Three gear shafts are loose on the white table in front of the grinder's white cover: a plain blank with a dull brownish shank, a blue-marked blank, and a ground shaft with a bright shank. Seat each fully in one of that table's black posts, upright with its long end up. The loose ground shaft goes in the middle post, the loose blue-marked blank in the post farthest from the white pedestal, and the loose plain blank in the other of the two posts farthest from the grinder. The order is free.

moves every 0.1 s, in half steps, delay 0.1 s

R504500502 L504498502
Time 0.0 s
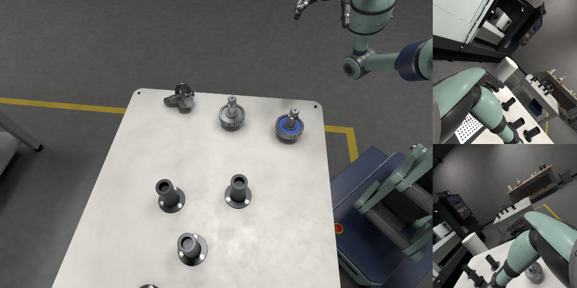C558 R562596398461534415408487537096t515488623i521606624m504606625r487607622e625663431 L575593222434530568570494571096t515512623i521394624m504394625r487393622e669647219

Rm500498500
Ri498500500m500481499r500489501 L502498501
R502498501i496500500m500456485r500458494
Ri495500500m502445462r502437467
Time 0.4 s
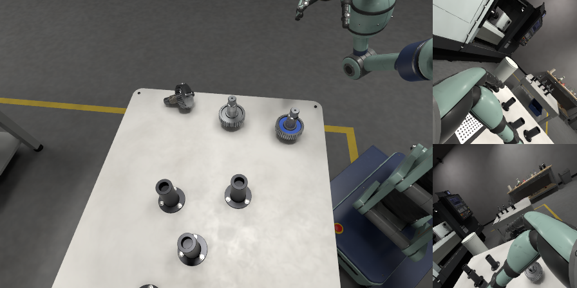C558 R562596398461535415408488537092t515488623i519606624m504584623r487590622e625663431 L575593222434530568570494571096t515512623i521394624m504394625r487393622e669647219

Rm502459456r503449447
Ri498500500m502482469r502477457
Rr501496479
Rm500499494r500499493
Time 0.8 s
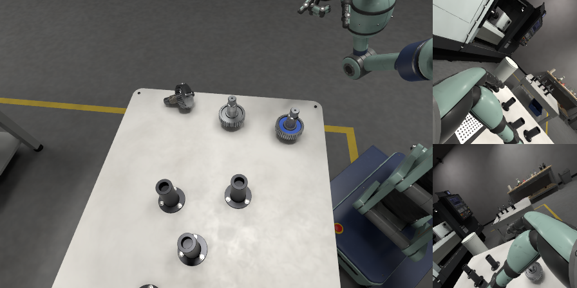C558 R562596398461535415408488537072t515488623i516605624m506544579r490540571e625663431 L575593222434530568570494571096t515512623i521394624m504394625r487393622e669647219

Ri499500500m500500495r500500495
R498506499503496499500t500503501i500496501
R494518494505488498500t500507501i500493501r500501498
R487534486509480496500t500510501i500491501
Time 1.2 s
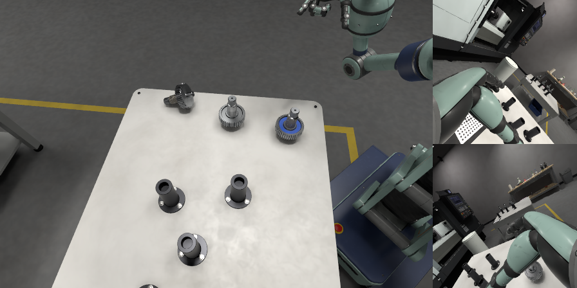C558 R561598397464536414407487533067t515491624i515601625m506544574r490540566e625663431 L575593222434530568570494571096t515512623i521394624m504394625r487393622e669647219

R483550482513474493500t500511500i500490500
R478564477517470493500t500510500i500490500
R477576474517466493500t500511500i500490500
R477586472517466493500t500507500
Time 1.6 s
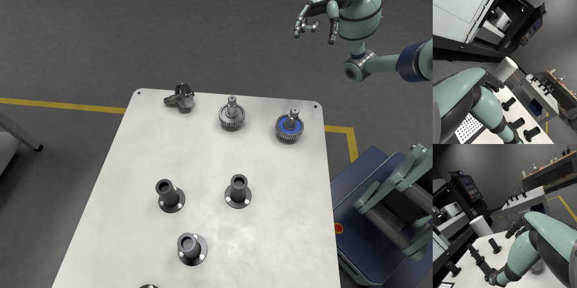C558 R558611392485547413401489511047t515504624i515588625m506544574r490540566e627665429 L575593222434530568570494571096t515512623i521394624m504394625r487393622e669647219

R476598473518466492500t500506500i500494500
R477602474517468493500t500502500i500498500
R479606475517470493500t500509500i500491500m500500499r500500499
R481604476514472494500t500501500i500499500m501500500r500500501
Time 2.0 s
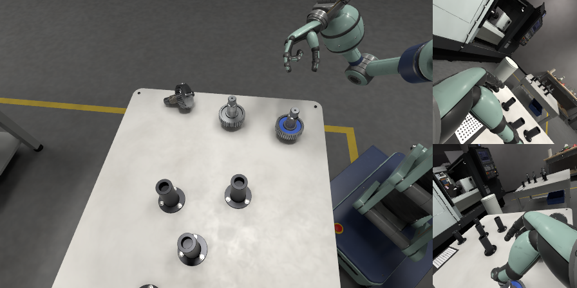C558 R553633386508557418401494486037t515511624i515582625m506544574r490540566e629668427 L575593222434530568570494571096t515512623i521394624m504394625r487393622e669647219

R483602477514474494500t500502500i500497500m501500500r500500501
R487588482512478495500t500498500i500503500m500500501
R489570487511484497500
R495544493507490499500r500500499
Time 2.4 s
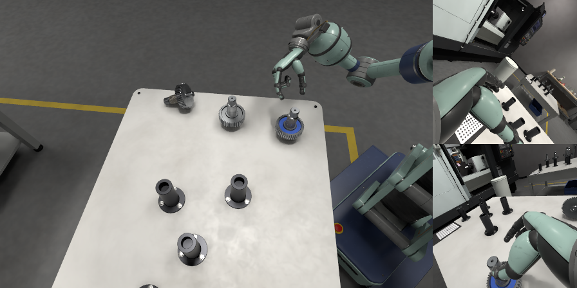C558 R551652382523563426405500470036t515512624i515581625m506544574r490540567e630669426 L575593222434530568570494571096t515512623i521394624m504394625r487393622e669647219

R499518497
hold
hold
hold
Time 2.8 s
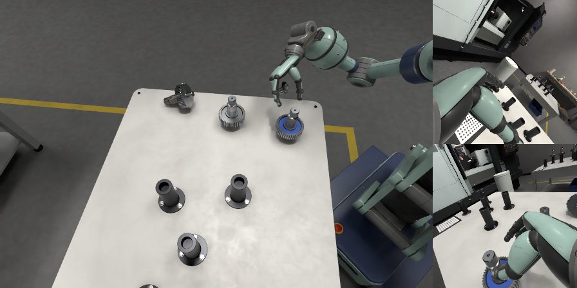C558 R551655381524564427405500468036t515512624i515582625m506544575r490540566e630669425 L575593222434530568570494571096t515512623i521394624m504394625r487393622e669647219

hold
R503496504
hold
hold
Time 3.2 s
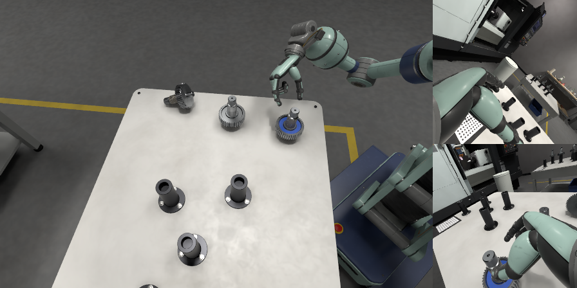C558 R551654382524564427405500468036t515512624i515582625m506544575r490540566e630669425 L575593222434530568570494571096t515512623i521394624m504394625r487393622e669647219

R502502501t500501500
R507520495t500504500i500496500
R512540486t500505500i500495500
R517556477t500505500i500495500
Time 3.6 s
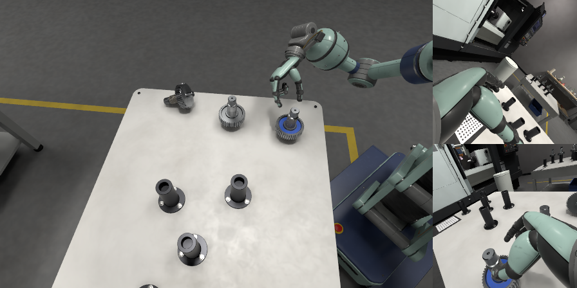C558 R552659380524564427405500468032t515514624i515579625m506544575r490540566e633671424 L575593222434530568570494571096t515512623i521394624m504394625r487393622e669647219

R518562471t500504500i500495500e522528467
R518550471t500504500i500495500e517524468
R514532474t500504500i500495500
R509514484t500504500i500495500
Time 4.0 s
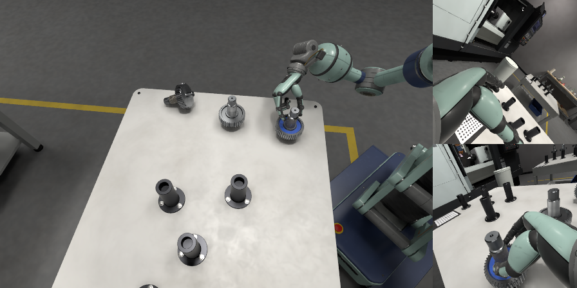C558 R555669374524564427405500468024t515519624i515573625m506544575r490540566e639676418 L575593222434530568570494571096t515512623i521394624m504394625r487393622e669647219

R503504495t500504500i500495500
R503500495t500504500i500501500
R505500491t500504500i500501500
R507498490t500504500
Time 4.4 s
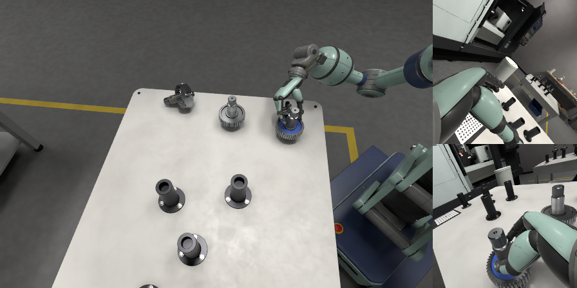C558 R555670373524564427405500468019t516524624i515573626m506544575r490540566e640676417 L575593222434530568570494571096t515512623i521394624m504394625r487393622e669647219

R504498493t499504500
R503498495t499504500
R504498493t500504500
Rt500504500
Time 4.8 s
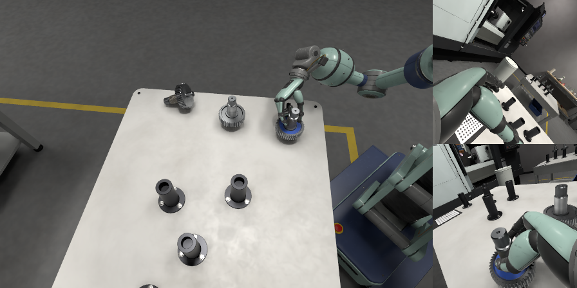C558 R556670371524564427405500468015t515528625i515573626m506544574r490540566e640677417 L575593222434530568570494571096t515512623i521394624m504394625r487393622e669647219

R504500497t500504499i500495499
R503500499t501515495i501484496m500500498r500500498
Rt503527489i504472491m500500497r500500497
Rm500500497r500500497
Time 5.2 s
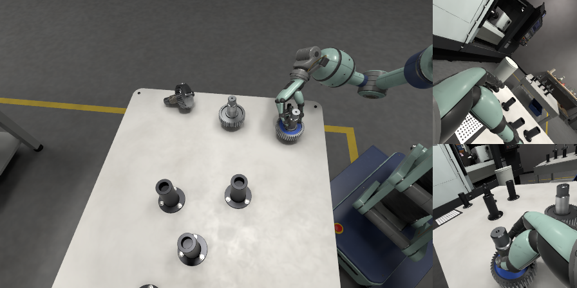C558 R556670371524564427405500468010t515531624i516569625m506544572r490540564e640677417 L575593222434530568570494571096t515512623i521394624m504394625r487393622e669647219

Ri503476492m500500497r500500497
Rt502524491m500500497r500500497
Rt503527489i502474490m500500497
Rt502523491i502478492m500500497r500501497
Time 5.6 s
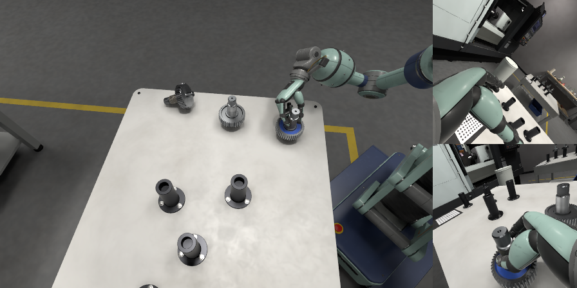C558 R556670370524564427405500468008t516532624i516567624m506544568r490540560e640677417 L575593222434530568570494571096t515512623i521394624m504394625r487393622e669647219

Ri503479493m500500497
R502496501t502524491m500500497r500501497
R502490501500500500500
R502480501t502526489i502479492m500500498r500501498
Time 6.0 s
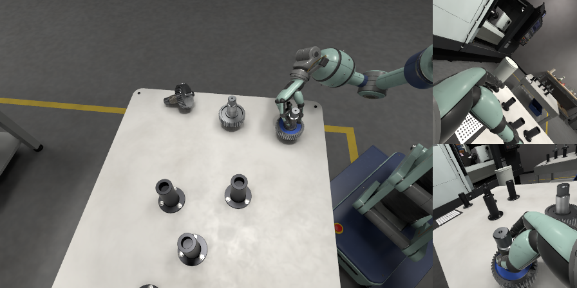C558 R556670370525564427405500468007t515533624i517565624m506545564r490541557e640677417 L575593222434530568570494571096t515512623i521394624m504394625r487393622e669647219

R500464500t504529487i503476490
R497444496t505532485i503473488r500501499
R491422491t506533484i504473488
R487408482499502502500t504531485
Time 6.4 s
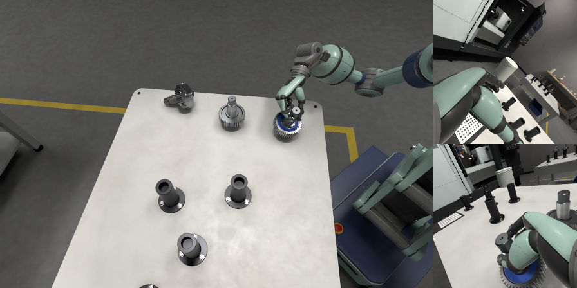C558 R555661369525564427405501468003t514534623i522558623m506546562r490543556e636675419 L575593222434530568570494571096t515512623i521394624m504394625r487393622e669647219

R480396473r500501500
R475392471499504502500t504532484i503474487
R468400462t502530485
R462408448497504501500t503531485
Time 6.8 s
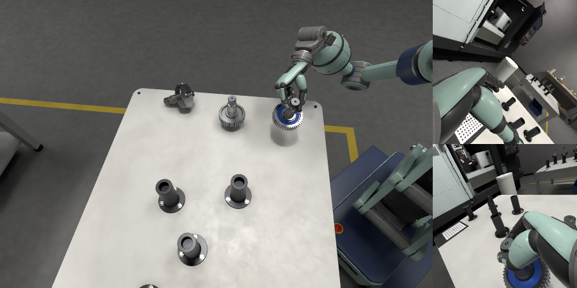C558 R548640360524562426405501470000t517538622i518553622m506546561r490543556e620668423 L575593222434530568570494571096t515512623i521394624m504394625r487393622e669647219

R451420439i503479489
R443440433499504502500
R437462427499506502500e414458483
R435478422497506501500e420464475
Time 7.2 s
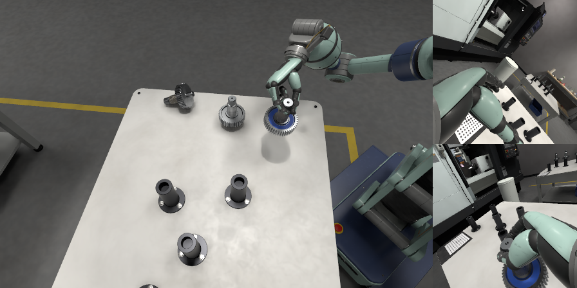C558 R538631347523561424404501472000t517539623i518554622m506546561r490544556e602659422 L575593222434530568570494571096t515512623i521394624m504394625r487393622e669647219

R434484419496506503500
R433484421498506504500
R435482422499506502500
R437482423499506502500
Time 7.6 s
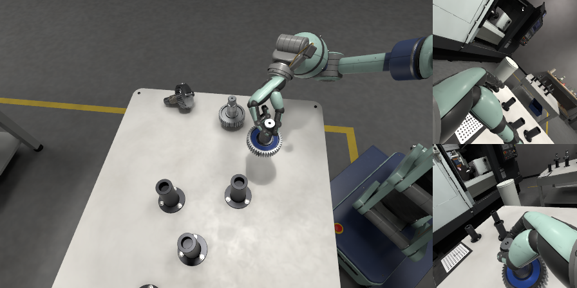C558 R524630329521559422403501474000t516539623i518554622m506546561r490544556e588652416 L575593222434530568570494571096t515512623i521394624m504394625r487393622e669647219

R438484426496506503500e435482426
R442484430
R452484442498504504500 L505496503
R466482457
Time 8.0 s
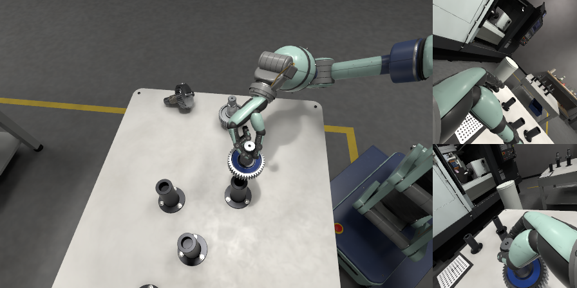C558 R511629314520557420403501476000t516539623i518554622m506546561r490544556e578649404 L575593222434530568570494571096t515512623i521394624m504394625r487393622e669647219

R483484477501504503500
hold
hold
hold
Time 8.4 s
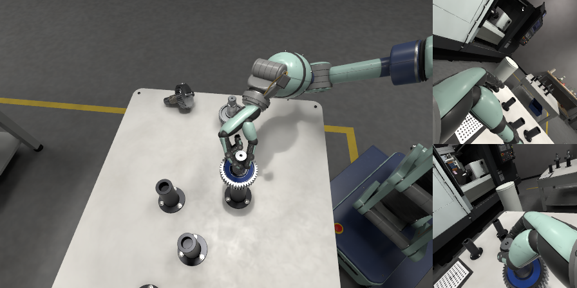C558 R508628310519557420402501478000t516539623i518554622m506546561r490544556e576648400 L575593222434530568570494571096t515512623i521394624m504394625r487393622e669647219

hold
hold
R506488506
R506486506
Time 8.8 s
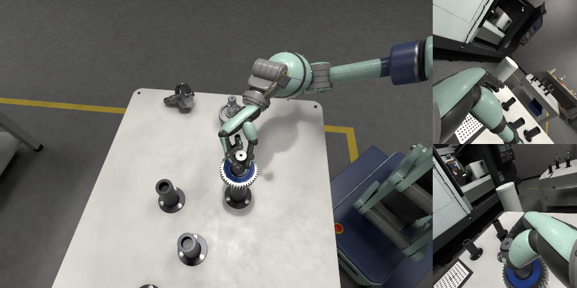C558 R508628310518557420402501478000t516539623i518554622m506546561r490544556e576648400 L575593222434530568570494571096t515512623i521394624m504394625r487393622e669647219

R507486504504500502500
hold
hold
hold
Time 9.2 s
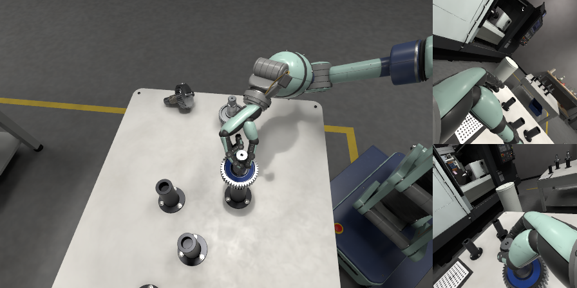C558 R509628310518558420402501478000t516539623i518554622m506546561r490544556e576648400 L575593222434530568570494571096t515512623i521394624m504394625r487393622e669647219

R505504498
R509516491
R509522491
R507514499
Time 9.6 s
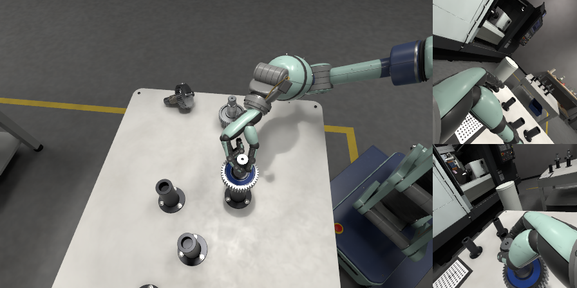C558 R509632308518557420402501478000t516539623i518554622m506546561r490544556e577650400 L575593222434530568570494571096t515512623i521394624m504394625r487393622e669647219

R504508505
R503506506
R504504505
R504502505
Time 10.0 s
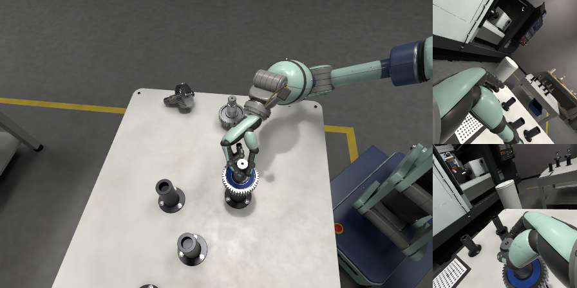C558 R509636308518558420402501478000t516539623i518554622m506546561r490544556e579652400 L575593222434530568570494571096t515512623i521394624m504394625r487393622e669647219

R504498505
hold
hold
R505488503
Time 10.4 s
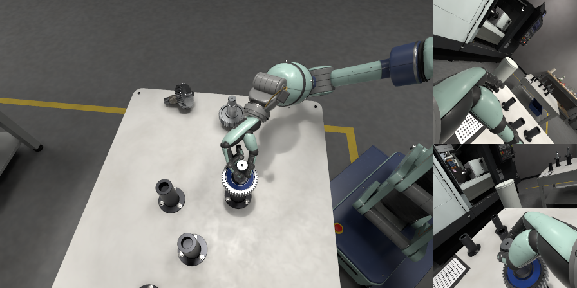C558 R509637309518557420402501478000t516539623i518554622m506546561r490544556e579653401 L575593222434530568570494571096t515512623i521394624m504394625r487393622e669647219

R505490503
R505498503
R504508505
R504512505
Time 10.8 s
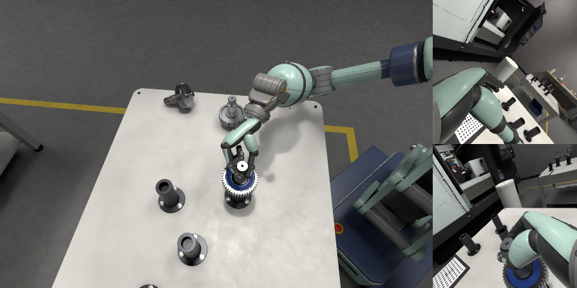C558 R510639308518558420402501478000t516539623i518554622m506546561r490544556e580653401 L575593222434530568570494571096t515512623i521394624m504394625r487393622e669647219

R504508505
R504498505
hold
hold
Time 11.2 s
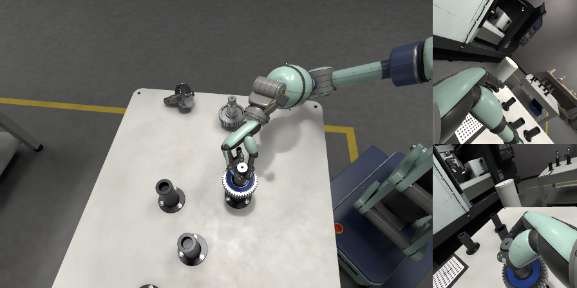C558 R509641309518557420402500478000t517539623i518554622m506546561r490544556e581654401 L575593222434530568570494571096t515512623i521394624m504394625r487393622e669647219

R504504500500500500500t502524489i503483491m500499501
Rt500508497i500494498m500500501
Rt499500500i501500500m500500501
Rt500499500i501500500
Ri501500500
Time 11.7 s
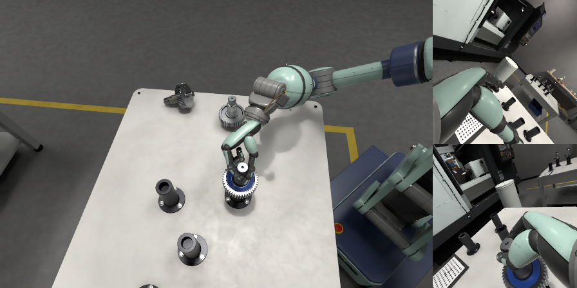C558 R510641309518557420402500478000t517536623i518556623m506547561r490544556e581655401 L575593222434530568570494571096t515512623i521394624m504394625r487393622e669647219

Rt500500499i500500499
Rt499497500i499504500m500500502r500499501
Rt499489501i499511502m500498505r500498504
Rt498484501i498519503m500498507r500497506
Rt499484501i498520502m500498509r500498506
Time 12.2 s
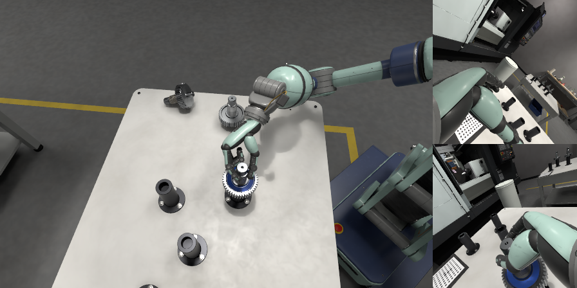C558 R510640309517557420402500478019t516524624i516571625m506545565r490541561e581654401 L575593222434530568570494571096t515512623i521394624m504394625r487393622e669647219

Rt499487501i499516501m500499513r500499505
Rt500490500i500510500m500500510r500500504
Rt500494500i500505500m500501509
Ri500501500m500501508
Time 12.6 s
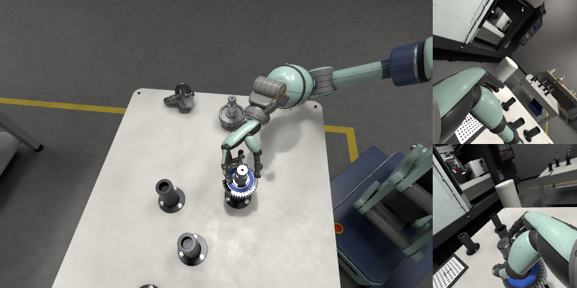C558 R510640309517557420402500478036t515513624i516583625m506544575r490540565e581654401 L575593222434530568570494571096t515512623i521394624m504394625r487393622e669647219

Ri500499500r500500501
hold
Rm499501502
hold
R503504499m499501500
R502504501
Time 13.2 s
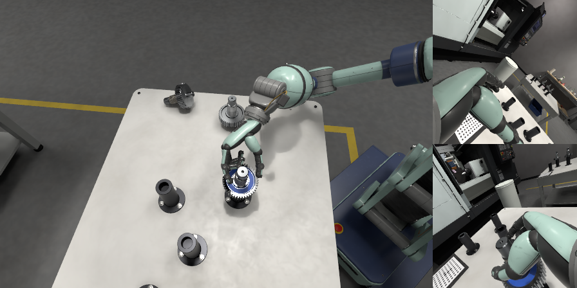C558 R510641309517557420402500478037t515512624i516582625m505544580r490540566e581654401 L575593222434530568570494571096t515512623i521394624m504394625r487393622e669647219

R503504504m500501499
R502504505m500500499
R502502508m501500498
R501502510
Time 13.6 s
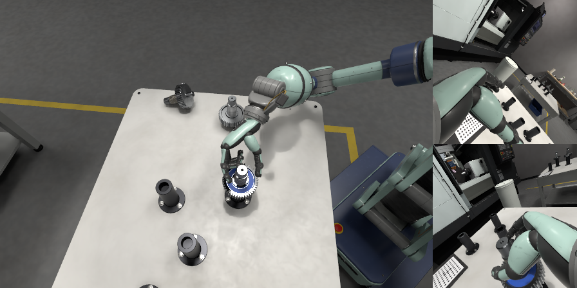C558 R509641310518557420402500478037t515512624i516582625m506545577r490540566e581654402 L575593222434530568570494571096t515512623i521394624m504394625r487393622e669647219

R502500513m501499498
R498488524
R495472538m500499498
R491454559
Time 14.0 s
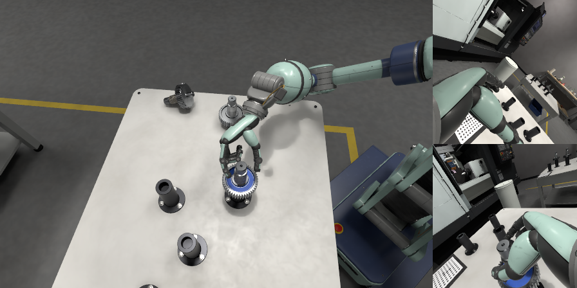C558 R508637316518557420402500478037t515512624i516582625m506544575r490540566e581652404 L575593222434530568570494571096t515512623i521394624m504394625r487393622e669647219

R490446578
R492464596500502500500
R497494607503504499500
R499520611503506499500
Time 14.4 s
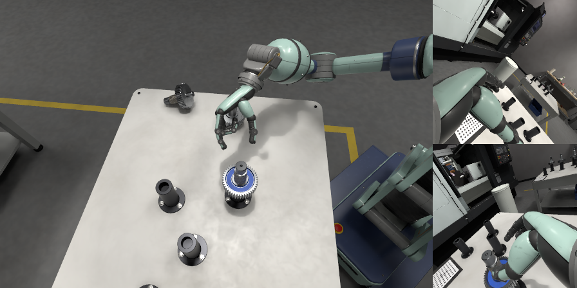C558 R506631333516558420402500480036t515512624i516582625m506543574r490540566e583647414 L575593222434530568570494571096t515512623i521394624m504394625r487393622e669647219

R502532610502508501500
R503538608502508501500
R506538608503506499500
R503538608503506499500
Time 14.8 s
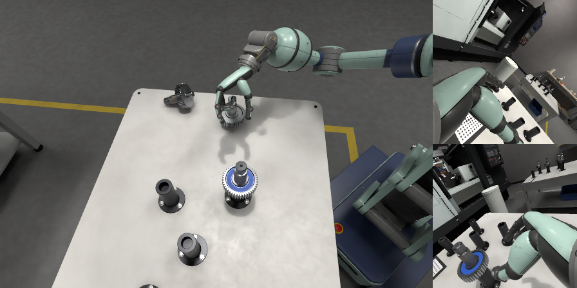C558 R506638356511559420401500485036t515512624i516582625m506543574r490540566e593651422 L575593222434530568570494571096t515512623i521394624m504394625r487393622e669647219

R503538608503506499500
R503540608503506499500
R504538607503506499500
R503536604503506499500
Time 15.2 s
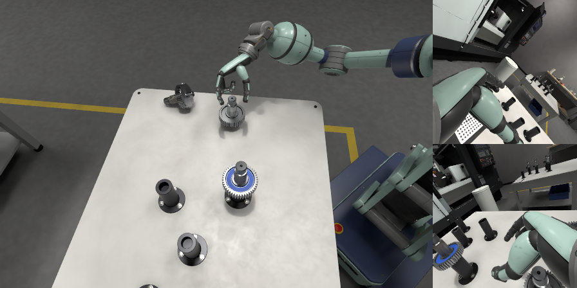C558 R505646379508560420400500490036t515512624i516582625m506543574r490540566e600654426 L575593222434530568570494571096t515512623i521394624m504394625r487393622e669647219

R503534599503506499500
R503528583503506499500
R502520560
R501510532500502500500
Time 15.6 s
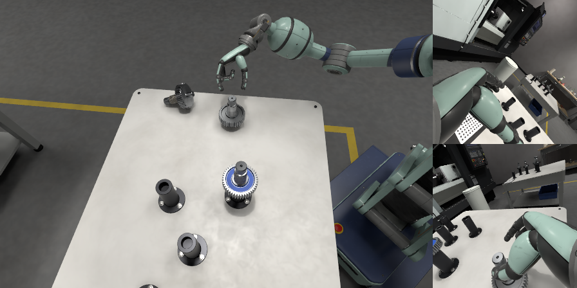C558 R505652396505561421400500494036t515512624i516582625m506543574r490540566e603654428 L575593222434530568570494571096t515512623i521394624m504394625r487393622e669647219

hold
R504500502
hold
R503502499t500502500i500498500
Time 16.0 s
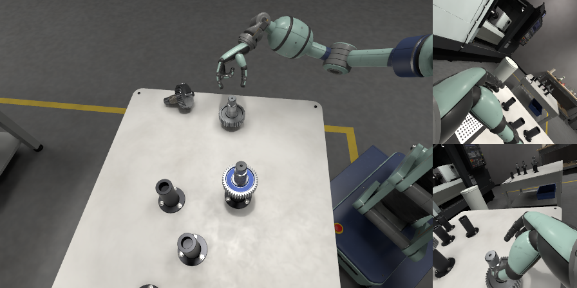C558 R505653398504561421400500495036t515512624i516582625m506543574r490540566e604654428 L575593222434530568570494571096t515512623i521394624m504394625r487393622e669647219

R503514495t500505500i500495500
R502530488
R503546481t500504500i500495500
R502556479t500504500i500495500
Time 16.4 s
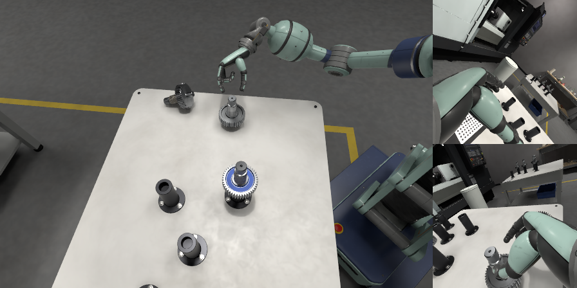C558 R505659395504561421400500495029t515516624i516577625m506543574r490540566e605657426 L575593222434530568570494571096t515512623i521394624m504394625r487393622e669647219

R505556473
R504544471t500503500i500495500
R504530472t500504500i500496500
R503520477i499496500
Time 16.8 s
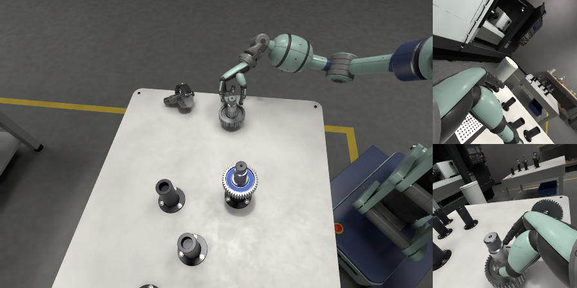C558 R506669390504561421400500495023t515520624i516572625m506543574r490540566e607662423 L575593222434530568570494571096t515512623i521394624m504394625r487393622e669647219

R502510483t500504500i499500500
R503504486t500504500
R504498488t499504500
R505498491t499504500
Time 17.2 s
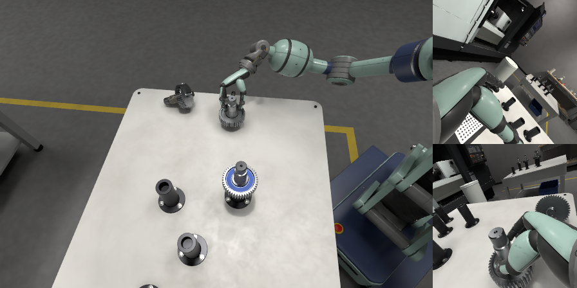C558 R506670386504561421400500495018t515525624i515573625m506543574r490540566e608663422 L575593222434530568570494571096t515512623i521394624m504394625r487393622e669647219

R503498495t499504500
R503498495t500504500
R501498494t500504500
R503500495t500504500
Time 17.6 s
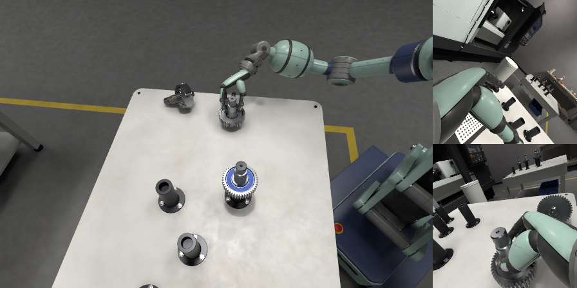C558 R506670385504561421400500495014t515529624i515573625m506543574r490540566e608663422 L575593222434530568570494571096t515512623i521394624m504394625r487393622e669647219

Rt500499500i500499500
R503500499t501508497i501490498m500500499r500500499
Rt502520493i503478494m500500497r500500497
Rt504531487i505468488m500500497
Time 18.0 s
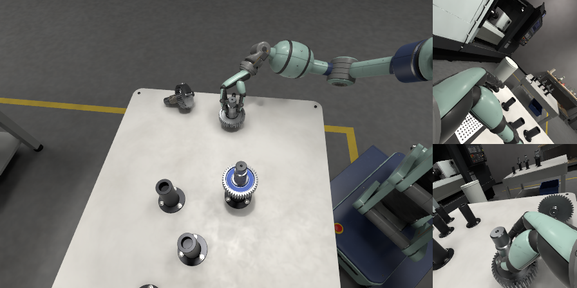C558 R506670385504561421400500495010t515531624i515569625m506543572r490540565e608663422 L575593222434530568570494571096t515512623i521394624m504394625r487393622e669647219

Rt502524491i503476492m500500497r500500497
Rt502524491m500500497r500500497
Rm500500497
Rm500500497r500500497
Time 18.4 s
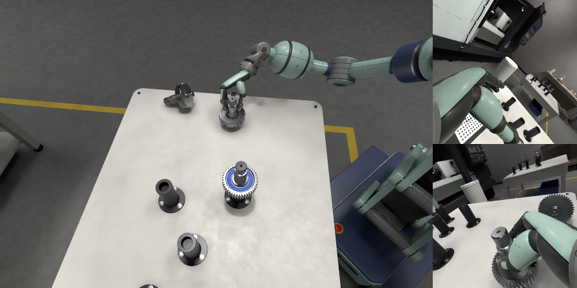C558 R506670385504561421400500495008t515532624i515567624m507544568r490540561e608663421 L575593222434530568570494571096t515512623i521394624m504394625r487393622e669647219

Ri504478493m500500497r500501497
hold
R500498500m500500497r500501497
R500498500
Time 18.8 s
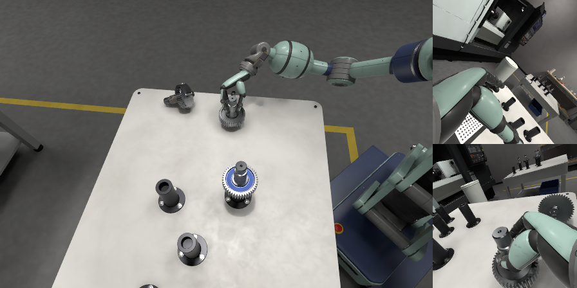C558 R506670384505561421400500495007t516533623i516565624m507545564r490541558e608663421 L575593222434530568570494571096t515512623i521394624m504394625r487393622e669647219

hold
Ri502482493m500500499r500501499
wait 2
R502490501
R502480501
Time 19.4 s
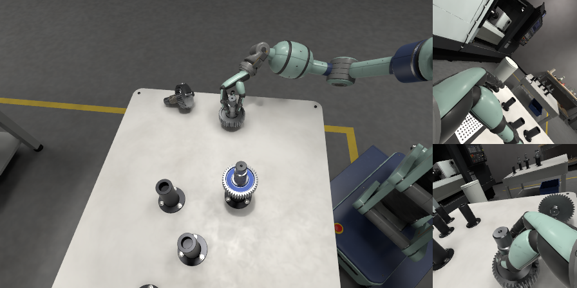C558 R506670384505561421400501494007t516533623i516564624m507546562r490543556e607663421 L575593222434530568570494571096t515512623i521394624m504394625r487393622e669647219

R501460498502502501500t503525490i503480493
R502444496501504503500t504529487i504477490
R503450499t505532485i504475489
Ri503473487
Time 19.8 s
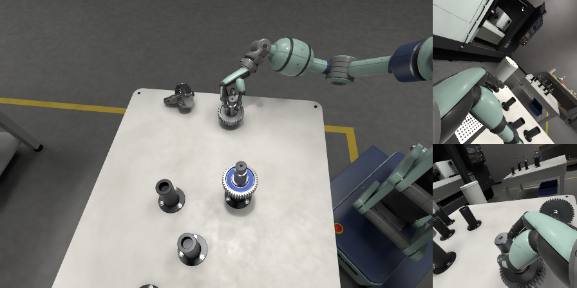C558 R506664383503561421400501496004t514534623i517561623m507546561r490543556e607662422 L575593222434530568570494571096t515512623i521394624m504394625r487393622e669647219

hold
Ri504475488
hold
R503480499
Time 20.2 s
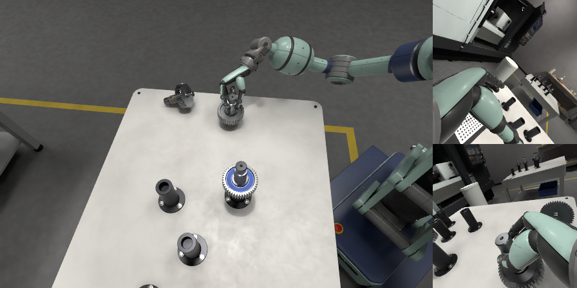C558 R506664384503560420400501496005t514534623i517560623m507546561r490543556e607662422 L575593222434531568570494571096t515512623i521394624m504394625r487393622e669647219

R502476496502502501500
R500468491501506503500
R499462486501508503500
R499444481502510501500
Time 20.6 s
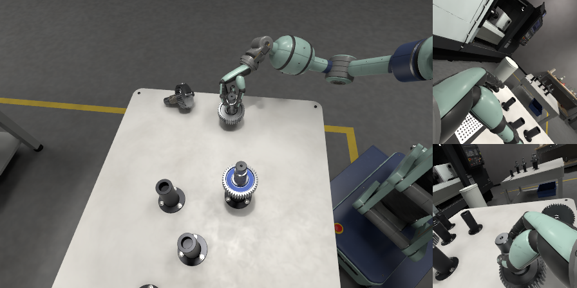C558 R505659381500560420400500500005t514534623i516560623m507546561r490543556e606662422 L575593222434531568570494571096t515512623i521394624m504394625r487393622e669647219

R499436477502512501500t505532484
R496430470501514503500
R495428463501516503500
R491420454501520503500
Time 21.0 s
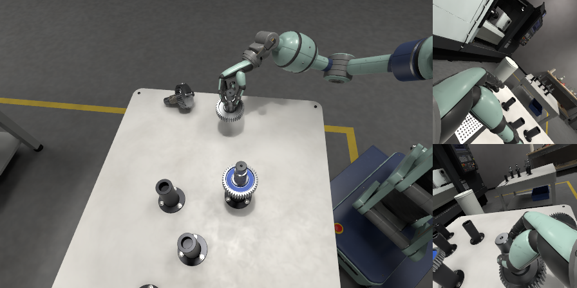C558 R503649375492560420400500509005t514534623i516560623m507546561r490543556e604660423 L575593222434531568570494571096t515512623i521394624m504394625r487393622e669647219

R490416442501524503500
R486418429501526503500
R483422418499528502500
R479436407499530502500
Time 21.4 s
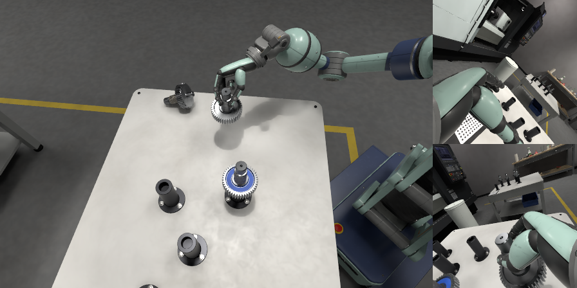C558 R498634360478560423404500527005t514534623i516560623m507546561r490543556e595655420 L575593222434530568570494571096t515512623i521394624m504394625r487393622e669647219

R478448402498530504500
R477462399498530504500e426490417
R474472395498530504500e429498396
R474482393499530502500e435500381
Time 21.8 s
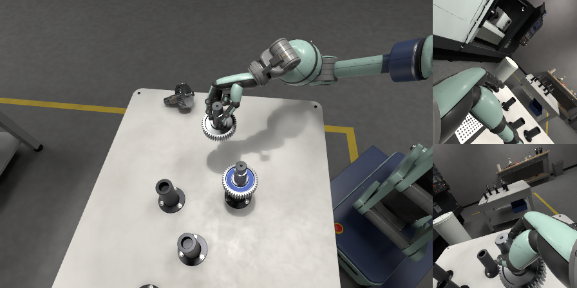C558 R492628338461558428412499547005t514534623i516560623m507546561r490543556e582652406 L575593222434531568570494571096t515512623i521394624m504394625r487393622e669647219

R474484393499528502500e443498369
R476486389499528502500e450496360
R474486388499528502500e460488356
R474486388499528502500e468478356
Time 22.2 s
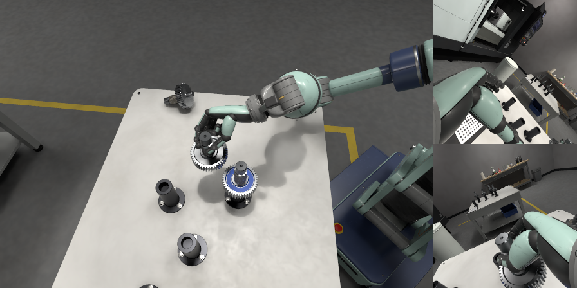C558 R484627315447557437423499564005t514534623i516560623m507546561r490543556e572652381 L575593222434531568570494571096t515512623i521394624m504394625r487393622e669647219

R476484389499526502500e477468356
R478484393499524502500e485460363
R482484399500524500500e490450370
R484484412500522500500e495446382
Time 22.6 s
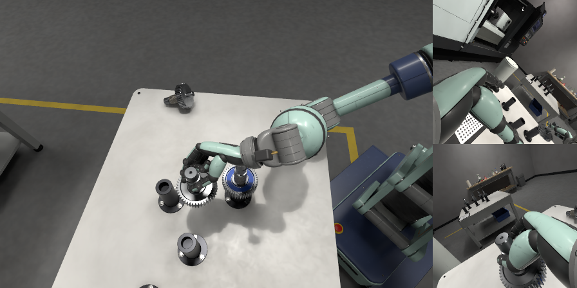C558 R478627294436555447436500577005t514534623i516560623m507546561r490543556e569645355 L575593222434530568570494571096t515512623i521394624m504394625r487393622e669647219

R485486422502518501500e501444392
R489486433502516501500e507442406
R493486442500514500500e508438418
R498484453500510500500
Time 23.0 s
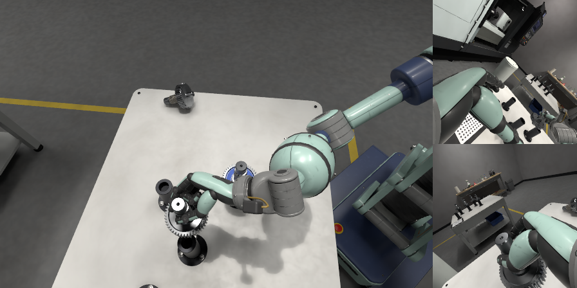C558 R473626279430555455446500584005t514534623i516560623m507546561r490543556e570635338 L575593222434530568570494571096t515512623i521394624m504394625r487393622e669647219

R502486462500508500500
R506486476502506501500
R508486486502504501500
R507486495
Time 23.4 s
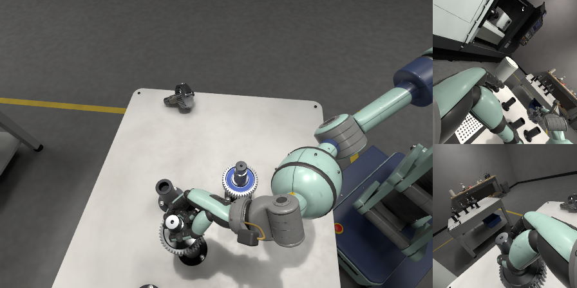C558 R472626273427554459450499587005t514534623i516560623m507546561r490543556e571630331 L575593222434530568570494571096t515512623i521394624m504394625r487393622e669647219

hold
hold
R511486506501500498500
hold
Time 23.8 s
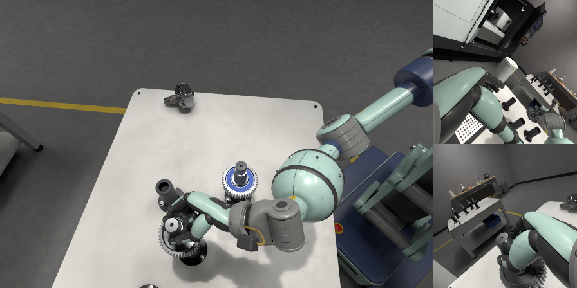C558 R472626272427554459450499587005t514534623i516560623m507546561r490543556e571629331 L575593222434530568570494571096t515512623i521394624m504394625r487393622e669647219

R509486505
hold
R509490505501500498500
R508500502
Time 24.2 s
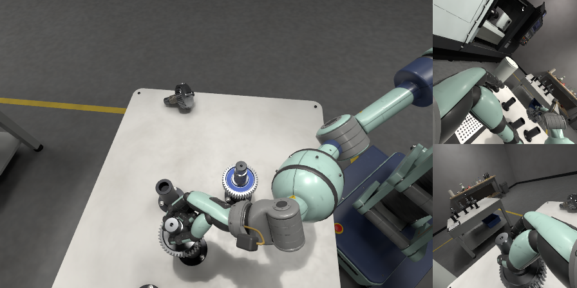C558 R472626272427555459450500587005t514534623i516560623m507546561r490543556e571629330 L575593222434530568570494571096t515512623i521394624m504394625r487393622e669647219

R507512499
R505522498
R505522498
R507520499
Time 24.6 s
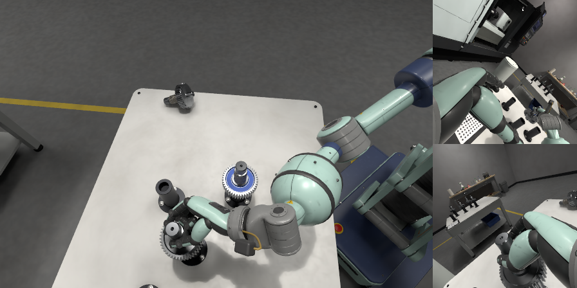C558 R471633271427555459451500587005t514534623i516560623m507546561r490543556e572630330 L575593222434530568570494571096t515512623i521394624m504394625r487393622e669647219

R509516500
R508514502
R507510504
R509506505
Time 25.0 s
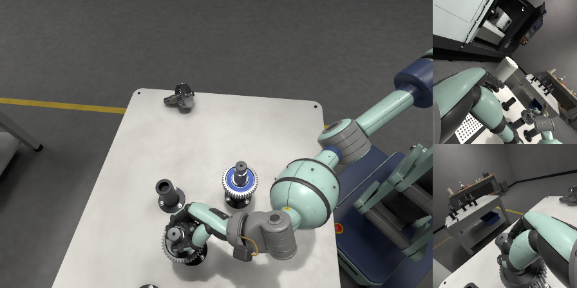C558 R471639270427555459450500587005t514534623i516560623m507546561r490543556e573632329 L575593222434530568570494571096t515512623i521394624m504394625r487393622e669647219

R511504506
R511502506
R509500505
hold
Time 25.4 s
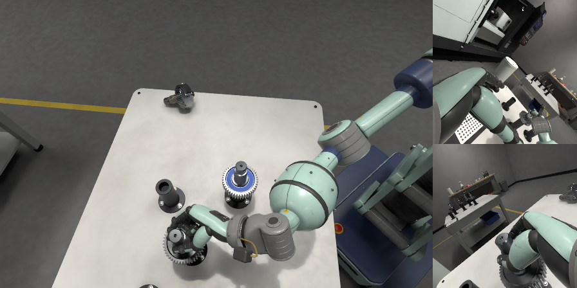C558 R471642271427555459451500587005t514534623i516560623m507546561r490543556e574634330 L575593222434530568570494571096t515512623i521394624m504394625r487393622e669647219

hold
R511486506
hold
hold
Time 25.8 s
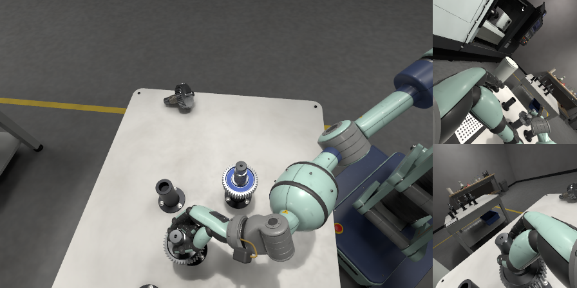C558 R471642270427555459450500587005t514534623i516560623m507546561r490543556e574634330 L575593222434530568570494571096t515512623i521394624m504394625r487393622e669647219

R508496506
R508506506
R511510506
R509504505
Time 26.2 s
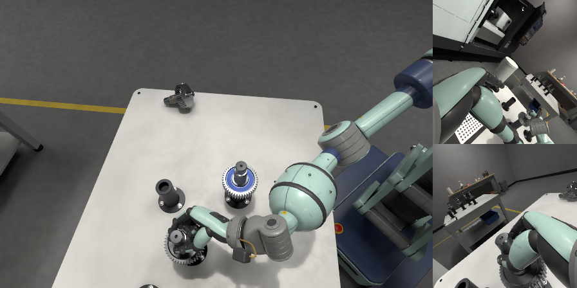C558 R471645271427555459451500587005t514534623i516560623m507546560r490543556e574635330 L575593222434530568570494571096t515512623i521394624m504394625r487393622e669647219

R509500505
hold
hold
hold
R505504503498500499500t501517494i502486495m500500501
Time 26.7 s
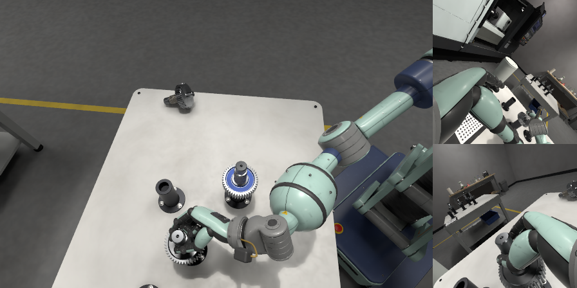C558 R471645271427555459450499587004t515534623i516560623m507546560r490543556e574636330 L575593222434530568570494571096t515512623i521394624m504394625r487393622e669647219

Rt499500500i500499500
Rt500499500i500501500
hold
Rt500500499i500500499
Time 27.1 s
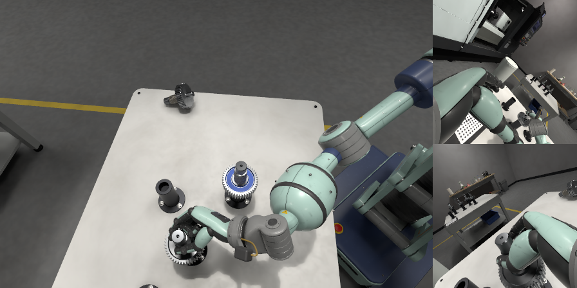C558 R471645271427554458450500587008t515531624i516563624m507547560r490543556e574636330 L575593222434530568570494571096t515512623i521394624m504394625r487393622e669647219

Rt500499500i500501500
Rt500495500i500505500m500499502r500499502
Rt500487500i499512501m500498508r500499505
Rt500485501i499519501m500498511r500498506
R504506502t500486501i499516501m500498513r500498506
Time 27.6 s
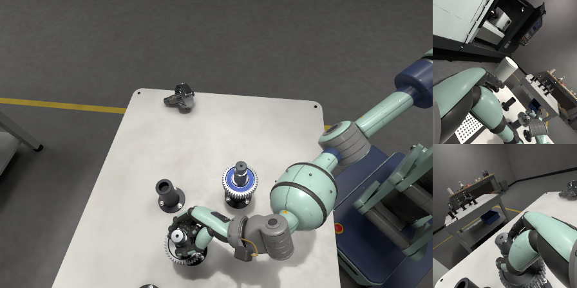C558 R471645271427554458450500587020t515523624i516571624m507545565r490542559e574636330 L576593222434530568570494571096t515512623i521394624m504394625r487393622e669647219

Rt501491501m499501509r500499505
Rt500495500i500502500m499501509
Rt500498500m499501508r500500502
Ri500498500m500501507
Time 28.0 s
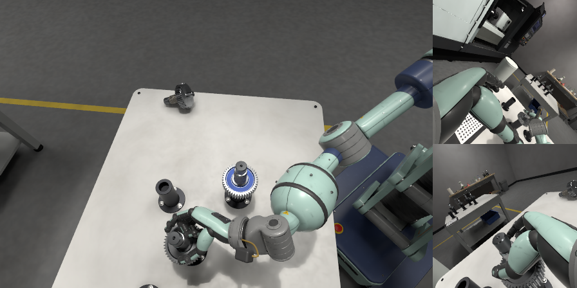C558 R471644270427554458450500587037t515512625i515584625m506544575r490540565e574635330 L576593222434530568570494571096t515512623i521394624m504394625r487393622e669647219

Rm500501505r500500501
Rm500500504
R503510506m500500504
R505510507m500501502
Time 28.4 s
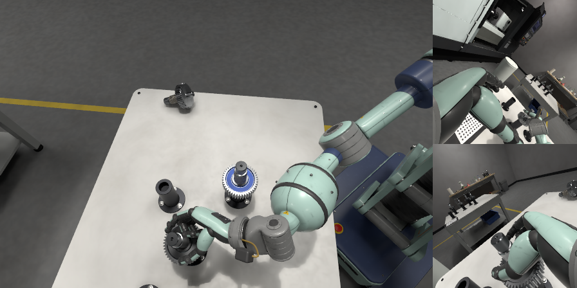C558 R471644270427554458450500587037t515511625i515582625m506543579r490540566e574636330 L576593222434530568570494571096t515512623i521394624m504394625r487393622e669647219

R507510508m500501500
R507510508m500501499
R509508509
R513506509m500500499
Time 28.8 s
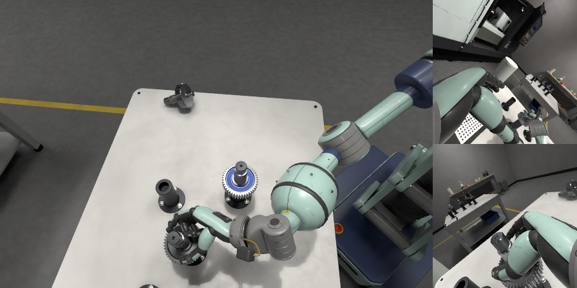C558 R472645271427554458450500587037t515511625i515582625m506544578r490540566e575637331 L575593222434530568570494571096t515512623i521394624m504394625r487393622e669647219

R518496512
R529482518
R543464525m500499498e497512519
R558446536
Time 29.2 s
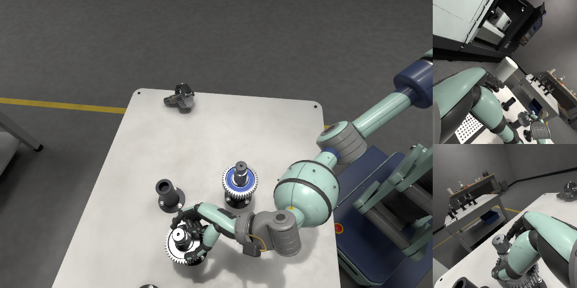C558 R476642274427554458450500587037t515511625i515582625m506544577r490540566e575642335 L575593222434530568570494571096t515512623i521394624m504394625r487393622e669647219

R550442554m500500498
R522458578501502498500
R489476596502504496500
R466494605502504496500
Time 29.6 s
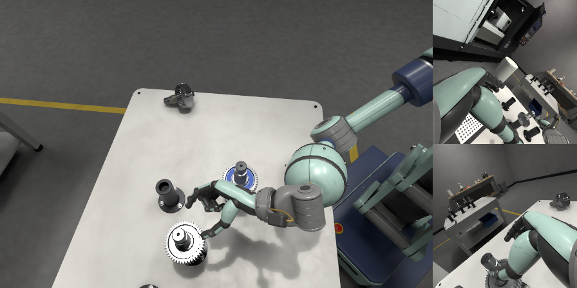C558 R483632286427554459451500587037t515511625i515582625m506544575r490540566e572646346 L576593222434530568570494571096t515512623i521394624m504394625r487393622e669647219

R460500608502504496500e482498559
R461506611502506496500e483496561
R467506612500506496500
R474510611501508494500
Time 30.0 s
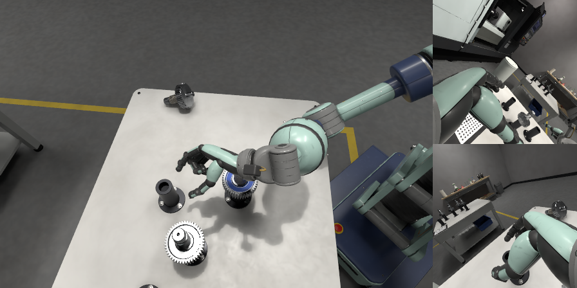C558 R474632308427557462454501589037t515511625i515582625m506544575r490540566e570647360 L575593222434530568570494571096t515512623i521394624m504394625r487393622e669647219

R481510612502510492500
R487514613502510492500
R491516613502512492500e499500552
R494518613501514489500e499494549
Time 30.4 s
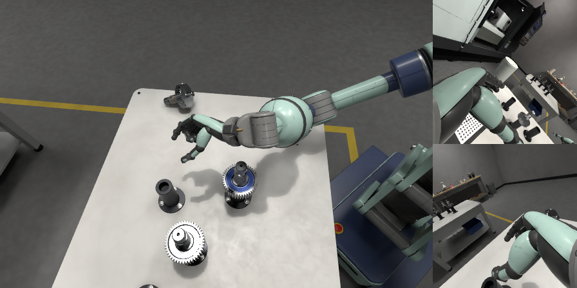C558 R470635332428561467460502591037t515511625i515582625m506544575r490540566e570648374 L575593222434530568570494571096t515512623i521394624m504394625r487393622e669647219

R495516611501516489500
R495514611502516488500
R497516612503518486500
R497518614503520486500
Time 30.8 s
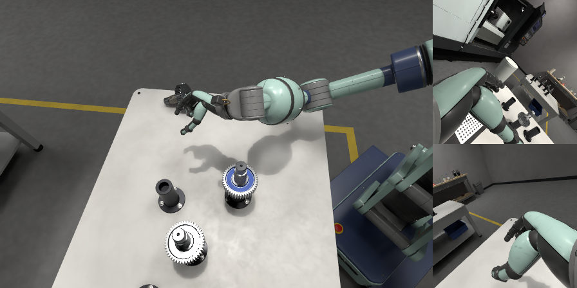C558 R468639355430567476470504595037t515511625i515582625m506544575r490540566e570647384 L575593222434530568570494571096t515512623i521394624m504394625r487393622e669647219

R504522611503520486500
R510522608504520484500e500486530
R517524607504522484500e499484531
R521526609504524484500
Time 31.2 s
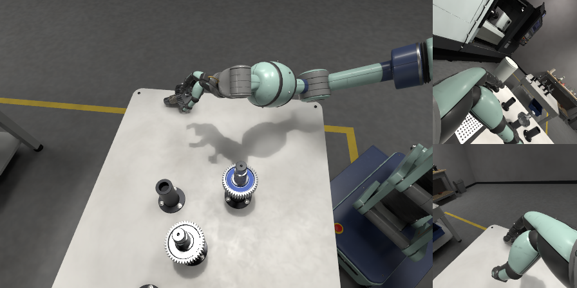C558 R469644378435575487485503599037t515511625i515582625m506544575r490540566e571645394 L575593222434530568570494571096t515512623i521394624m504394625r487393622e669647219

R526530605504524484500
R528528599504522484500
R528524588504520484500
R522520569502516488500
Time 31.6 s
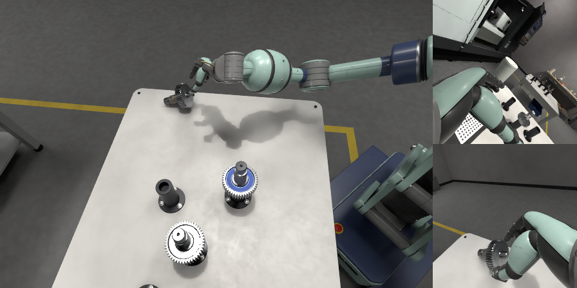C558 R474651400443582500501501600037t515511625i515582625m506544575r490540566e574644401 L575593222434530568570494571096t515512623i521394624m504394625r487393622e669647219

R517512545502512492500
R509506521
hold
hold
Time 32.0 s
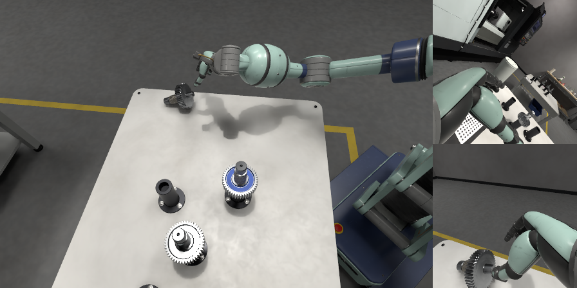C558 R476653408448585504508500600037t515511625i515582625m506544575r490540566e574644403 L575593222434530568570494571096t515512623i521394624m504394625r487393622e669647219

hold
R498518499t500503500i500496500
R492538498t500504500i500495500
R487558495t500504500i500495500
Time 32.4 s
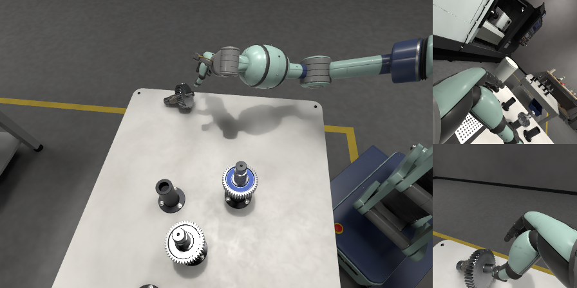C558 R475657408448585504508500600033t515513625i515579625m506544575r490540566e574645402 L576593222434530568570494571096t515512623i521394624m504394625r487393622e669647219

R482566495t500504500i500495500
R480566496t500504500i500495500
R480558499t500504500i500495500
R483544502t500504500i500496500
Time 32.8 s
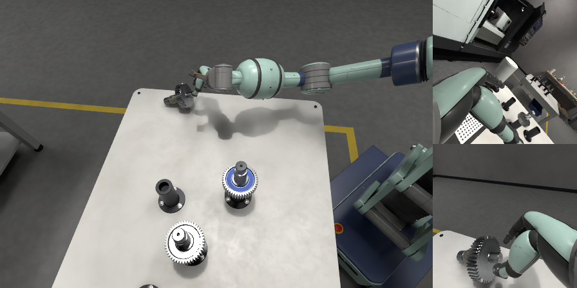C558 R470670407448585504508500600026t515518625i515573625m506544575r490540566e574648397 L575593222434530568570494571096t515512623i521394624m504394625r487393622e669647219

R487530502t500505500i500496500
R495514502t500505500i500496500
Rt500505500i500496500
Rt500505500i500496500
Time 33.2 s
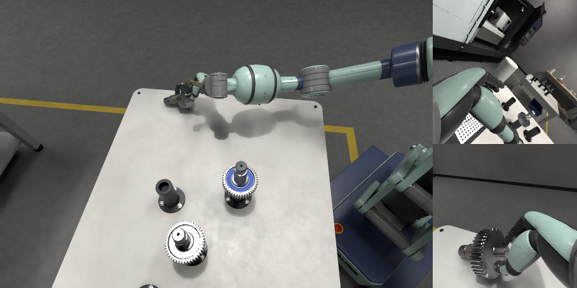C558 R468675407448585504508500600018t515523625i515569625m506544575r490540566e573647395 L575593222434530568570494571096t515512623i521394624m504394625r487393622e669647219

Rt500505500i500496500
Rt500505500i500495500
Rt500505500i499500500
Rt500505500
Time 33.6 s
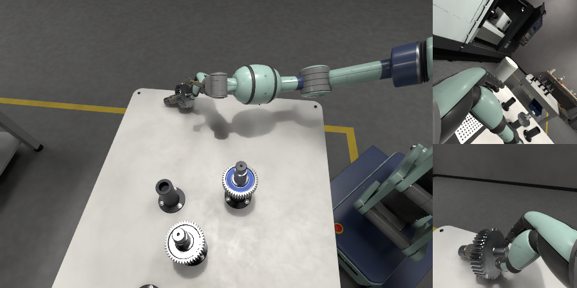C558 R468674407448585504508500600011t515529625i515566626m506544575r490540566e573647395 L575593222434530568570494571096t515512623i521394624m504394625r487393622e669647219

Rt500505500
Rt500505500
Rt500502499i500498499
Rt501514495i502484496m500500498r500500498
Rt503527488i505472489m500500497r500500497
Rt505536482i507465484m500500497
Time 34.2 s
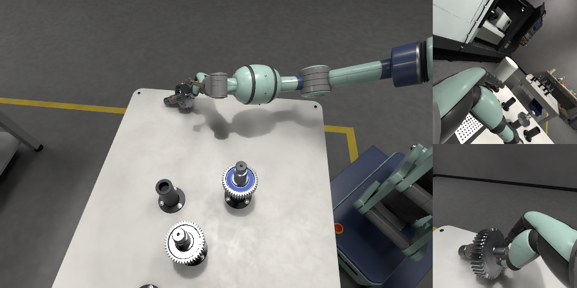C558 R468675407448585504508500600006t515534624i515565625m506544574r490540565e573647395 L575593222434530568570494571096t515512623i521394624m504394625r487393622e669647219

Rt504535482m500500497r500500497
Rm500500497r500500497
R506498501498502499500m500500497e491488488
R509498500498506499500m500500497r500500497
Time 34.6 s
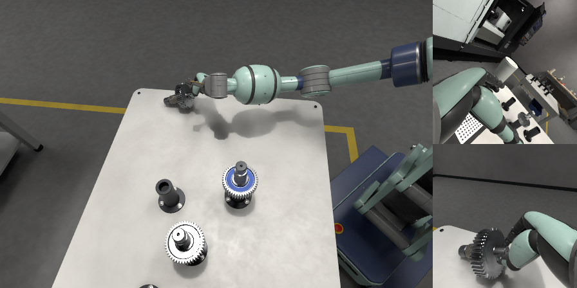C558 R468675407448585504508500600004t515535624i515565625m506544570r490540561e573647395 L575593222434530568570494571096t515512623i521394624m504394625r487393622e669647219

R512498499500508500500
R515498497500510500500m500500497r500501497
R521496495500516500500
R529496493499522502500m500500497r500501498
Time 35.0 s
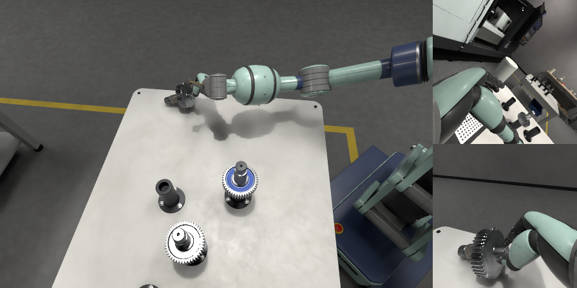C558 R469675407448585508514500599005t515535624i515565625m506544566r490541558e572647394 L575593222434530568570494571096t515512623i521394624m504394625r487393622e669647219

R545498488499516502500
R556498485m500501498r500501499
R548498492498486499500
R531498501499470497500
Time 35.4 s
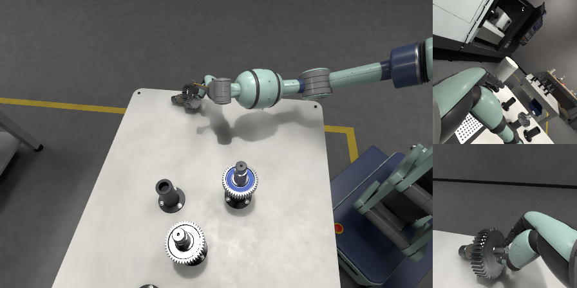C558 R477675404448585511521500598005t515535624i515565625m506545564r490542556e577652397 L575593222434530568570494571096t515512623i521394624m504394625r487393622e669647219

R519498508501462498500
R516498509500462500500
R514498508498462499500
R513498509498462499500e526498544
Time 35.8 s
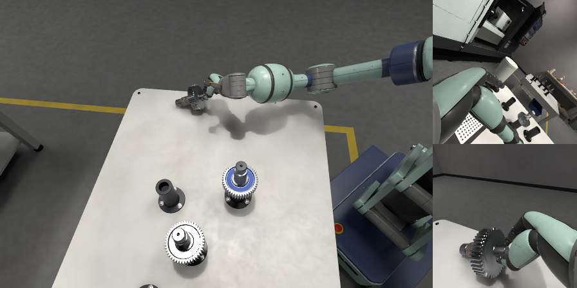C558 R481675405447585498495500600005t516535624i515565625m506545563r490542556e585655409 L575593222434530568570494571096t515512623i521394624m504394625r487393622e669647219

R513498509500460500500
R512498511500460500500
R512498511500460500500
R511498513498462499500
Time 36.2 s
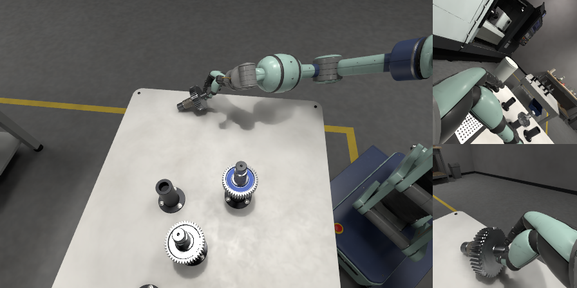C558 R482675407450585484468500595005t517535624i515565625m506545563r490542556e593654419 L575593222434530568570494571096t515512623i521394624m504394625r487393622e669647219

R509498512498462499500
R509498514500460500500
R509498514500460500500
R509498514500460500500e509478525
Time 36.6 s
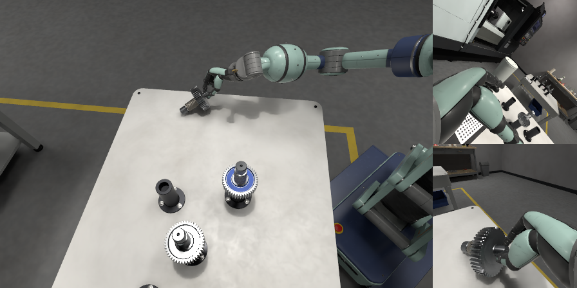C558 R484675409457585471443499582005t517535624i515565625m506545563r490542556e599652426 L575593222434530568570494571096t515512623i521394624m504394625r487393622e669647219

R506500514498460499500t501534483i507466483m500500499r500501499
R505500516499462497500
R506500514500464500500
R506500514500470500500
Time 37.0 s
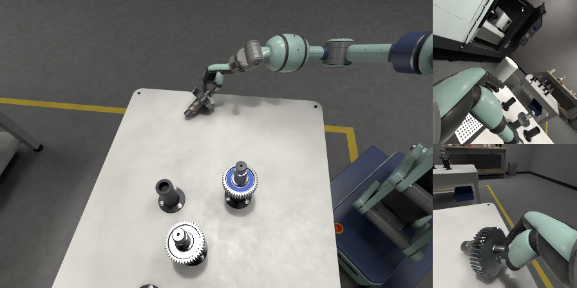C558 R485674411467585460423500564005t517535624i515565625m506545563r490543555e602648432 L575593222434530568570494571096t515512623i521394624m504394625r487393622e669647219

R506498510498480499500
R503498506
hold
hold
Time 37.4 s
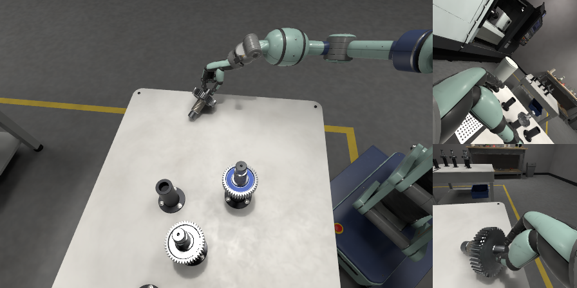C558 R485674412472585456416500554005t517535624i515564625m506545562r490543555e602647433 L575593222434530568570494571096t515512623i521394624m504394625r487393622e669647219

Rt500527488i505473489
Rt500509497i502490497
R504500502500500500500t501500500i500501500
Rt501500500
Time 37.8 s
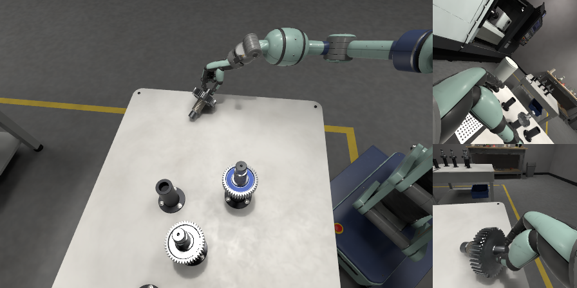C558 R485674412471585456416500554007t517533624i515565625m506545562r490543555e602647433 L575593222434530568570494571096t515512623i521394624m504394625r487393622e669647219

Rt500500499i500501500
hold
Rt500498500i500502500
Rt499492500i500507500m500499503r500499503
Rt498485500i500512500m500499506r500499505
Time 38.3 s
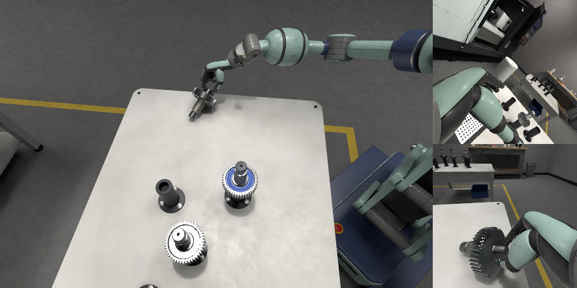C558 R485675412472585456416500554011t518531624i515568625m506545563r490543555e602647433 L575593222434530568570494571096t515512623i521394624m504394625r487393622e669647219

Rt498485500i500513500r500499506
Rt499487500i500512500m500500506r500499505
Rt499489500i500511500m500500506r500499505
Rt500493500i500506500r500499504
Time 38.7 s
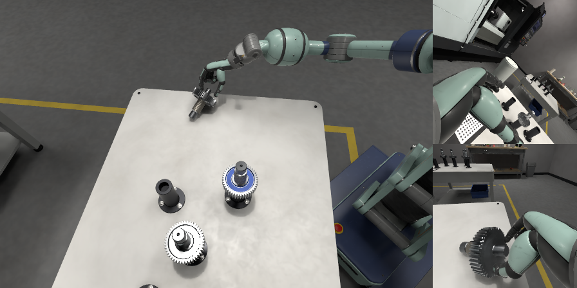C558 R485675412472585456416500554035t515514624i515583625m506544570r490541562e602647433 L575593222434530568570494571096t515512623i521394624m504394625r487393622e669647219

Ri500502500m500500503r500499503
Rt500499500i500498500
hold
Ri500498500
hold
R504494502
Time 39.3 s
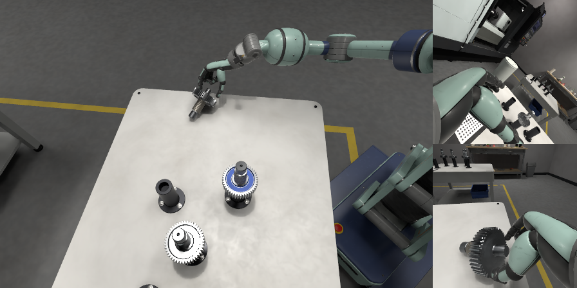C558 R485674412472585456416500554041t515509624i515585625m506544574r490540566e602647433 L575593222434530568570494571096t515512623i521394624m504394625r487393622e669647219

R506476506
R509454509
R511432508505502498500
R509424505512502495500
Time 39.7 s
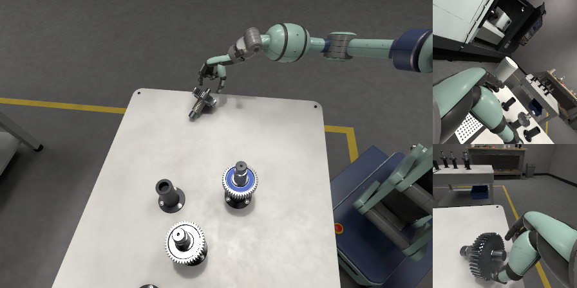C558 R486664413472587459417499555041t515509624i515585625m506544574r490540566e602644434 L575593222434530568570494571096t515512623i521394624m504394625r487393622e669647219

R498444487521502491500e458436507
R488478471529502488500e444424502
R486498463533504486500e440420493
R490502467533504486500e440434481
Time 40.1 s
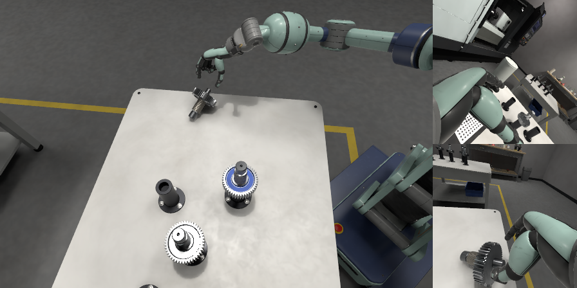C558 R484660409478594475417496556041t515509624i515585625m506544574r490540566e594632435 L575593222434530568570494571096t515512623i521394624m504394625r487393622e669647219

R492498477531504489500e443454471
R492502485526504489500e449476464
R491500484525504491500
R486500475528504490500
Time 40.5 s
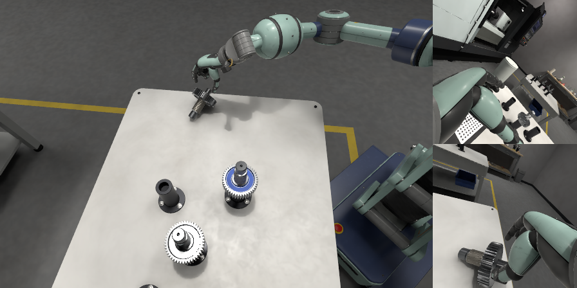C558 R481660405486599496418491557041t515509624i515585625m506544574r490540566e585624430 L575593222434530568570494571096t515512623i521394624m504394625r487393622e669647219

R485502465532504488500
R482504457534504487500
R482504458534504487500
R482502458534504487500
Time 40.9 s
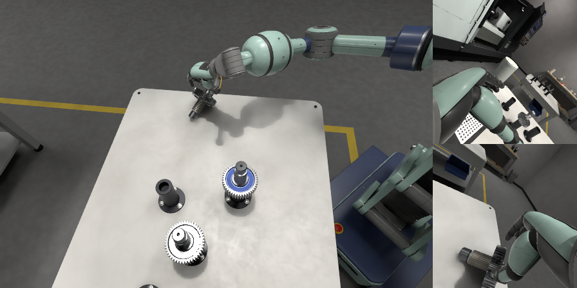C558 R477661397495598520419485556041t515509624i515585625m506544574r490540566e574630414 L575593222434530568570494571096t515512623i521394624m504394625r487393622e669647219

R482502461534504487500
R482504461534504487500
R484504466533504488500
R487504473528502490500
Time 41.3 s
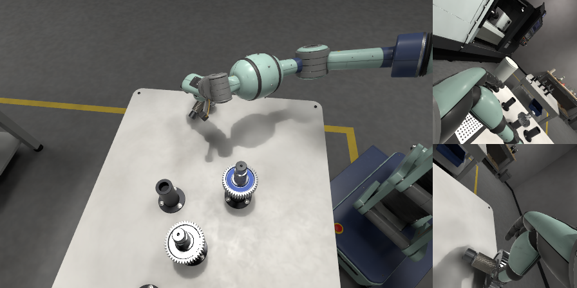C558 R473662390505590543418479554041t515509624i515585625m506544574r490540566e566631396 L575593222434530568570494571096t515512623i521394624m504394625r487393622e669647219

R493502480520502493500
R499500490511502497500
hold
hold
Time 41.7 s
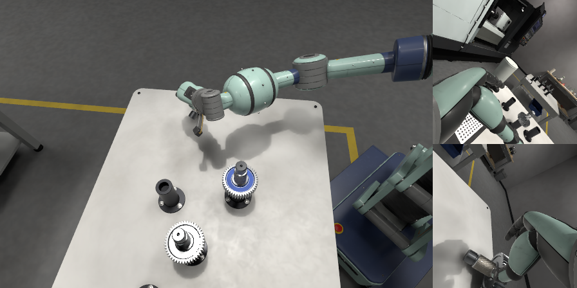C558 R472662387509585552418476553041t515509624i515585625m506544574r490540566e564631388 L575593222434530568570494571096t515512623i521394624m504394625r487393622e669647219

R504500502500500500500
hold
R505508503t500503500i500496500
R508522506500498500500t500505500i500494500
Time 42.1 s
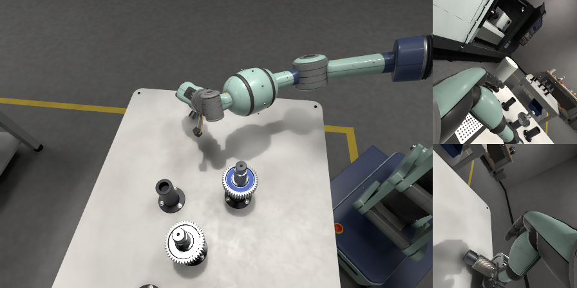C558 R472662387509585552418476552040t515509624i515584625m506544574r490540566e564631388 L575593222434530568570494571096t515512623i521394624m504394625r487393622e669647219

R508542511
R509558514500496500500t500504500i500495500
R508566515t500504500i500495500
R509562521499498502500i500495500
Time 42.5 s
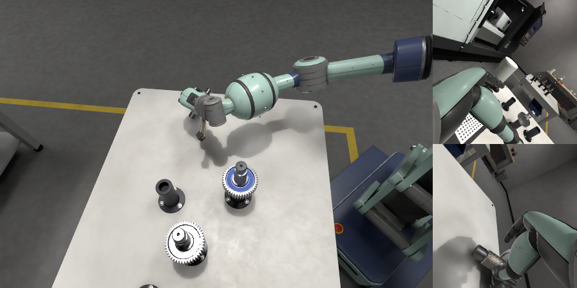C558 R473673390508585553417476551031t515515624i515577625m506544574r490540566e566635390 L575593222434530568570494571096t515512623i521394624m504394625r487393622e669647219

R509550521t500504500i500496500
R507536520t500504500i500496500
R507520513t500504500i500496500
R505508507t500504500i500501500
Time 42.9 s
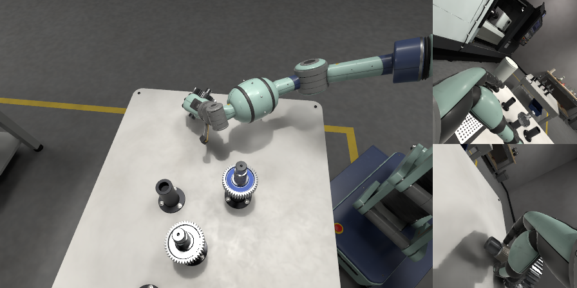C558 R473682393507585553417476550025t515520624i515575625m506544574r490540566e567638392 L575593222434530568570494571096t515512623i521394624m504394625r487393622e669647219

R505502503t500504500
Rt500504500
Rt500504500
Rt500504500i500500501
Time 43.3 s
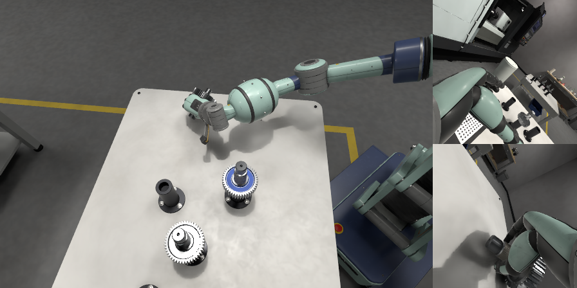C558 R473682393507585552417476550021t515524624i515576625m506544574r490540566e568639392 L575593222434530568570494571096t515512623i521394624m504394625r487393622e669647219

Ri500500501
Rt500503500i500499500
Rt500503500i500499499
Rt500503500
Rt499503500
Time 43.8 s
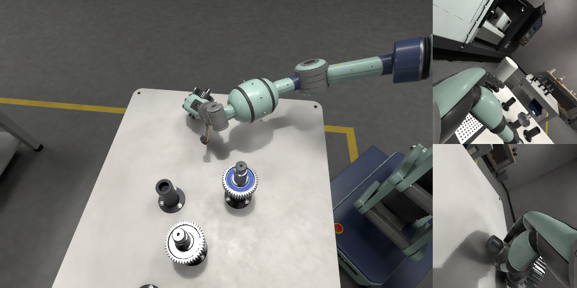C558 R473682393507585552417476550017t516529624i515576625m506544574r490540566e568639392 L575593222434530568570494571096t515512623i521394624m504394625r487393622e669647219

Rt499503500
Rt500503500i500500501
R503496499497500501500t500499500
R496492491494500503500t501511497i501487498m500500499r500500499
R489490483491500509500t502524490i503473492m500500497r500500497
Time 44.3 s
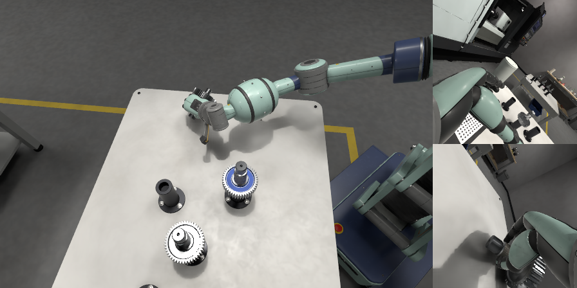C558 R472682392506586550417476551012t515531624i515572625m506544573r490540565e567638391 L575593222434530568570494571096t515512623i521394624m504394625r487393622e669647219

R487488477488500509500t504535483i505464486
R484488475487500511500t505532485i504472490m500500497r500500497
R485492478485502510500t503518493i502485495m500500497r500500497
R484488475483502514500t503515494i501486495m500500497
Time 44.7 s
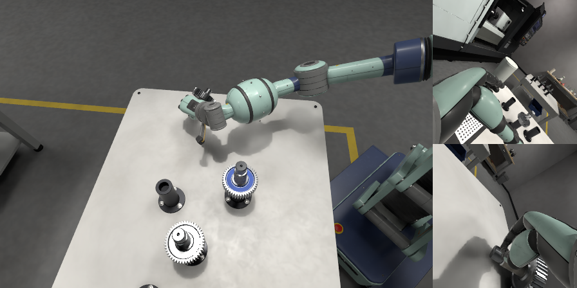C558 R468680387501590543419475554000t514548618i517557621m506544570r490540562e566637388 L575593222434530568570494571096t515512623i521394624m504394625r487393622e669647219

R486482479483502516500t500485506i498511504m500500504r500500504
R492480485479502518500t501488505i498507503
R501478498473502520500t501493505i499504503m500500505
R509478512471502521500t500501502e512504541
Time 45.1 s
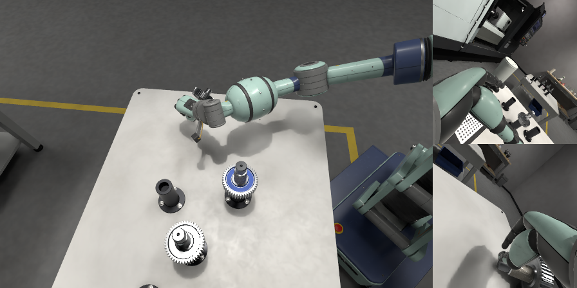C558 R465676383490595528423474559001t515537624i515564625m507544573r490540566e567638391 L575593222434530568570494571096t515512623i521394624m504394625r487393622e669647219

R518476521470502522500t500504500i500496500
R523476526470504522500t500505500i501495500
R523478528471504521500i500495500
R523482528471502521500i500495500
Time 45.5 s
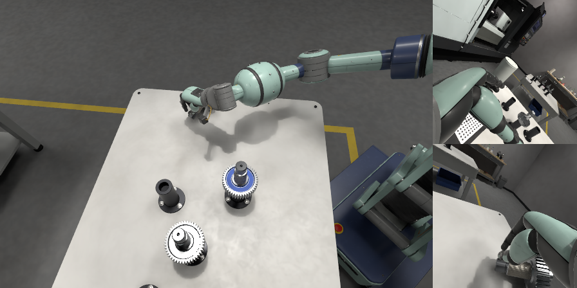C558 R468672386475597508429476566000t515542625i516558626m507544574r490540566e573638406 L575593222434530568570494571096t515512623i521394624m504394625r487393622e669647218

R525484529471502521500i500495500
R526488532471502521500i501495500
R528492533469502520500t500501499i501494499
R527494530472502519500t502517493i503483493m500500498r500500499
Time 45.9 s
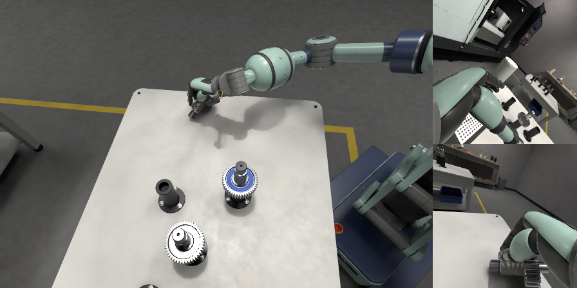C558 R472669392461591488433481572000t515542625i516554626m507544574r490540566e582637421 L575593222434530568570494571096t515512623i521394624m504394625r487393622e669647218

R523496526476502515500t501513495i502488495m500500497r500500497
R517500518484500509500t501505498i501496498m500500497
R510500510493500505500i501497499m500500497r500500497
Rt501504498i501497499m500500497r500500497
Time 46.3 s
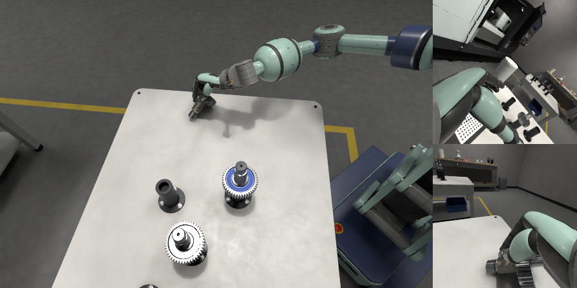C558 R474669395454586478435484575000t515543624i517554625m507544571r490540563e588635428 L575593222434530568570494571096t515512623i521394624m504394625r487393622e669647218

Rm500500497
R504500505r500501498
Rt500504499
Rr500501500
R506500506i500497499
hold
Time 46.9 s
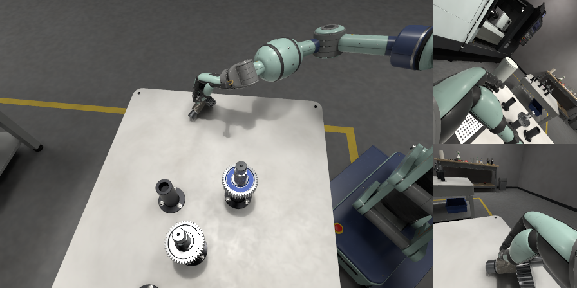C558 R474669395454586478435484575000t515543624i517554626m507544568r490541560e588636428 L575593222434530568570494571096t515512623i521394624m504394625r487393622e669647218

R504500505
hold
Rt501503498
hold
R504492502505500496500t500495500i500504500m500500501r500500501
R500484500512500491500t500479502i499519502m500500504r500499503
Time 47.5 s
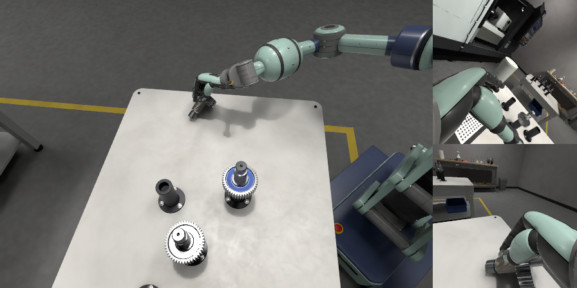C558 R475669395454586478435484575000t515542623i517554626m507544568r490542560e587635428 L575593222434530568570494571096t515512623i521394624m504394625r487393622e669647218

R496478495520500484500t500469501i498530501m500500505r500499505
R494478490527500480500t500471500i499527500m500500505r500499505
R495484488530498478500m500500502
R495492488531498476500t500493499m500500501r500500501
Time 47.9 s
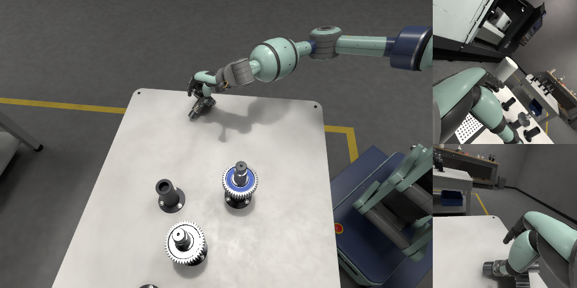C558 R473665393465593492433480571037t515512625i515583627m507544573r490540566e580634421 L575593222434530568570494571096t515512623i521394624m504394625r487393622e669647218

R497498489531500476500i500501499
R497500489531500476500
R497502489531498476500
R495504488530498478500
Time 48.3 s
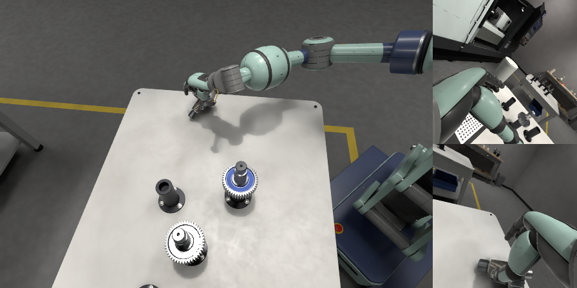C558 R472665391482597514428477565042t515508624i515586625m507544574r490540566e572635409 L575593222434530568570494571096t515512623i521394624m504394625r487393622e669647218

R495504488533498477500t500501500i500499500
R498504487533498477500
R498504487531500476500
R498506487531500476500
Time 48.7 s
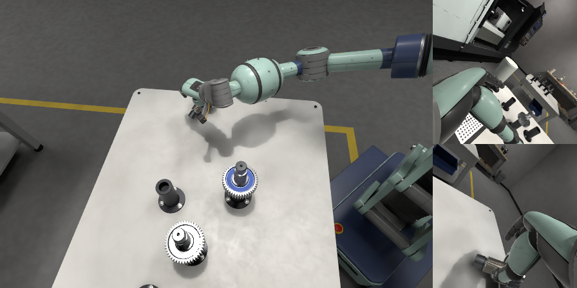C558 R472666389498593537423475558041t515509624i515585625m507544574r490540566e566633395 L575593222434530568570494571096t515512623i521394624m504394625r487393622e669647218

R499514493530498478500
R504524502530498478500
R508544518522498485500
R512562532510500494500
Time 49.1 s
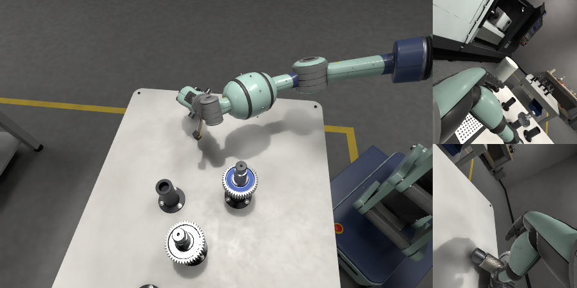C558 R471670389512582556418477552040t515509624i515585625m507544574r490540566e564633385 L575593222434530568570494571096t515512623i521394624m504394625r487393622e669647218

R512560536503500499500
R511544526
R509520514
R508506506
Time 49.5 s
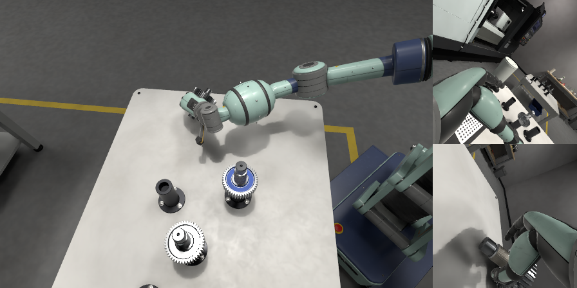C558 R473681395513580558418476551040t515509624i515585625m507544574r490540566e565637386 L575593222434530568570494571096t515512623i521394624m504394625r487393622e669647218

hold
hold
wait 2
R504496500
hold
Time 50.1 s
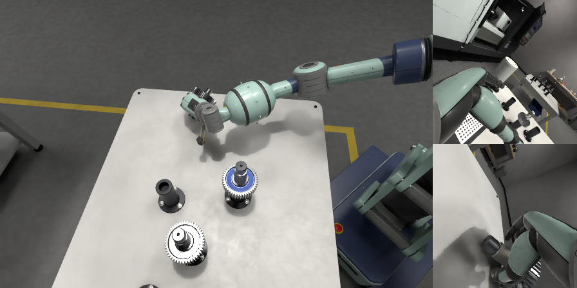C558 R473681395513580558418476552040t515509624i515585625m507544574r490540566e565637386 L575593222434530568570494571096t515512623i521394624m504394625r487393622e669647218

hold
hold
R505502503t500504500i500497500
R504506505t500505500i500495500
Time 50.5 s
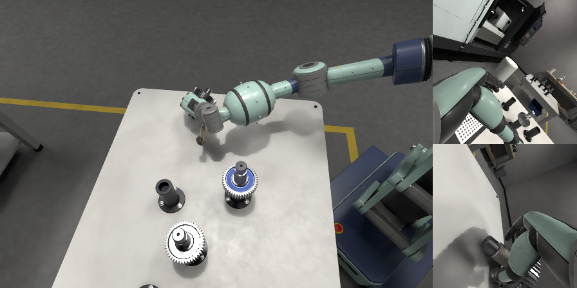C558 R472681395513580558418476552038t515511624i515583625m507544574r490540566e565637386 L575593222434530568570494571096t515512623i521394624m504394625r487393622e669647218

R504506505i500495500
R504504505t500504500i500495500
R507502504t500503500i500495500
R507502504t500503500i500495500
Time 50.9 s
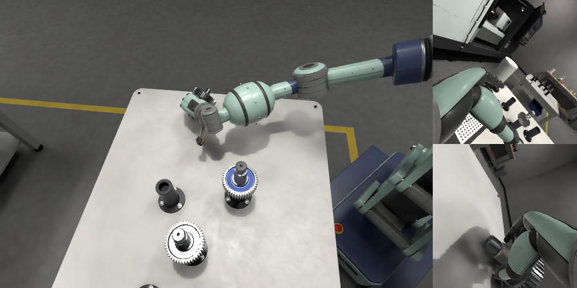C558 R472682396513580558418476552030t515515624i515577625m507544574r490540566e565637386 L575593222434530568570494571096t515512623i521394624m504394625r487393622e669647218

R507502504t500503500i500495500
R505502503t500504500i500495500
R507502504t500504500i500495500
R507502504t500504500i500495500
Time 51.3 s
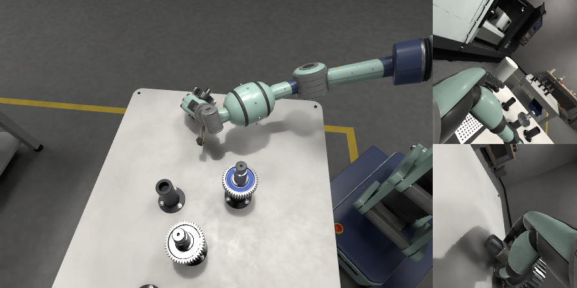C558 R472683396513580558418476551024t515519624i515572625m507544574r490540566e565637386 L575593222434530568570494571096t515512623i521394624m504394625r487393622e669647218

R506502506t500504500i500495500
R506504506t500504500i500495500
R506504506t500504500i500495500
R507504504t500504500i500495500
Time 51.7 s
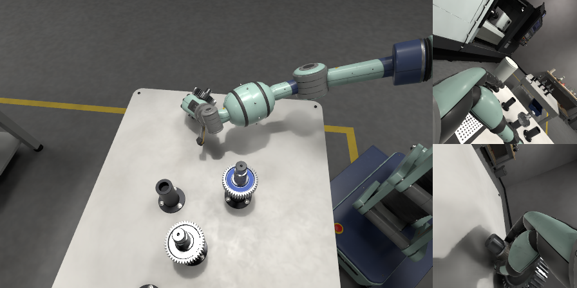C558 R472684397513580558418476552017t515523624i515566626m507544574r490540566e565637386 L575593222434530568570494571096t515512623i521394624m504394625r487393622e669647218

R507502504t500504500i500494500
Rt500504500i500499499
R507500504t500501500i500500499
Rt501512497i502484495m500500499r500500499
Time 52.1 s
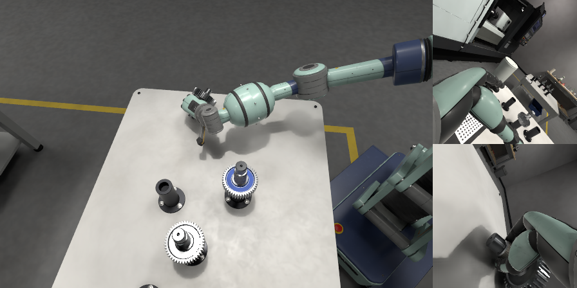C558 R472685397513580558418476552013t515526624i515565625m507544573r490540566e566637386 L575593222434530568570494571096t515512623i521394624m504394625r487393622e669647218

Rt502526491i505471489m500500497r500500497
Rt504536485i507463482
Rm500500497r500500497
Rm500500497r500500497
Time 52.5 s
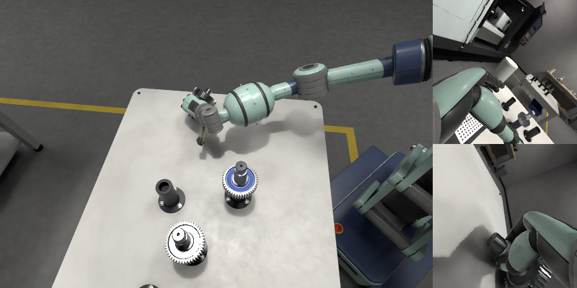C558 R472685397513580558418476552008t516529623i516560625m507544570r490540563e566638386 L575593222434530568570494571096t515512623i521394624m504394625r487393622e669647218

R507496499m500500497
Rm500500497r500500497
R505494498497500501500
R504490497492500507500m500500497r500501497
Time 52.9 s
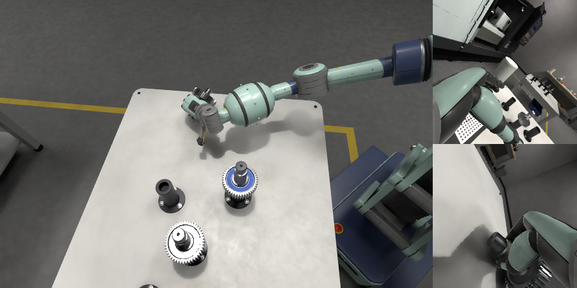C558 R472685397513581558418477552007t516530623i516560625m507544566r490540559e566638386 L575593222434530568570494571096t515512623i521394624m504394625r487393622e669647218

R501484494483500514500e498492504
R492478485479500518500
R484474475476500519500m500501498r500501498
R479476468476500519500
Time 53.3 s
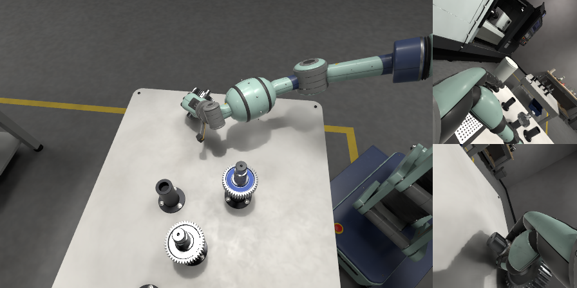C558 R470683394504588546420475555007t515530623i516560625m507544564r490542557e566637390 L575593222434530568570494571096t515512623i521394624m504394625r487393622e669647219

R477478467476500519500
R479478468476500519500
R481478472475500521500
R489478483474500523500
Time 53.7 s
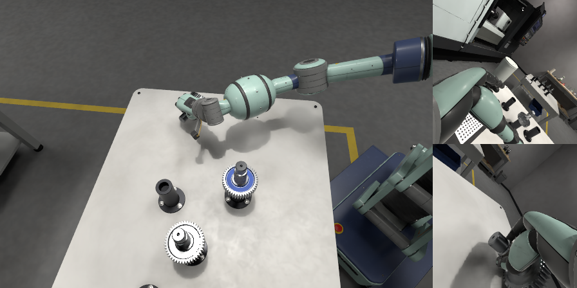C558 R464680387492595530424475560005t515531623i517556624m507545562r490542556e566636390 L575593222434530568570494571096t515512623i521394624m504394625r487393622e669647219

R500474496472500523500i505472485r500501500
R510474510471500525500
R517474516468498526500
R521476520469498524500
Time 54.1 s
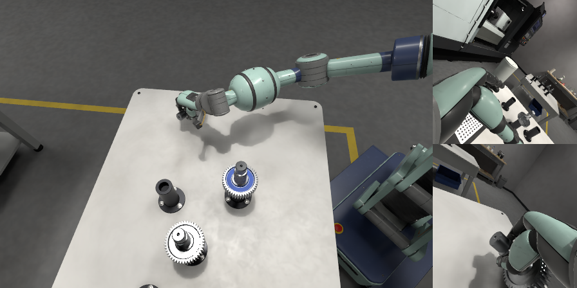C558 R464677386475596510428475565005t515531623i517557624m507545562r490543556e571638402 L575593222434530568570494571096t515512623i521394624m504394625r487393622e669647219

R521478520469500524500
R521482520471500525500
R522484523471500525500t505532486e531500548
R523486524469500524500e531494548
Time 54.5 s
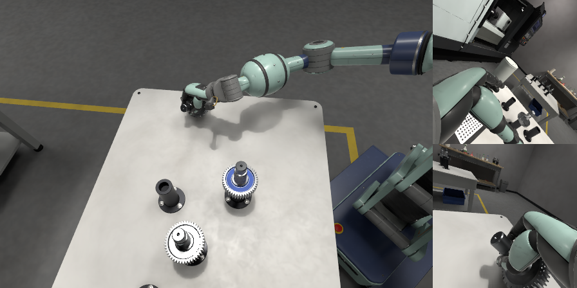C558 R466673390458590489432478570005t515531623i517556624m507545562r490543556e579638417 L575593222434530568570494571096t515512623i521394624m504394625r487393622e669647219

R523488524469500524500
R523490524469500524500
R523492528472500523500
R523496526475500521500
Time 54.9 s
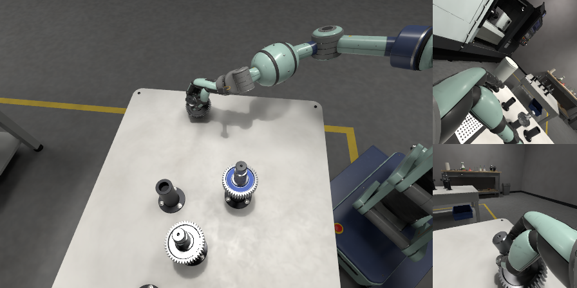C558 R469671393444577470436482575005t516531623i517556624m507546561r490543556e588635429 L575593222434530568570494571096t515512623i521394624m504394625r487393622e669647219

R520502522478500515500
R513504514486500509500
hold
hold
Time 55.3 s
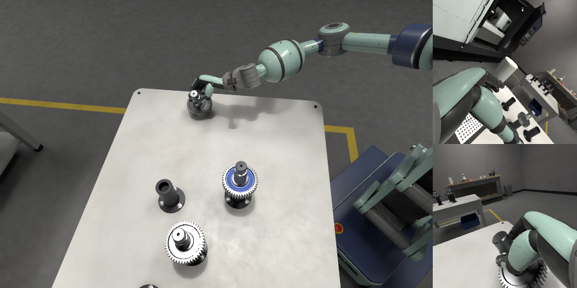C558 R471670396438568462437485576004t516532623i517556624m507546561r490543556e593637432 L576593222434530568570494571096t515512623i521394624m504394625r487393622e669647219

R505502503498500499500
R507500504496500500500
R507494504493500501500t505532485
R505488503489498503500
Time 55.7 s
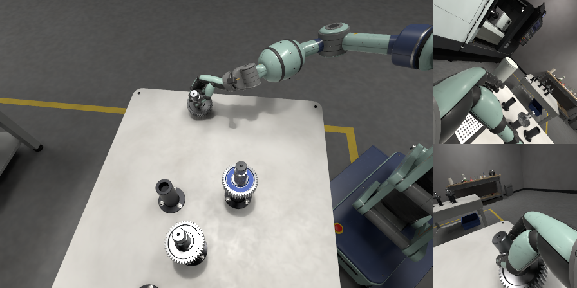C558 R471670396437567460437487577004t516532623i517556624m507546561r490543556e593638432 L575593222434530568570494571096t515512623i521394624m504394625r487393622e669647219

R504482500486498504500
R504474500484498505500
R504468497481496506500e493498496
R504462497480496507500e492492498
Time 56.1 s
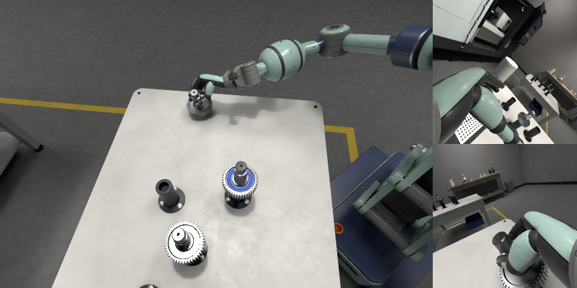C558 R471668395437560451436494577005t517531623i517556624m507546561r490543556e595639433 L575593222434531568570494571096t515512623i521394624m504394625r487393622e669647219

R506462501486496506500e493496496
R508466502488498505500e493496496
R509470500492498502500
R509474500495498502500
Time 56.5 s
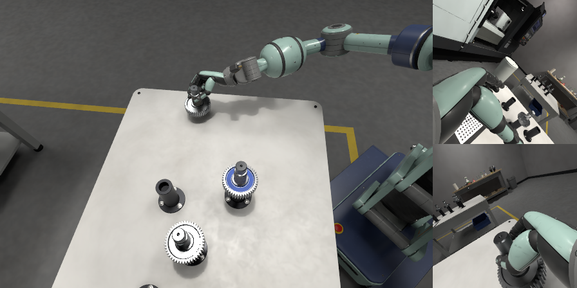C558 R471664395435552445435499576005t516531623i517556624m507546561r490543556e597639434 L575593222434531568570494571096t515512623i521394624m504394625r487393622e669647219

hold
hold
R506486501
hold
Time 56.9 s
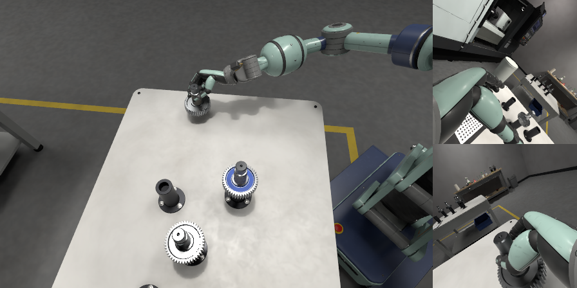C558 R471663395435552444434500576005t516531623i517556624m507546561r490543556e597638434 L575593222434531568570494571096t515512623i521394624m504394625r487393622e669647219

hold
R508480498
R506474492501498498500
R504464484501496498500i505473486
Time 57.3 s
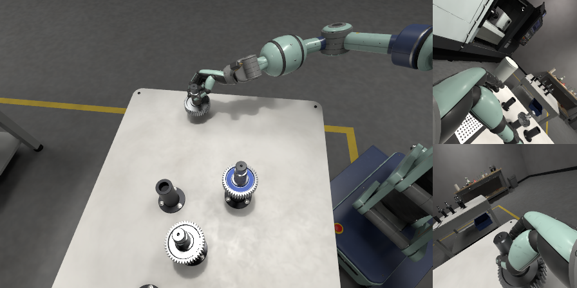C558 R471662394436552443434500575005t516531623i517556624m507546561r490543556e596638434 L575593222434531568570494571096t515512623i521394624m504394625r487393622e669647219

R504458480501494498500
R505450473501494498500
R504442468501492498500
R502430458500490500500
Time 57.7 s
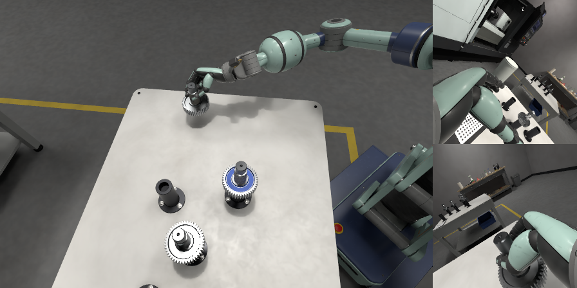C558 R470654388439552441431501572005t516531623i516556624m507546561r490543556e593633434 L575593222434531568570494571096t515512623i521394624m504394625r487393622e669647219

R502422454502490501500t503531486i506470483
R501420444503488499500
R497418435501484498500
R492422423500482500500e445512441
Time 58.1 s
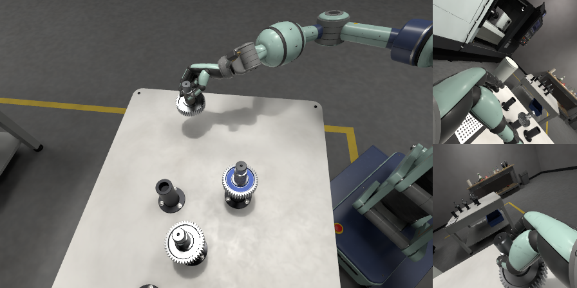C558 R467640375444552435424501565005t514531623i517555624m507546561r490543556e586624432 L575593222434531568570494571096t515512623i521394624m504394625r487393622e669647219

R487430414500480500500e442540421
R488444400500478500500e437540410
R485450397502478501500e437528402
R487462393502478501500e441524398
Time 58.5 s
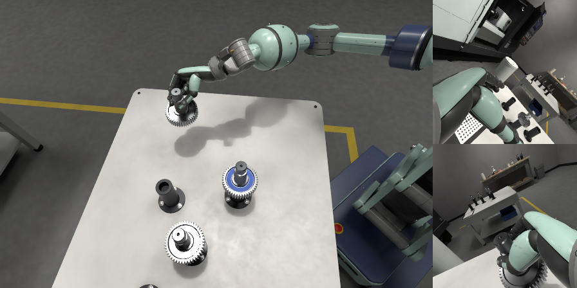C558 R463630351456553427414501552005t514531623i517555624m507546561r490543556e576630418 L575593222434531568570494571096t515512623i521394624m504394625r487393622e669647219

R486470390500478500500e447514396
R485478392499478502500e449506396
R484478394499478502500e456502392
R487480402499480502500e459496394
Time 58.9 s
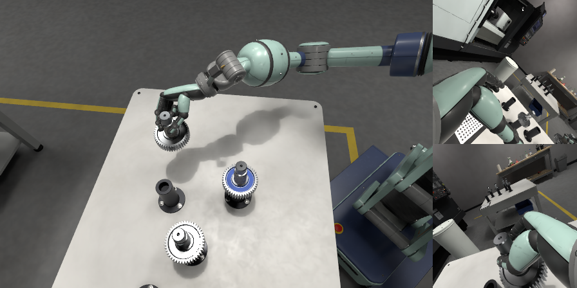C558 R459629328469552421407501537005t513531623i517555624m507546561r490543556e568632400 L575593222434531568570494571096t515512623i521394624m504394625r487393622e669647219

R491480411500482500500e468488403
R492480426502484501500e472482412
R496480436499486502500e476480421
R498482449499490502500e482480431
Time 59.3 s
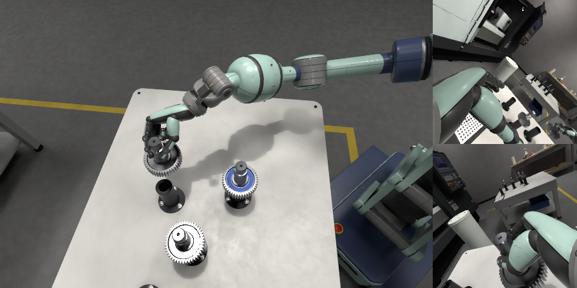C558 R457628314477552418404501527005t513531623i517555624m507546561r490543556e563630386 L575593222434531568570494571096t515512623i521394624m504394625r487393622e669647218

R499482459502492501500e487478436
R502482471502494501500e491482445
R505484482500496500500e491484457
R506486494e495486468
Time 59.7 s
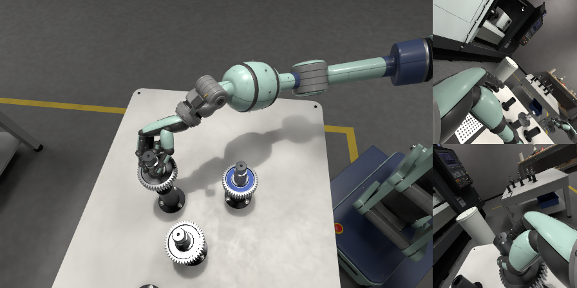C558 R456628307481552416403501523005t514531623i517555624m507546561r490543556e561628379 L575593222434530568570494571096t515512623i521394624m504394625r487393622e669647219

R507484499e496488473
R508484502502500501500e495488475
Re497490476
hold
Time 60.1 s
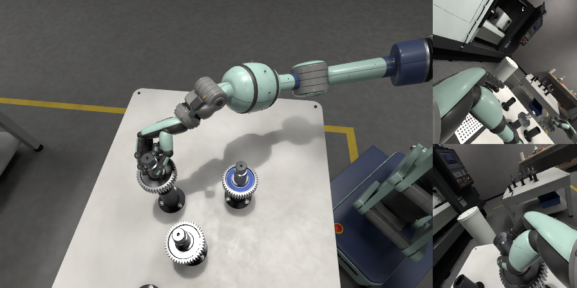C558 R456627306481551416403501522005t513531623i517555624m507546561r490543556e561628379 L575593222434530568570494571096t515512623i521394624m504394625r487393622e669647219

R509488505502500501500
R509490505
R506506506
R504524505
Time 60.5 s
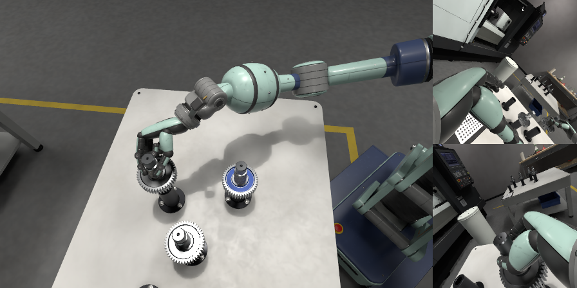C558 R455628306481551416403500522005t514531623i517555624m507546561r490543556e561628379 L575593222434530568570494571096t515512623i521394624m504394625r487393622e669647219

R504538502
R504534502
R507522504
R509512505
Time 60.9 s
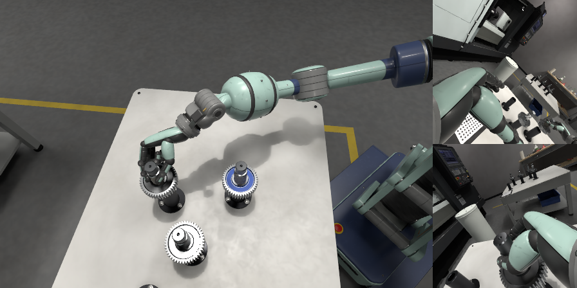C558 R455638306481551416403501522005t513531623i517555624m507546561r490543556e562632378 L575593222434531568570494571096t515512623i521394624m504394625r487393622e669647219

R509506505
R507504504
R510502503
R510500503
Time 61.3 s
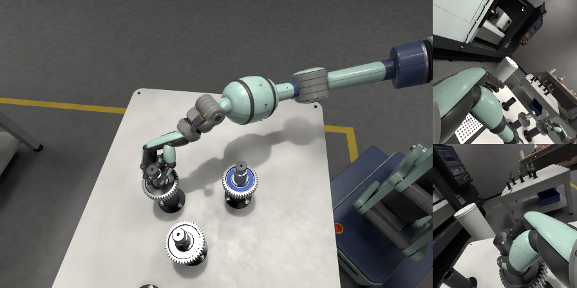C558 R455642306481551416403501522005t513531623i517555624m507546561r490543556e563633378 L575593222434530568570494571096t515512623i521394624m504394625r487393622e669647219

R509494505
hold
hold
hold
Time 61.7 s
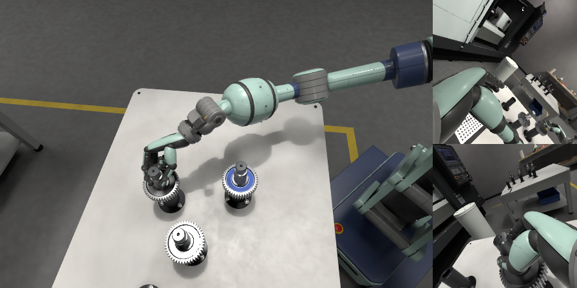C558 R455643306481551416403501522005t513531623i517555624m507546561r490543556e563634378 L575593222434530568570494571096t515512623i521394624m504394625r487393622e669647219

hold
R509484505
R512482504
R512480504
hold
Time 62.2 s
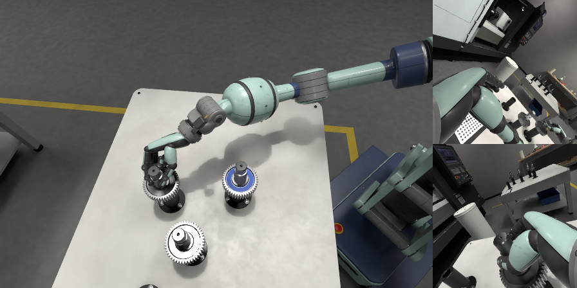C558 R455642306481551416403501522005t514531623i517555623m507546561r490543556e563634378 L575593222434530568570494571096t515512623i521394624m504394625r487393622e669647219

hold
hold
R509498505
R509508505
R509512505
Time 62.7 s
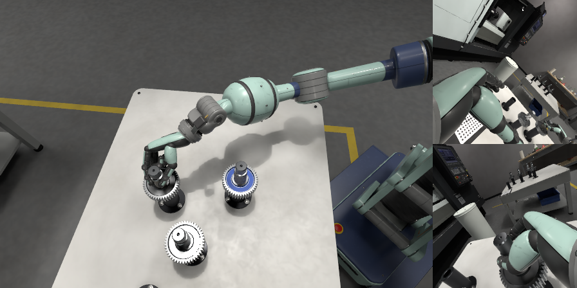C558 R455643306481551416403500522005t514531623i517555624m507546561r490543556e563635378 L575593222434530568570494571096t515512623i521394624m504394625r487393622e669647219

R507504504
R510498503
hold
hold
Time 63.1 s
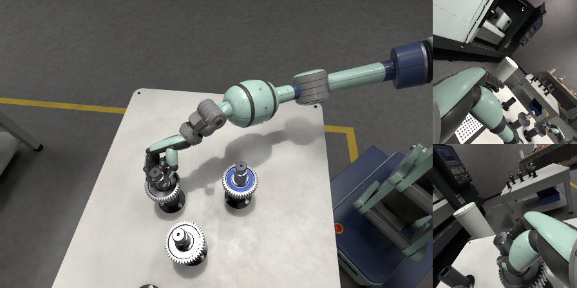C558 R455645306481551416403500523005t514531623i517555623m507546561r490543556e564635378 L575593222434530568570494571096t515512623i521394624m504394625r487393622e669647219

hold
R507502499500500500500t502517495i502485494m500500501
Rt499500500i500499500
Rt500499500i500501500
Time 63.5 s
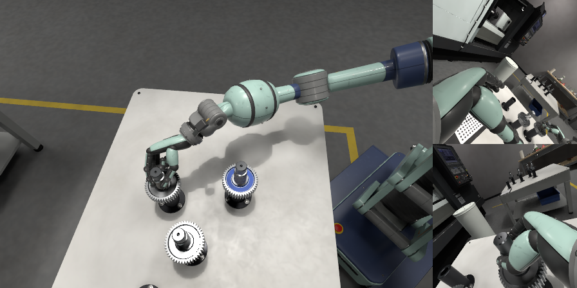C558 R455646306481551416403500523006t514530623i517556624m507547561r490543556e564636378 L575593222434530568570494571096t515512623i521394624m504394625r487393622e669647219

hold
Rt500500499i500499499
Ri500500499
Rt500496500i500506500m500499502r500499501
Rt500491501i499513501m500498508r500499505
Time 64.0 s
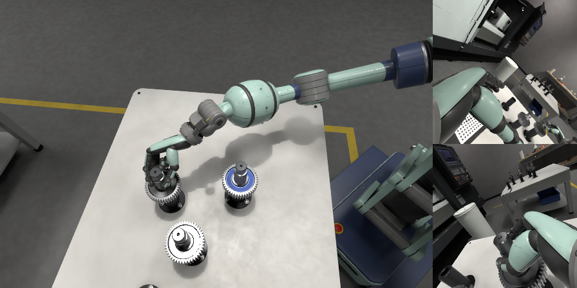C558 R455645306481551416403500523010t514528623i517559624m507547561r490543556e564636378 L575593222434530568570494571096t515512623i521394624m504394625r487393622e669647219

Rt501488501i499519501m500497511r500497506
Rt501488501i499516501m499498513r500498507
Rt500489501i499512501m499501509r500499505
Rt500490500i499509500m499501509
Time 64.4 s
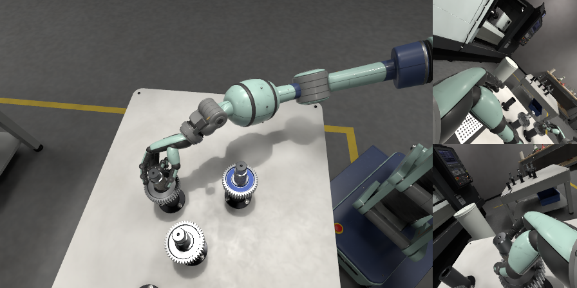C558 R455644307480550416403500523030t515515624i516578625m506543572r490540563e564635378 L576593222434530568570494571096t515512623i521394624m504394625r487393622e669647219

Rt500489500i500510500m500501508r500500502
Rt500489500i500511500
Rt500488500i500511500
Rt500489500i500511500m500500504
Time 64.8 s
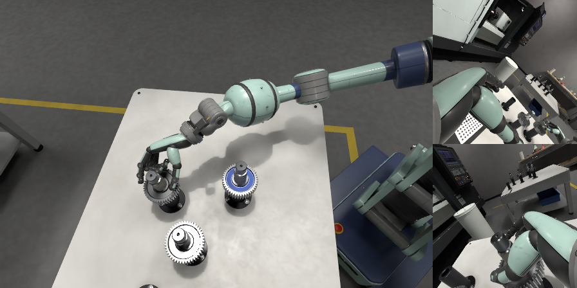C558 R455644307480551416403500523050t515502624i515591626m506543578r490540566e564635378 L576593222434530568570494571096t515512623i521394624m504394625r487393622e669647219

Rt500489499i500510499m500501502
Rt500492499i500508498
Rm500501500
Ri500503499
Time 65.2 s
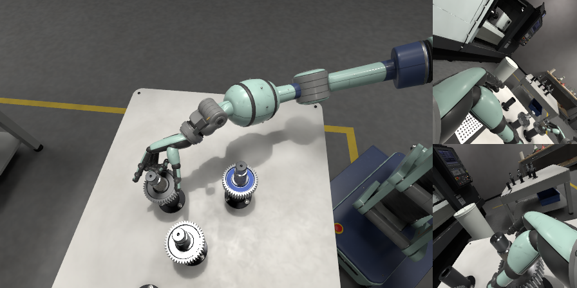C558 R455645306480551416403500523069t514488623i515602625m506544578r490540566e564635378 L576593222434530568570494571096t515512623i521394624m504394625r487393622e669647219

Rm500500501
Rm500500501
Rm500499500
hold
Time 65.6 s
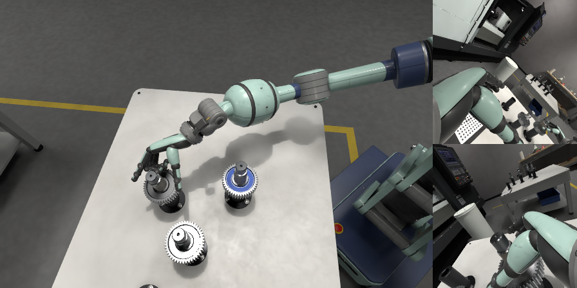C558 R455645307480551416403500523071t514488623i515606624m506543577r490540566e564635378 L575593222434530568570494571096t515512623i521394624m504394625r487393622e669647219

R507510499m500500499
R508508502
R507508504m500500499
R506506506
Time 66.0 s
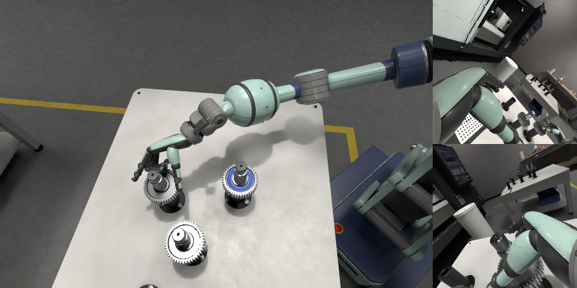C558 R456645307480551416403500523071t514488623i515606624m506543575r490540566e564636379 L575593222434530568570494571096t515512623i521394624m504394625r487393622e669647219

R508506506
R510504510m500501500
R510498515
R511484522e495488502
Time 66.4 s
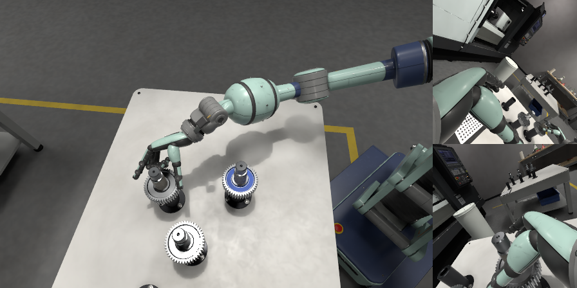C558 R456645309481551416403500522072t514488623i515606624m506544574r490540566e564636381 L575593222434530568570494571096t515512623i521394624m504394625r487393622e669647219

R512466532e494482511
R514448542e494478515
R515438549
R517432557
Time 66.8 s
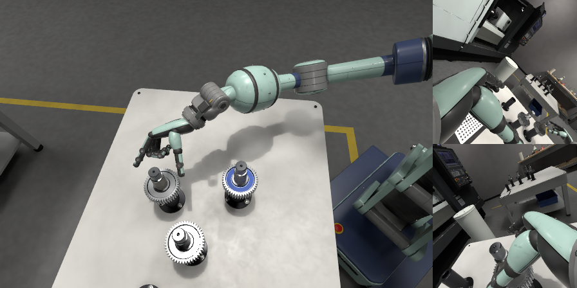C558 R458635316481551416403500523072t514488623i515606624m506544574r490540566e564632388 L575593222434530568570494571096t515512623i521394624m504394625r487393622e669647219

R518434560
R518436560
R517448552
R515458544
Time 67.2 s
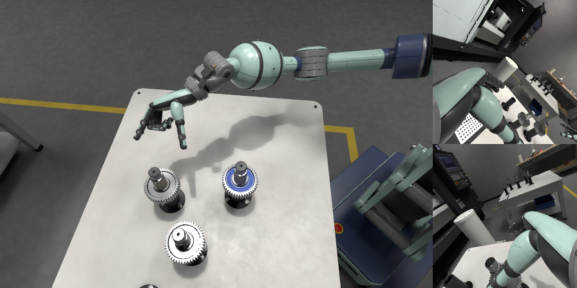C558 R461622328481551416403500523072t514488623i515606624m506544574r490540566e565628397 L575593222434530568570494571096t515512623i521394624m504394625r487393622e669647219

R510476528
R506488514500500500500
hold
hold
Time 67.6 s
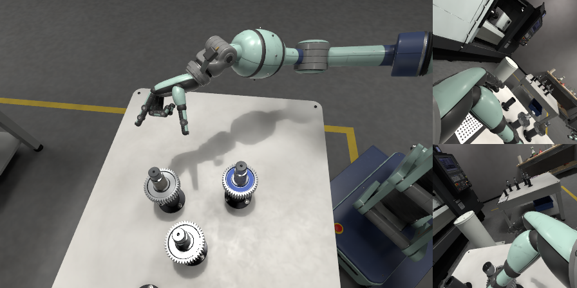C558 R461619331481551416403500522072t514488623i515606624m506544574r490540566e566627400 L575593222434530568570494571096t515512623i521394624m504394625r487393622e669647219

hold
R504498502
hold
R502502501
R501504503
hold
R504500502
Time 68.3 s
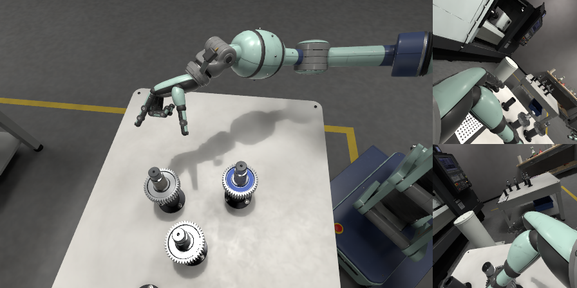C558 R461620332481551416403500522072t514488623i515606624m506544574r490540566e566627400 L575593222434530568570494571096t515512623i521394624m504394625r487393622e669647219

hold
hold
hold
hold
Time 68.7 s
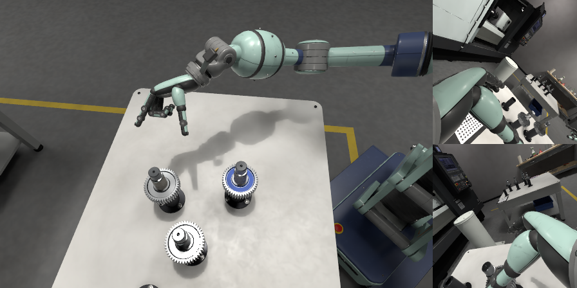C558 R461620331481551416403500522072t514488623i515606624m506544574r490540566e566627400 L575593222434530568570494571096t515512623i521394624m504394625r487393622e669647219

hold
hold
hold
hold
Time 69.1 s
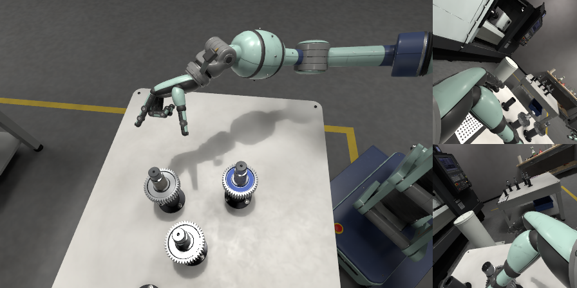C558 R461620331481551416403500522072t514488623i515606624m506544574r490540566e566627400 L575593222434530568570494571096t515512623i521394624m504394625r487393622e669647219

done
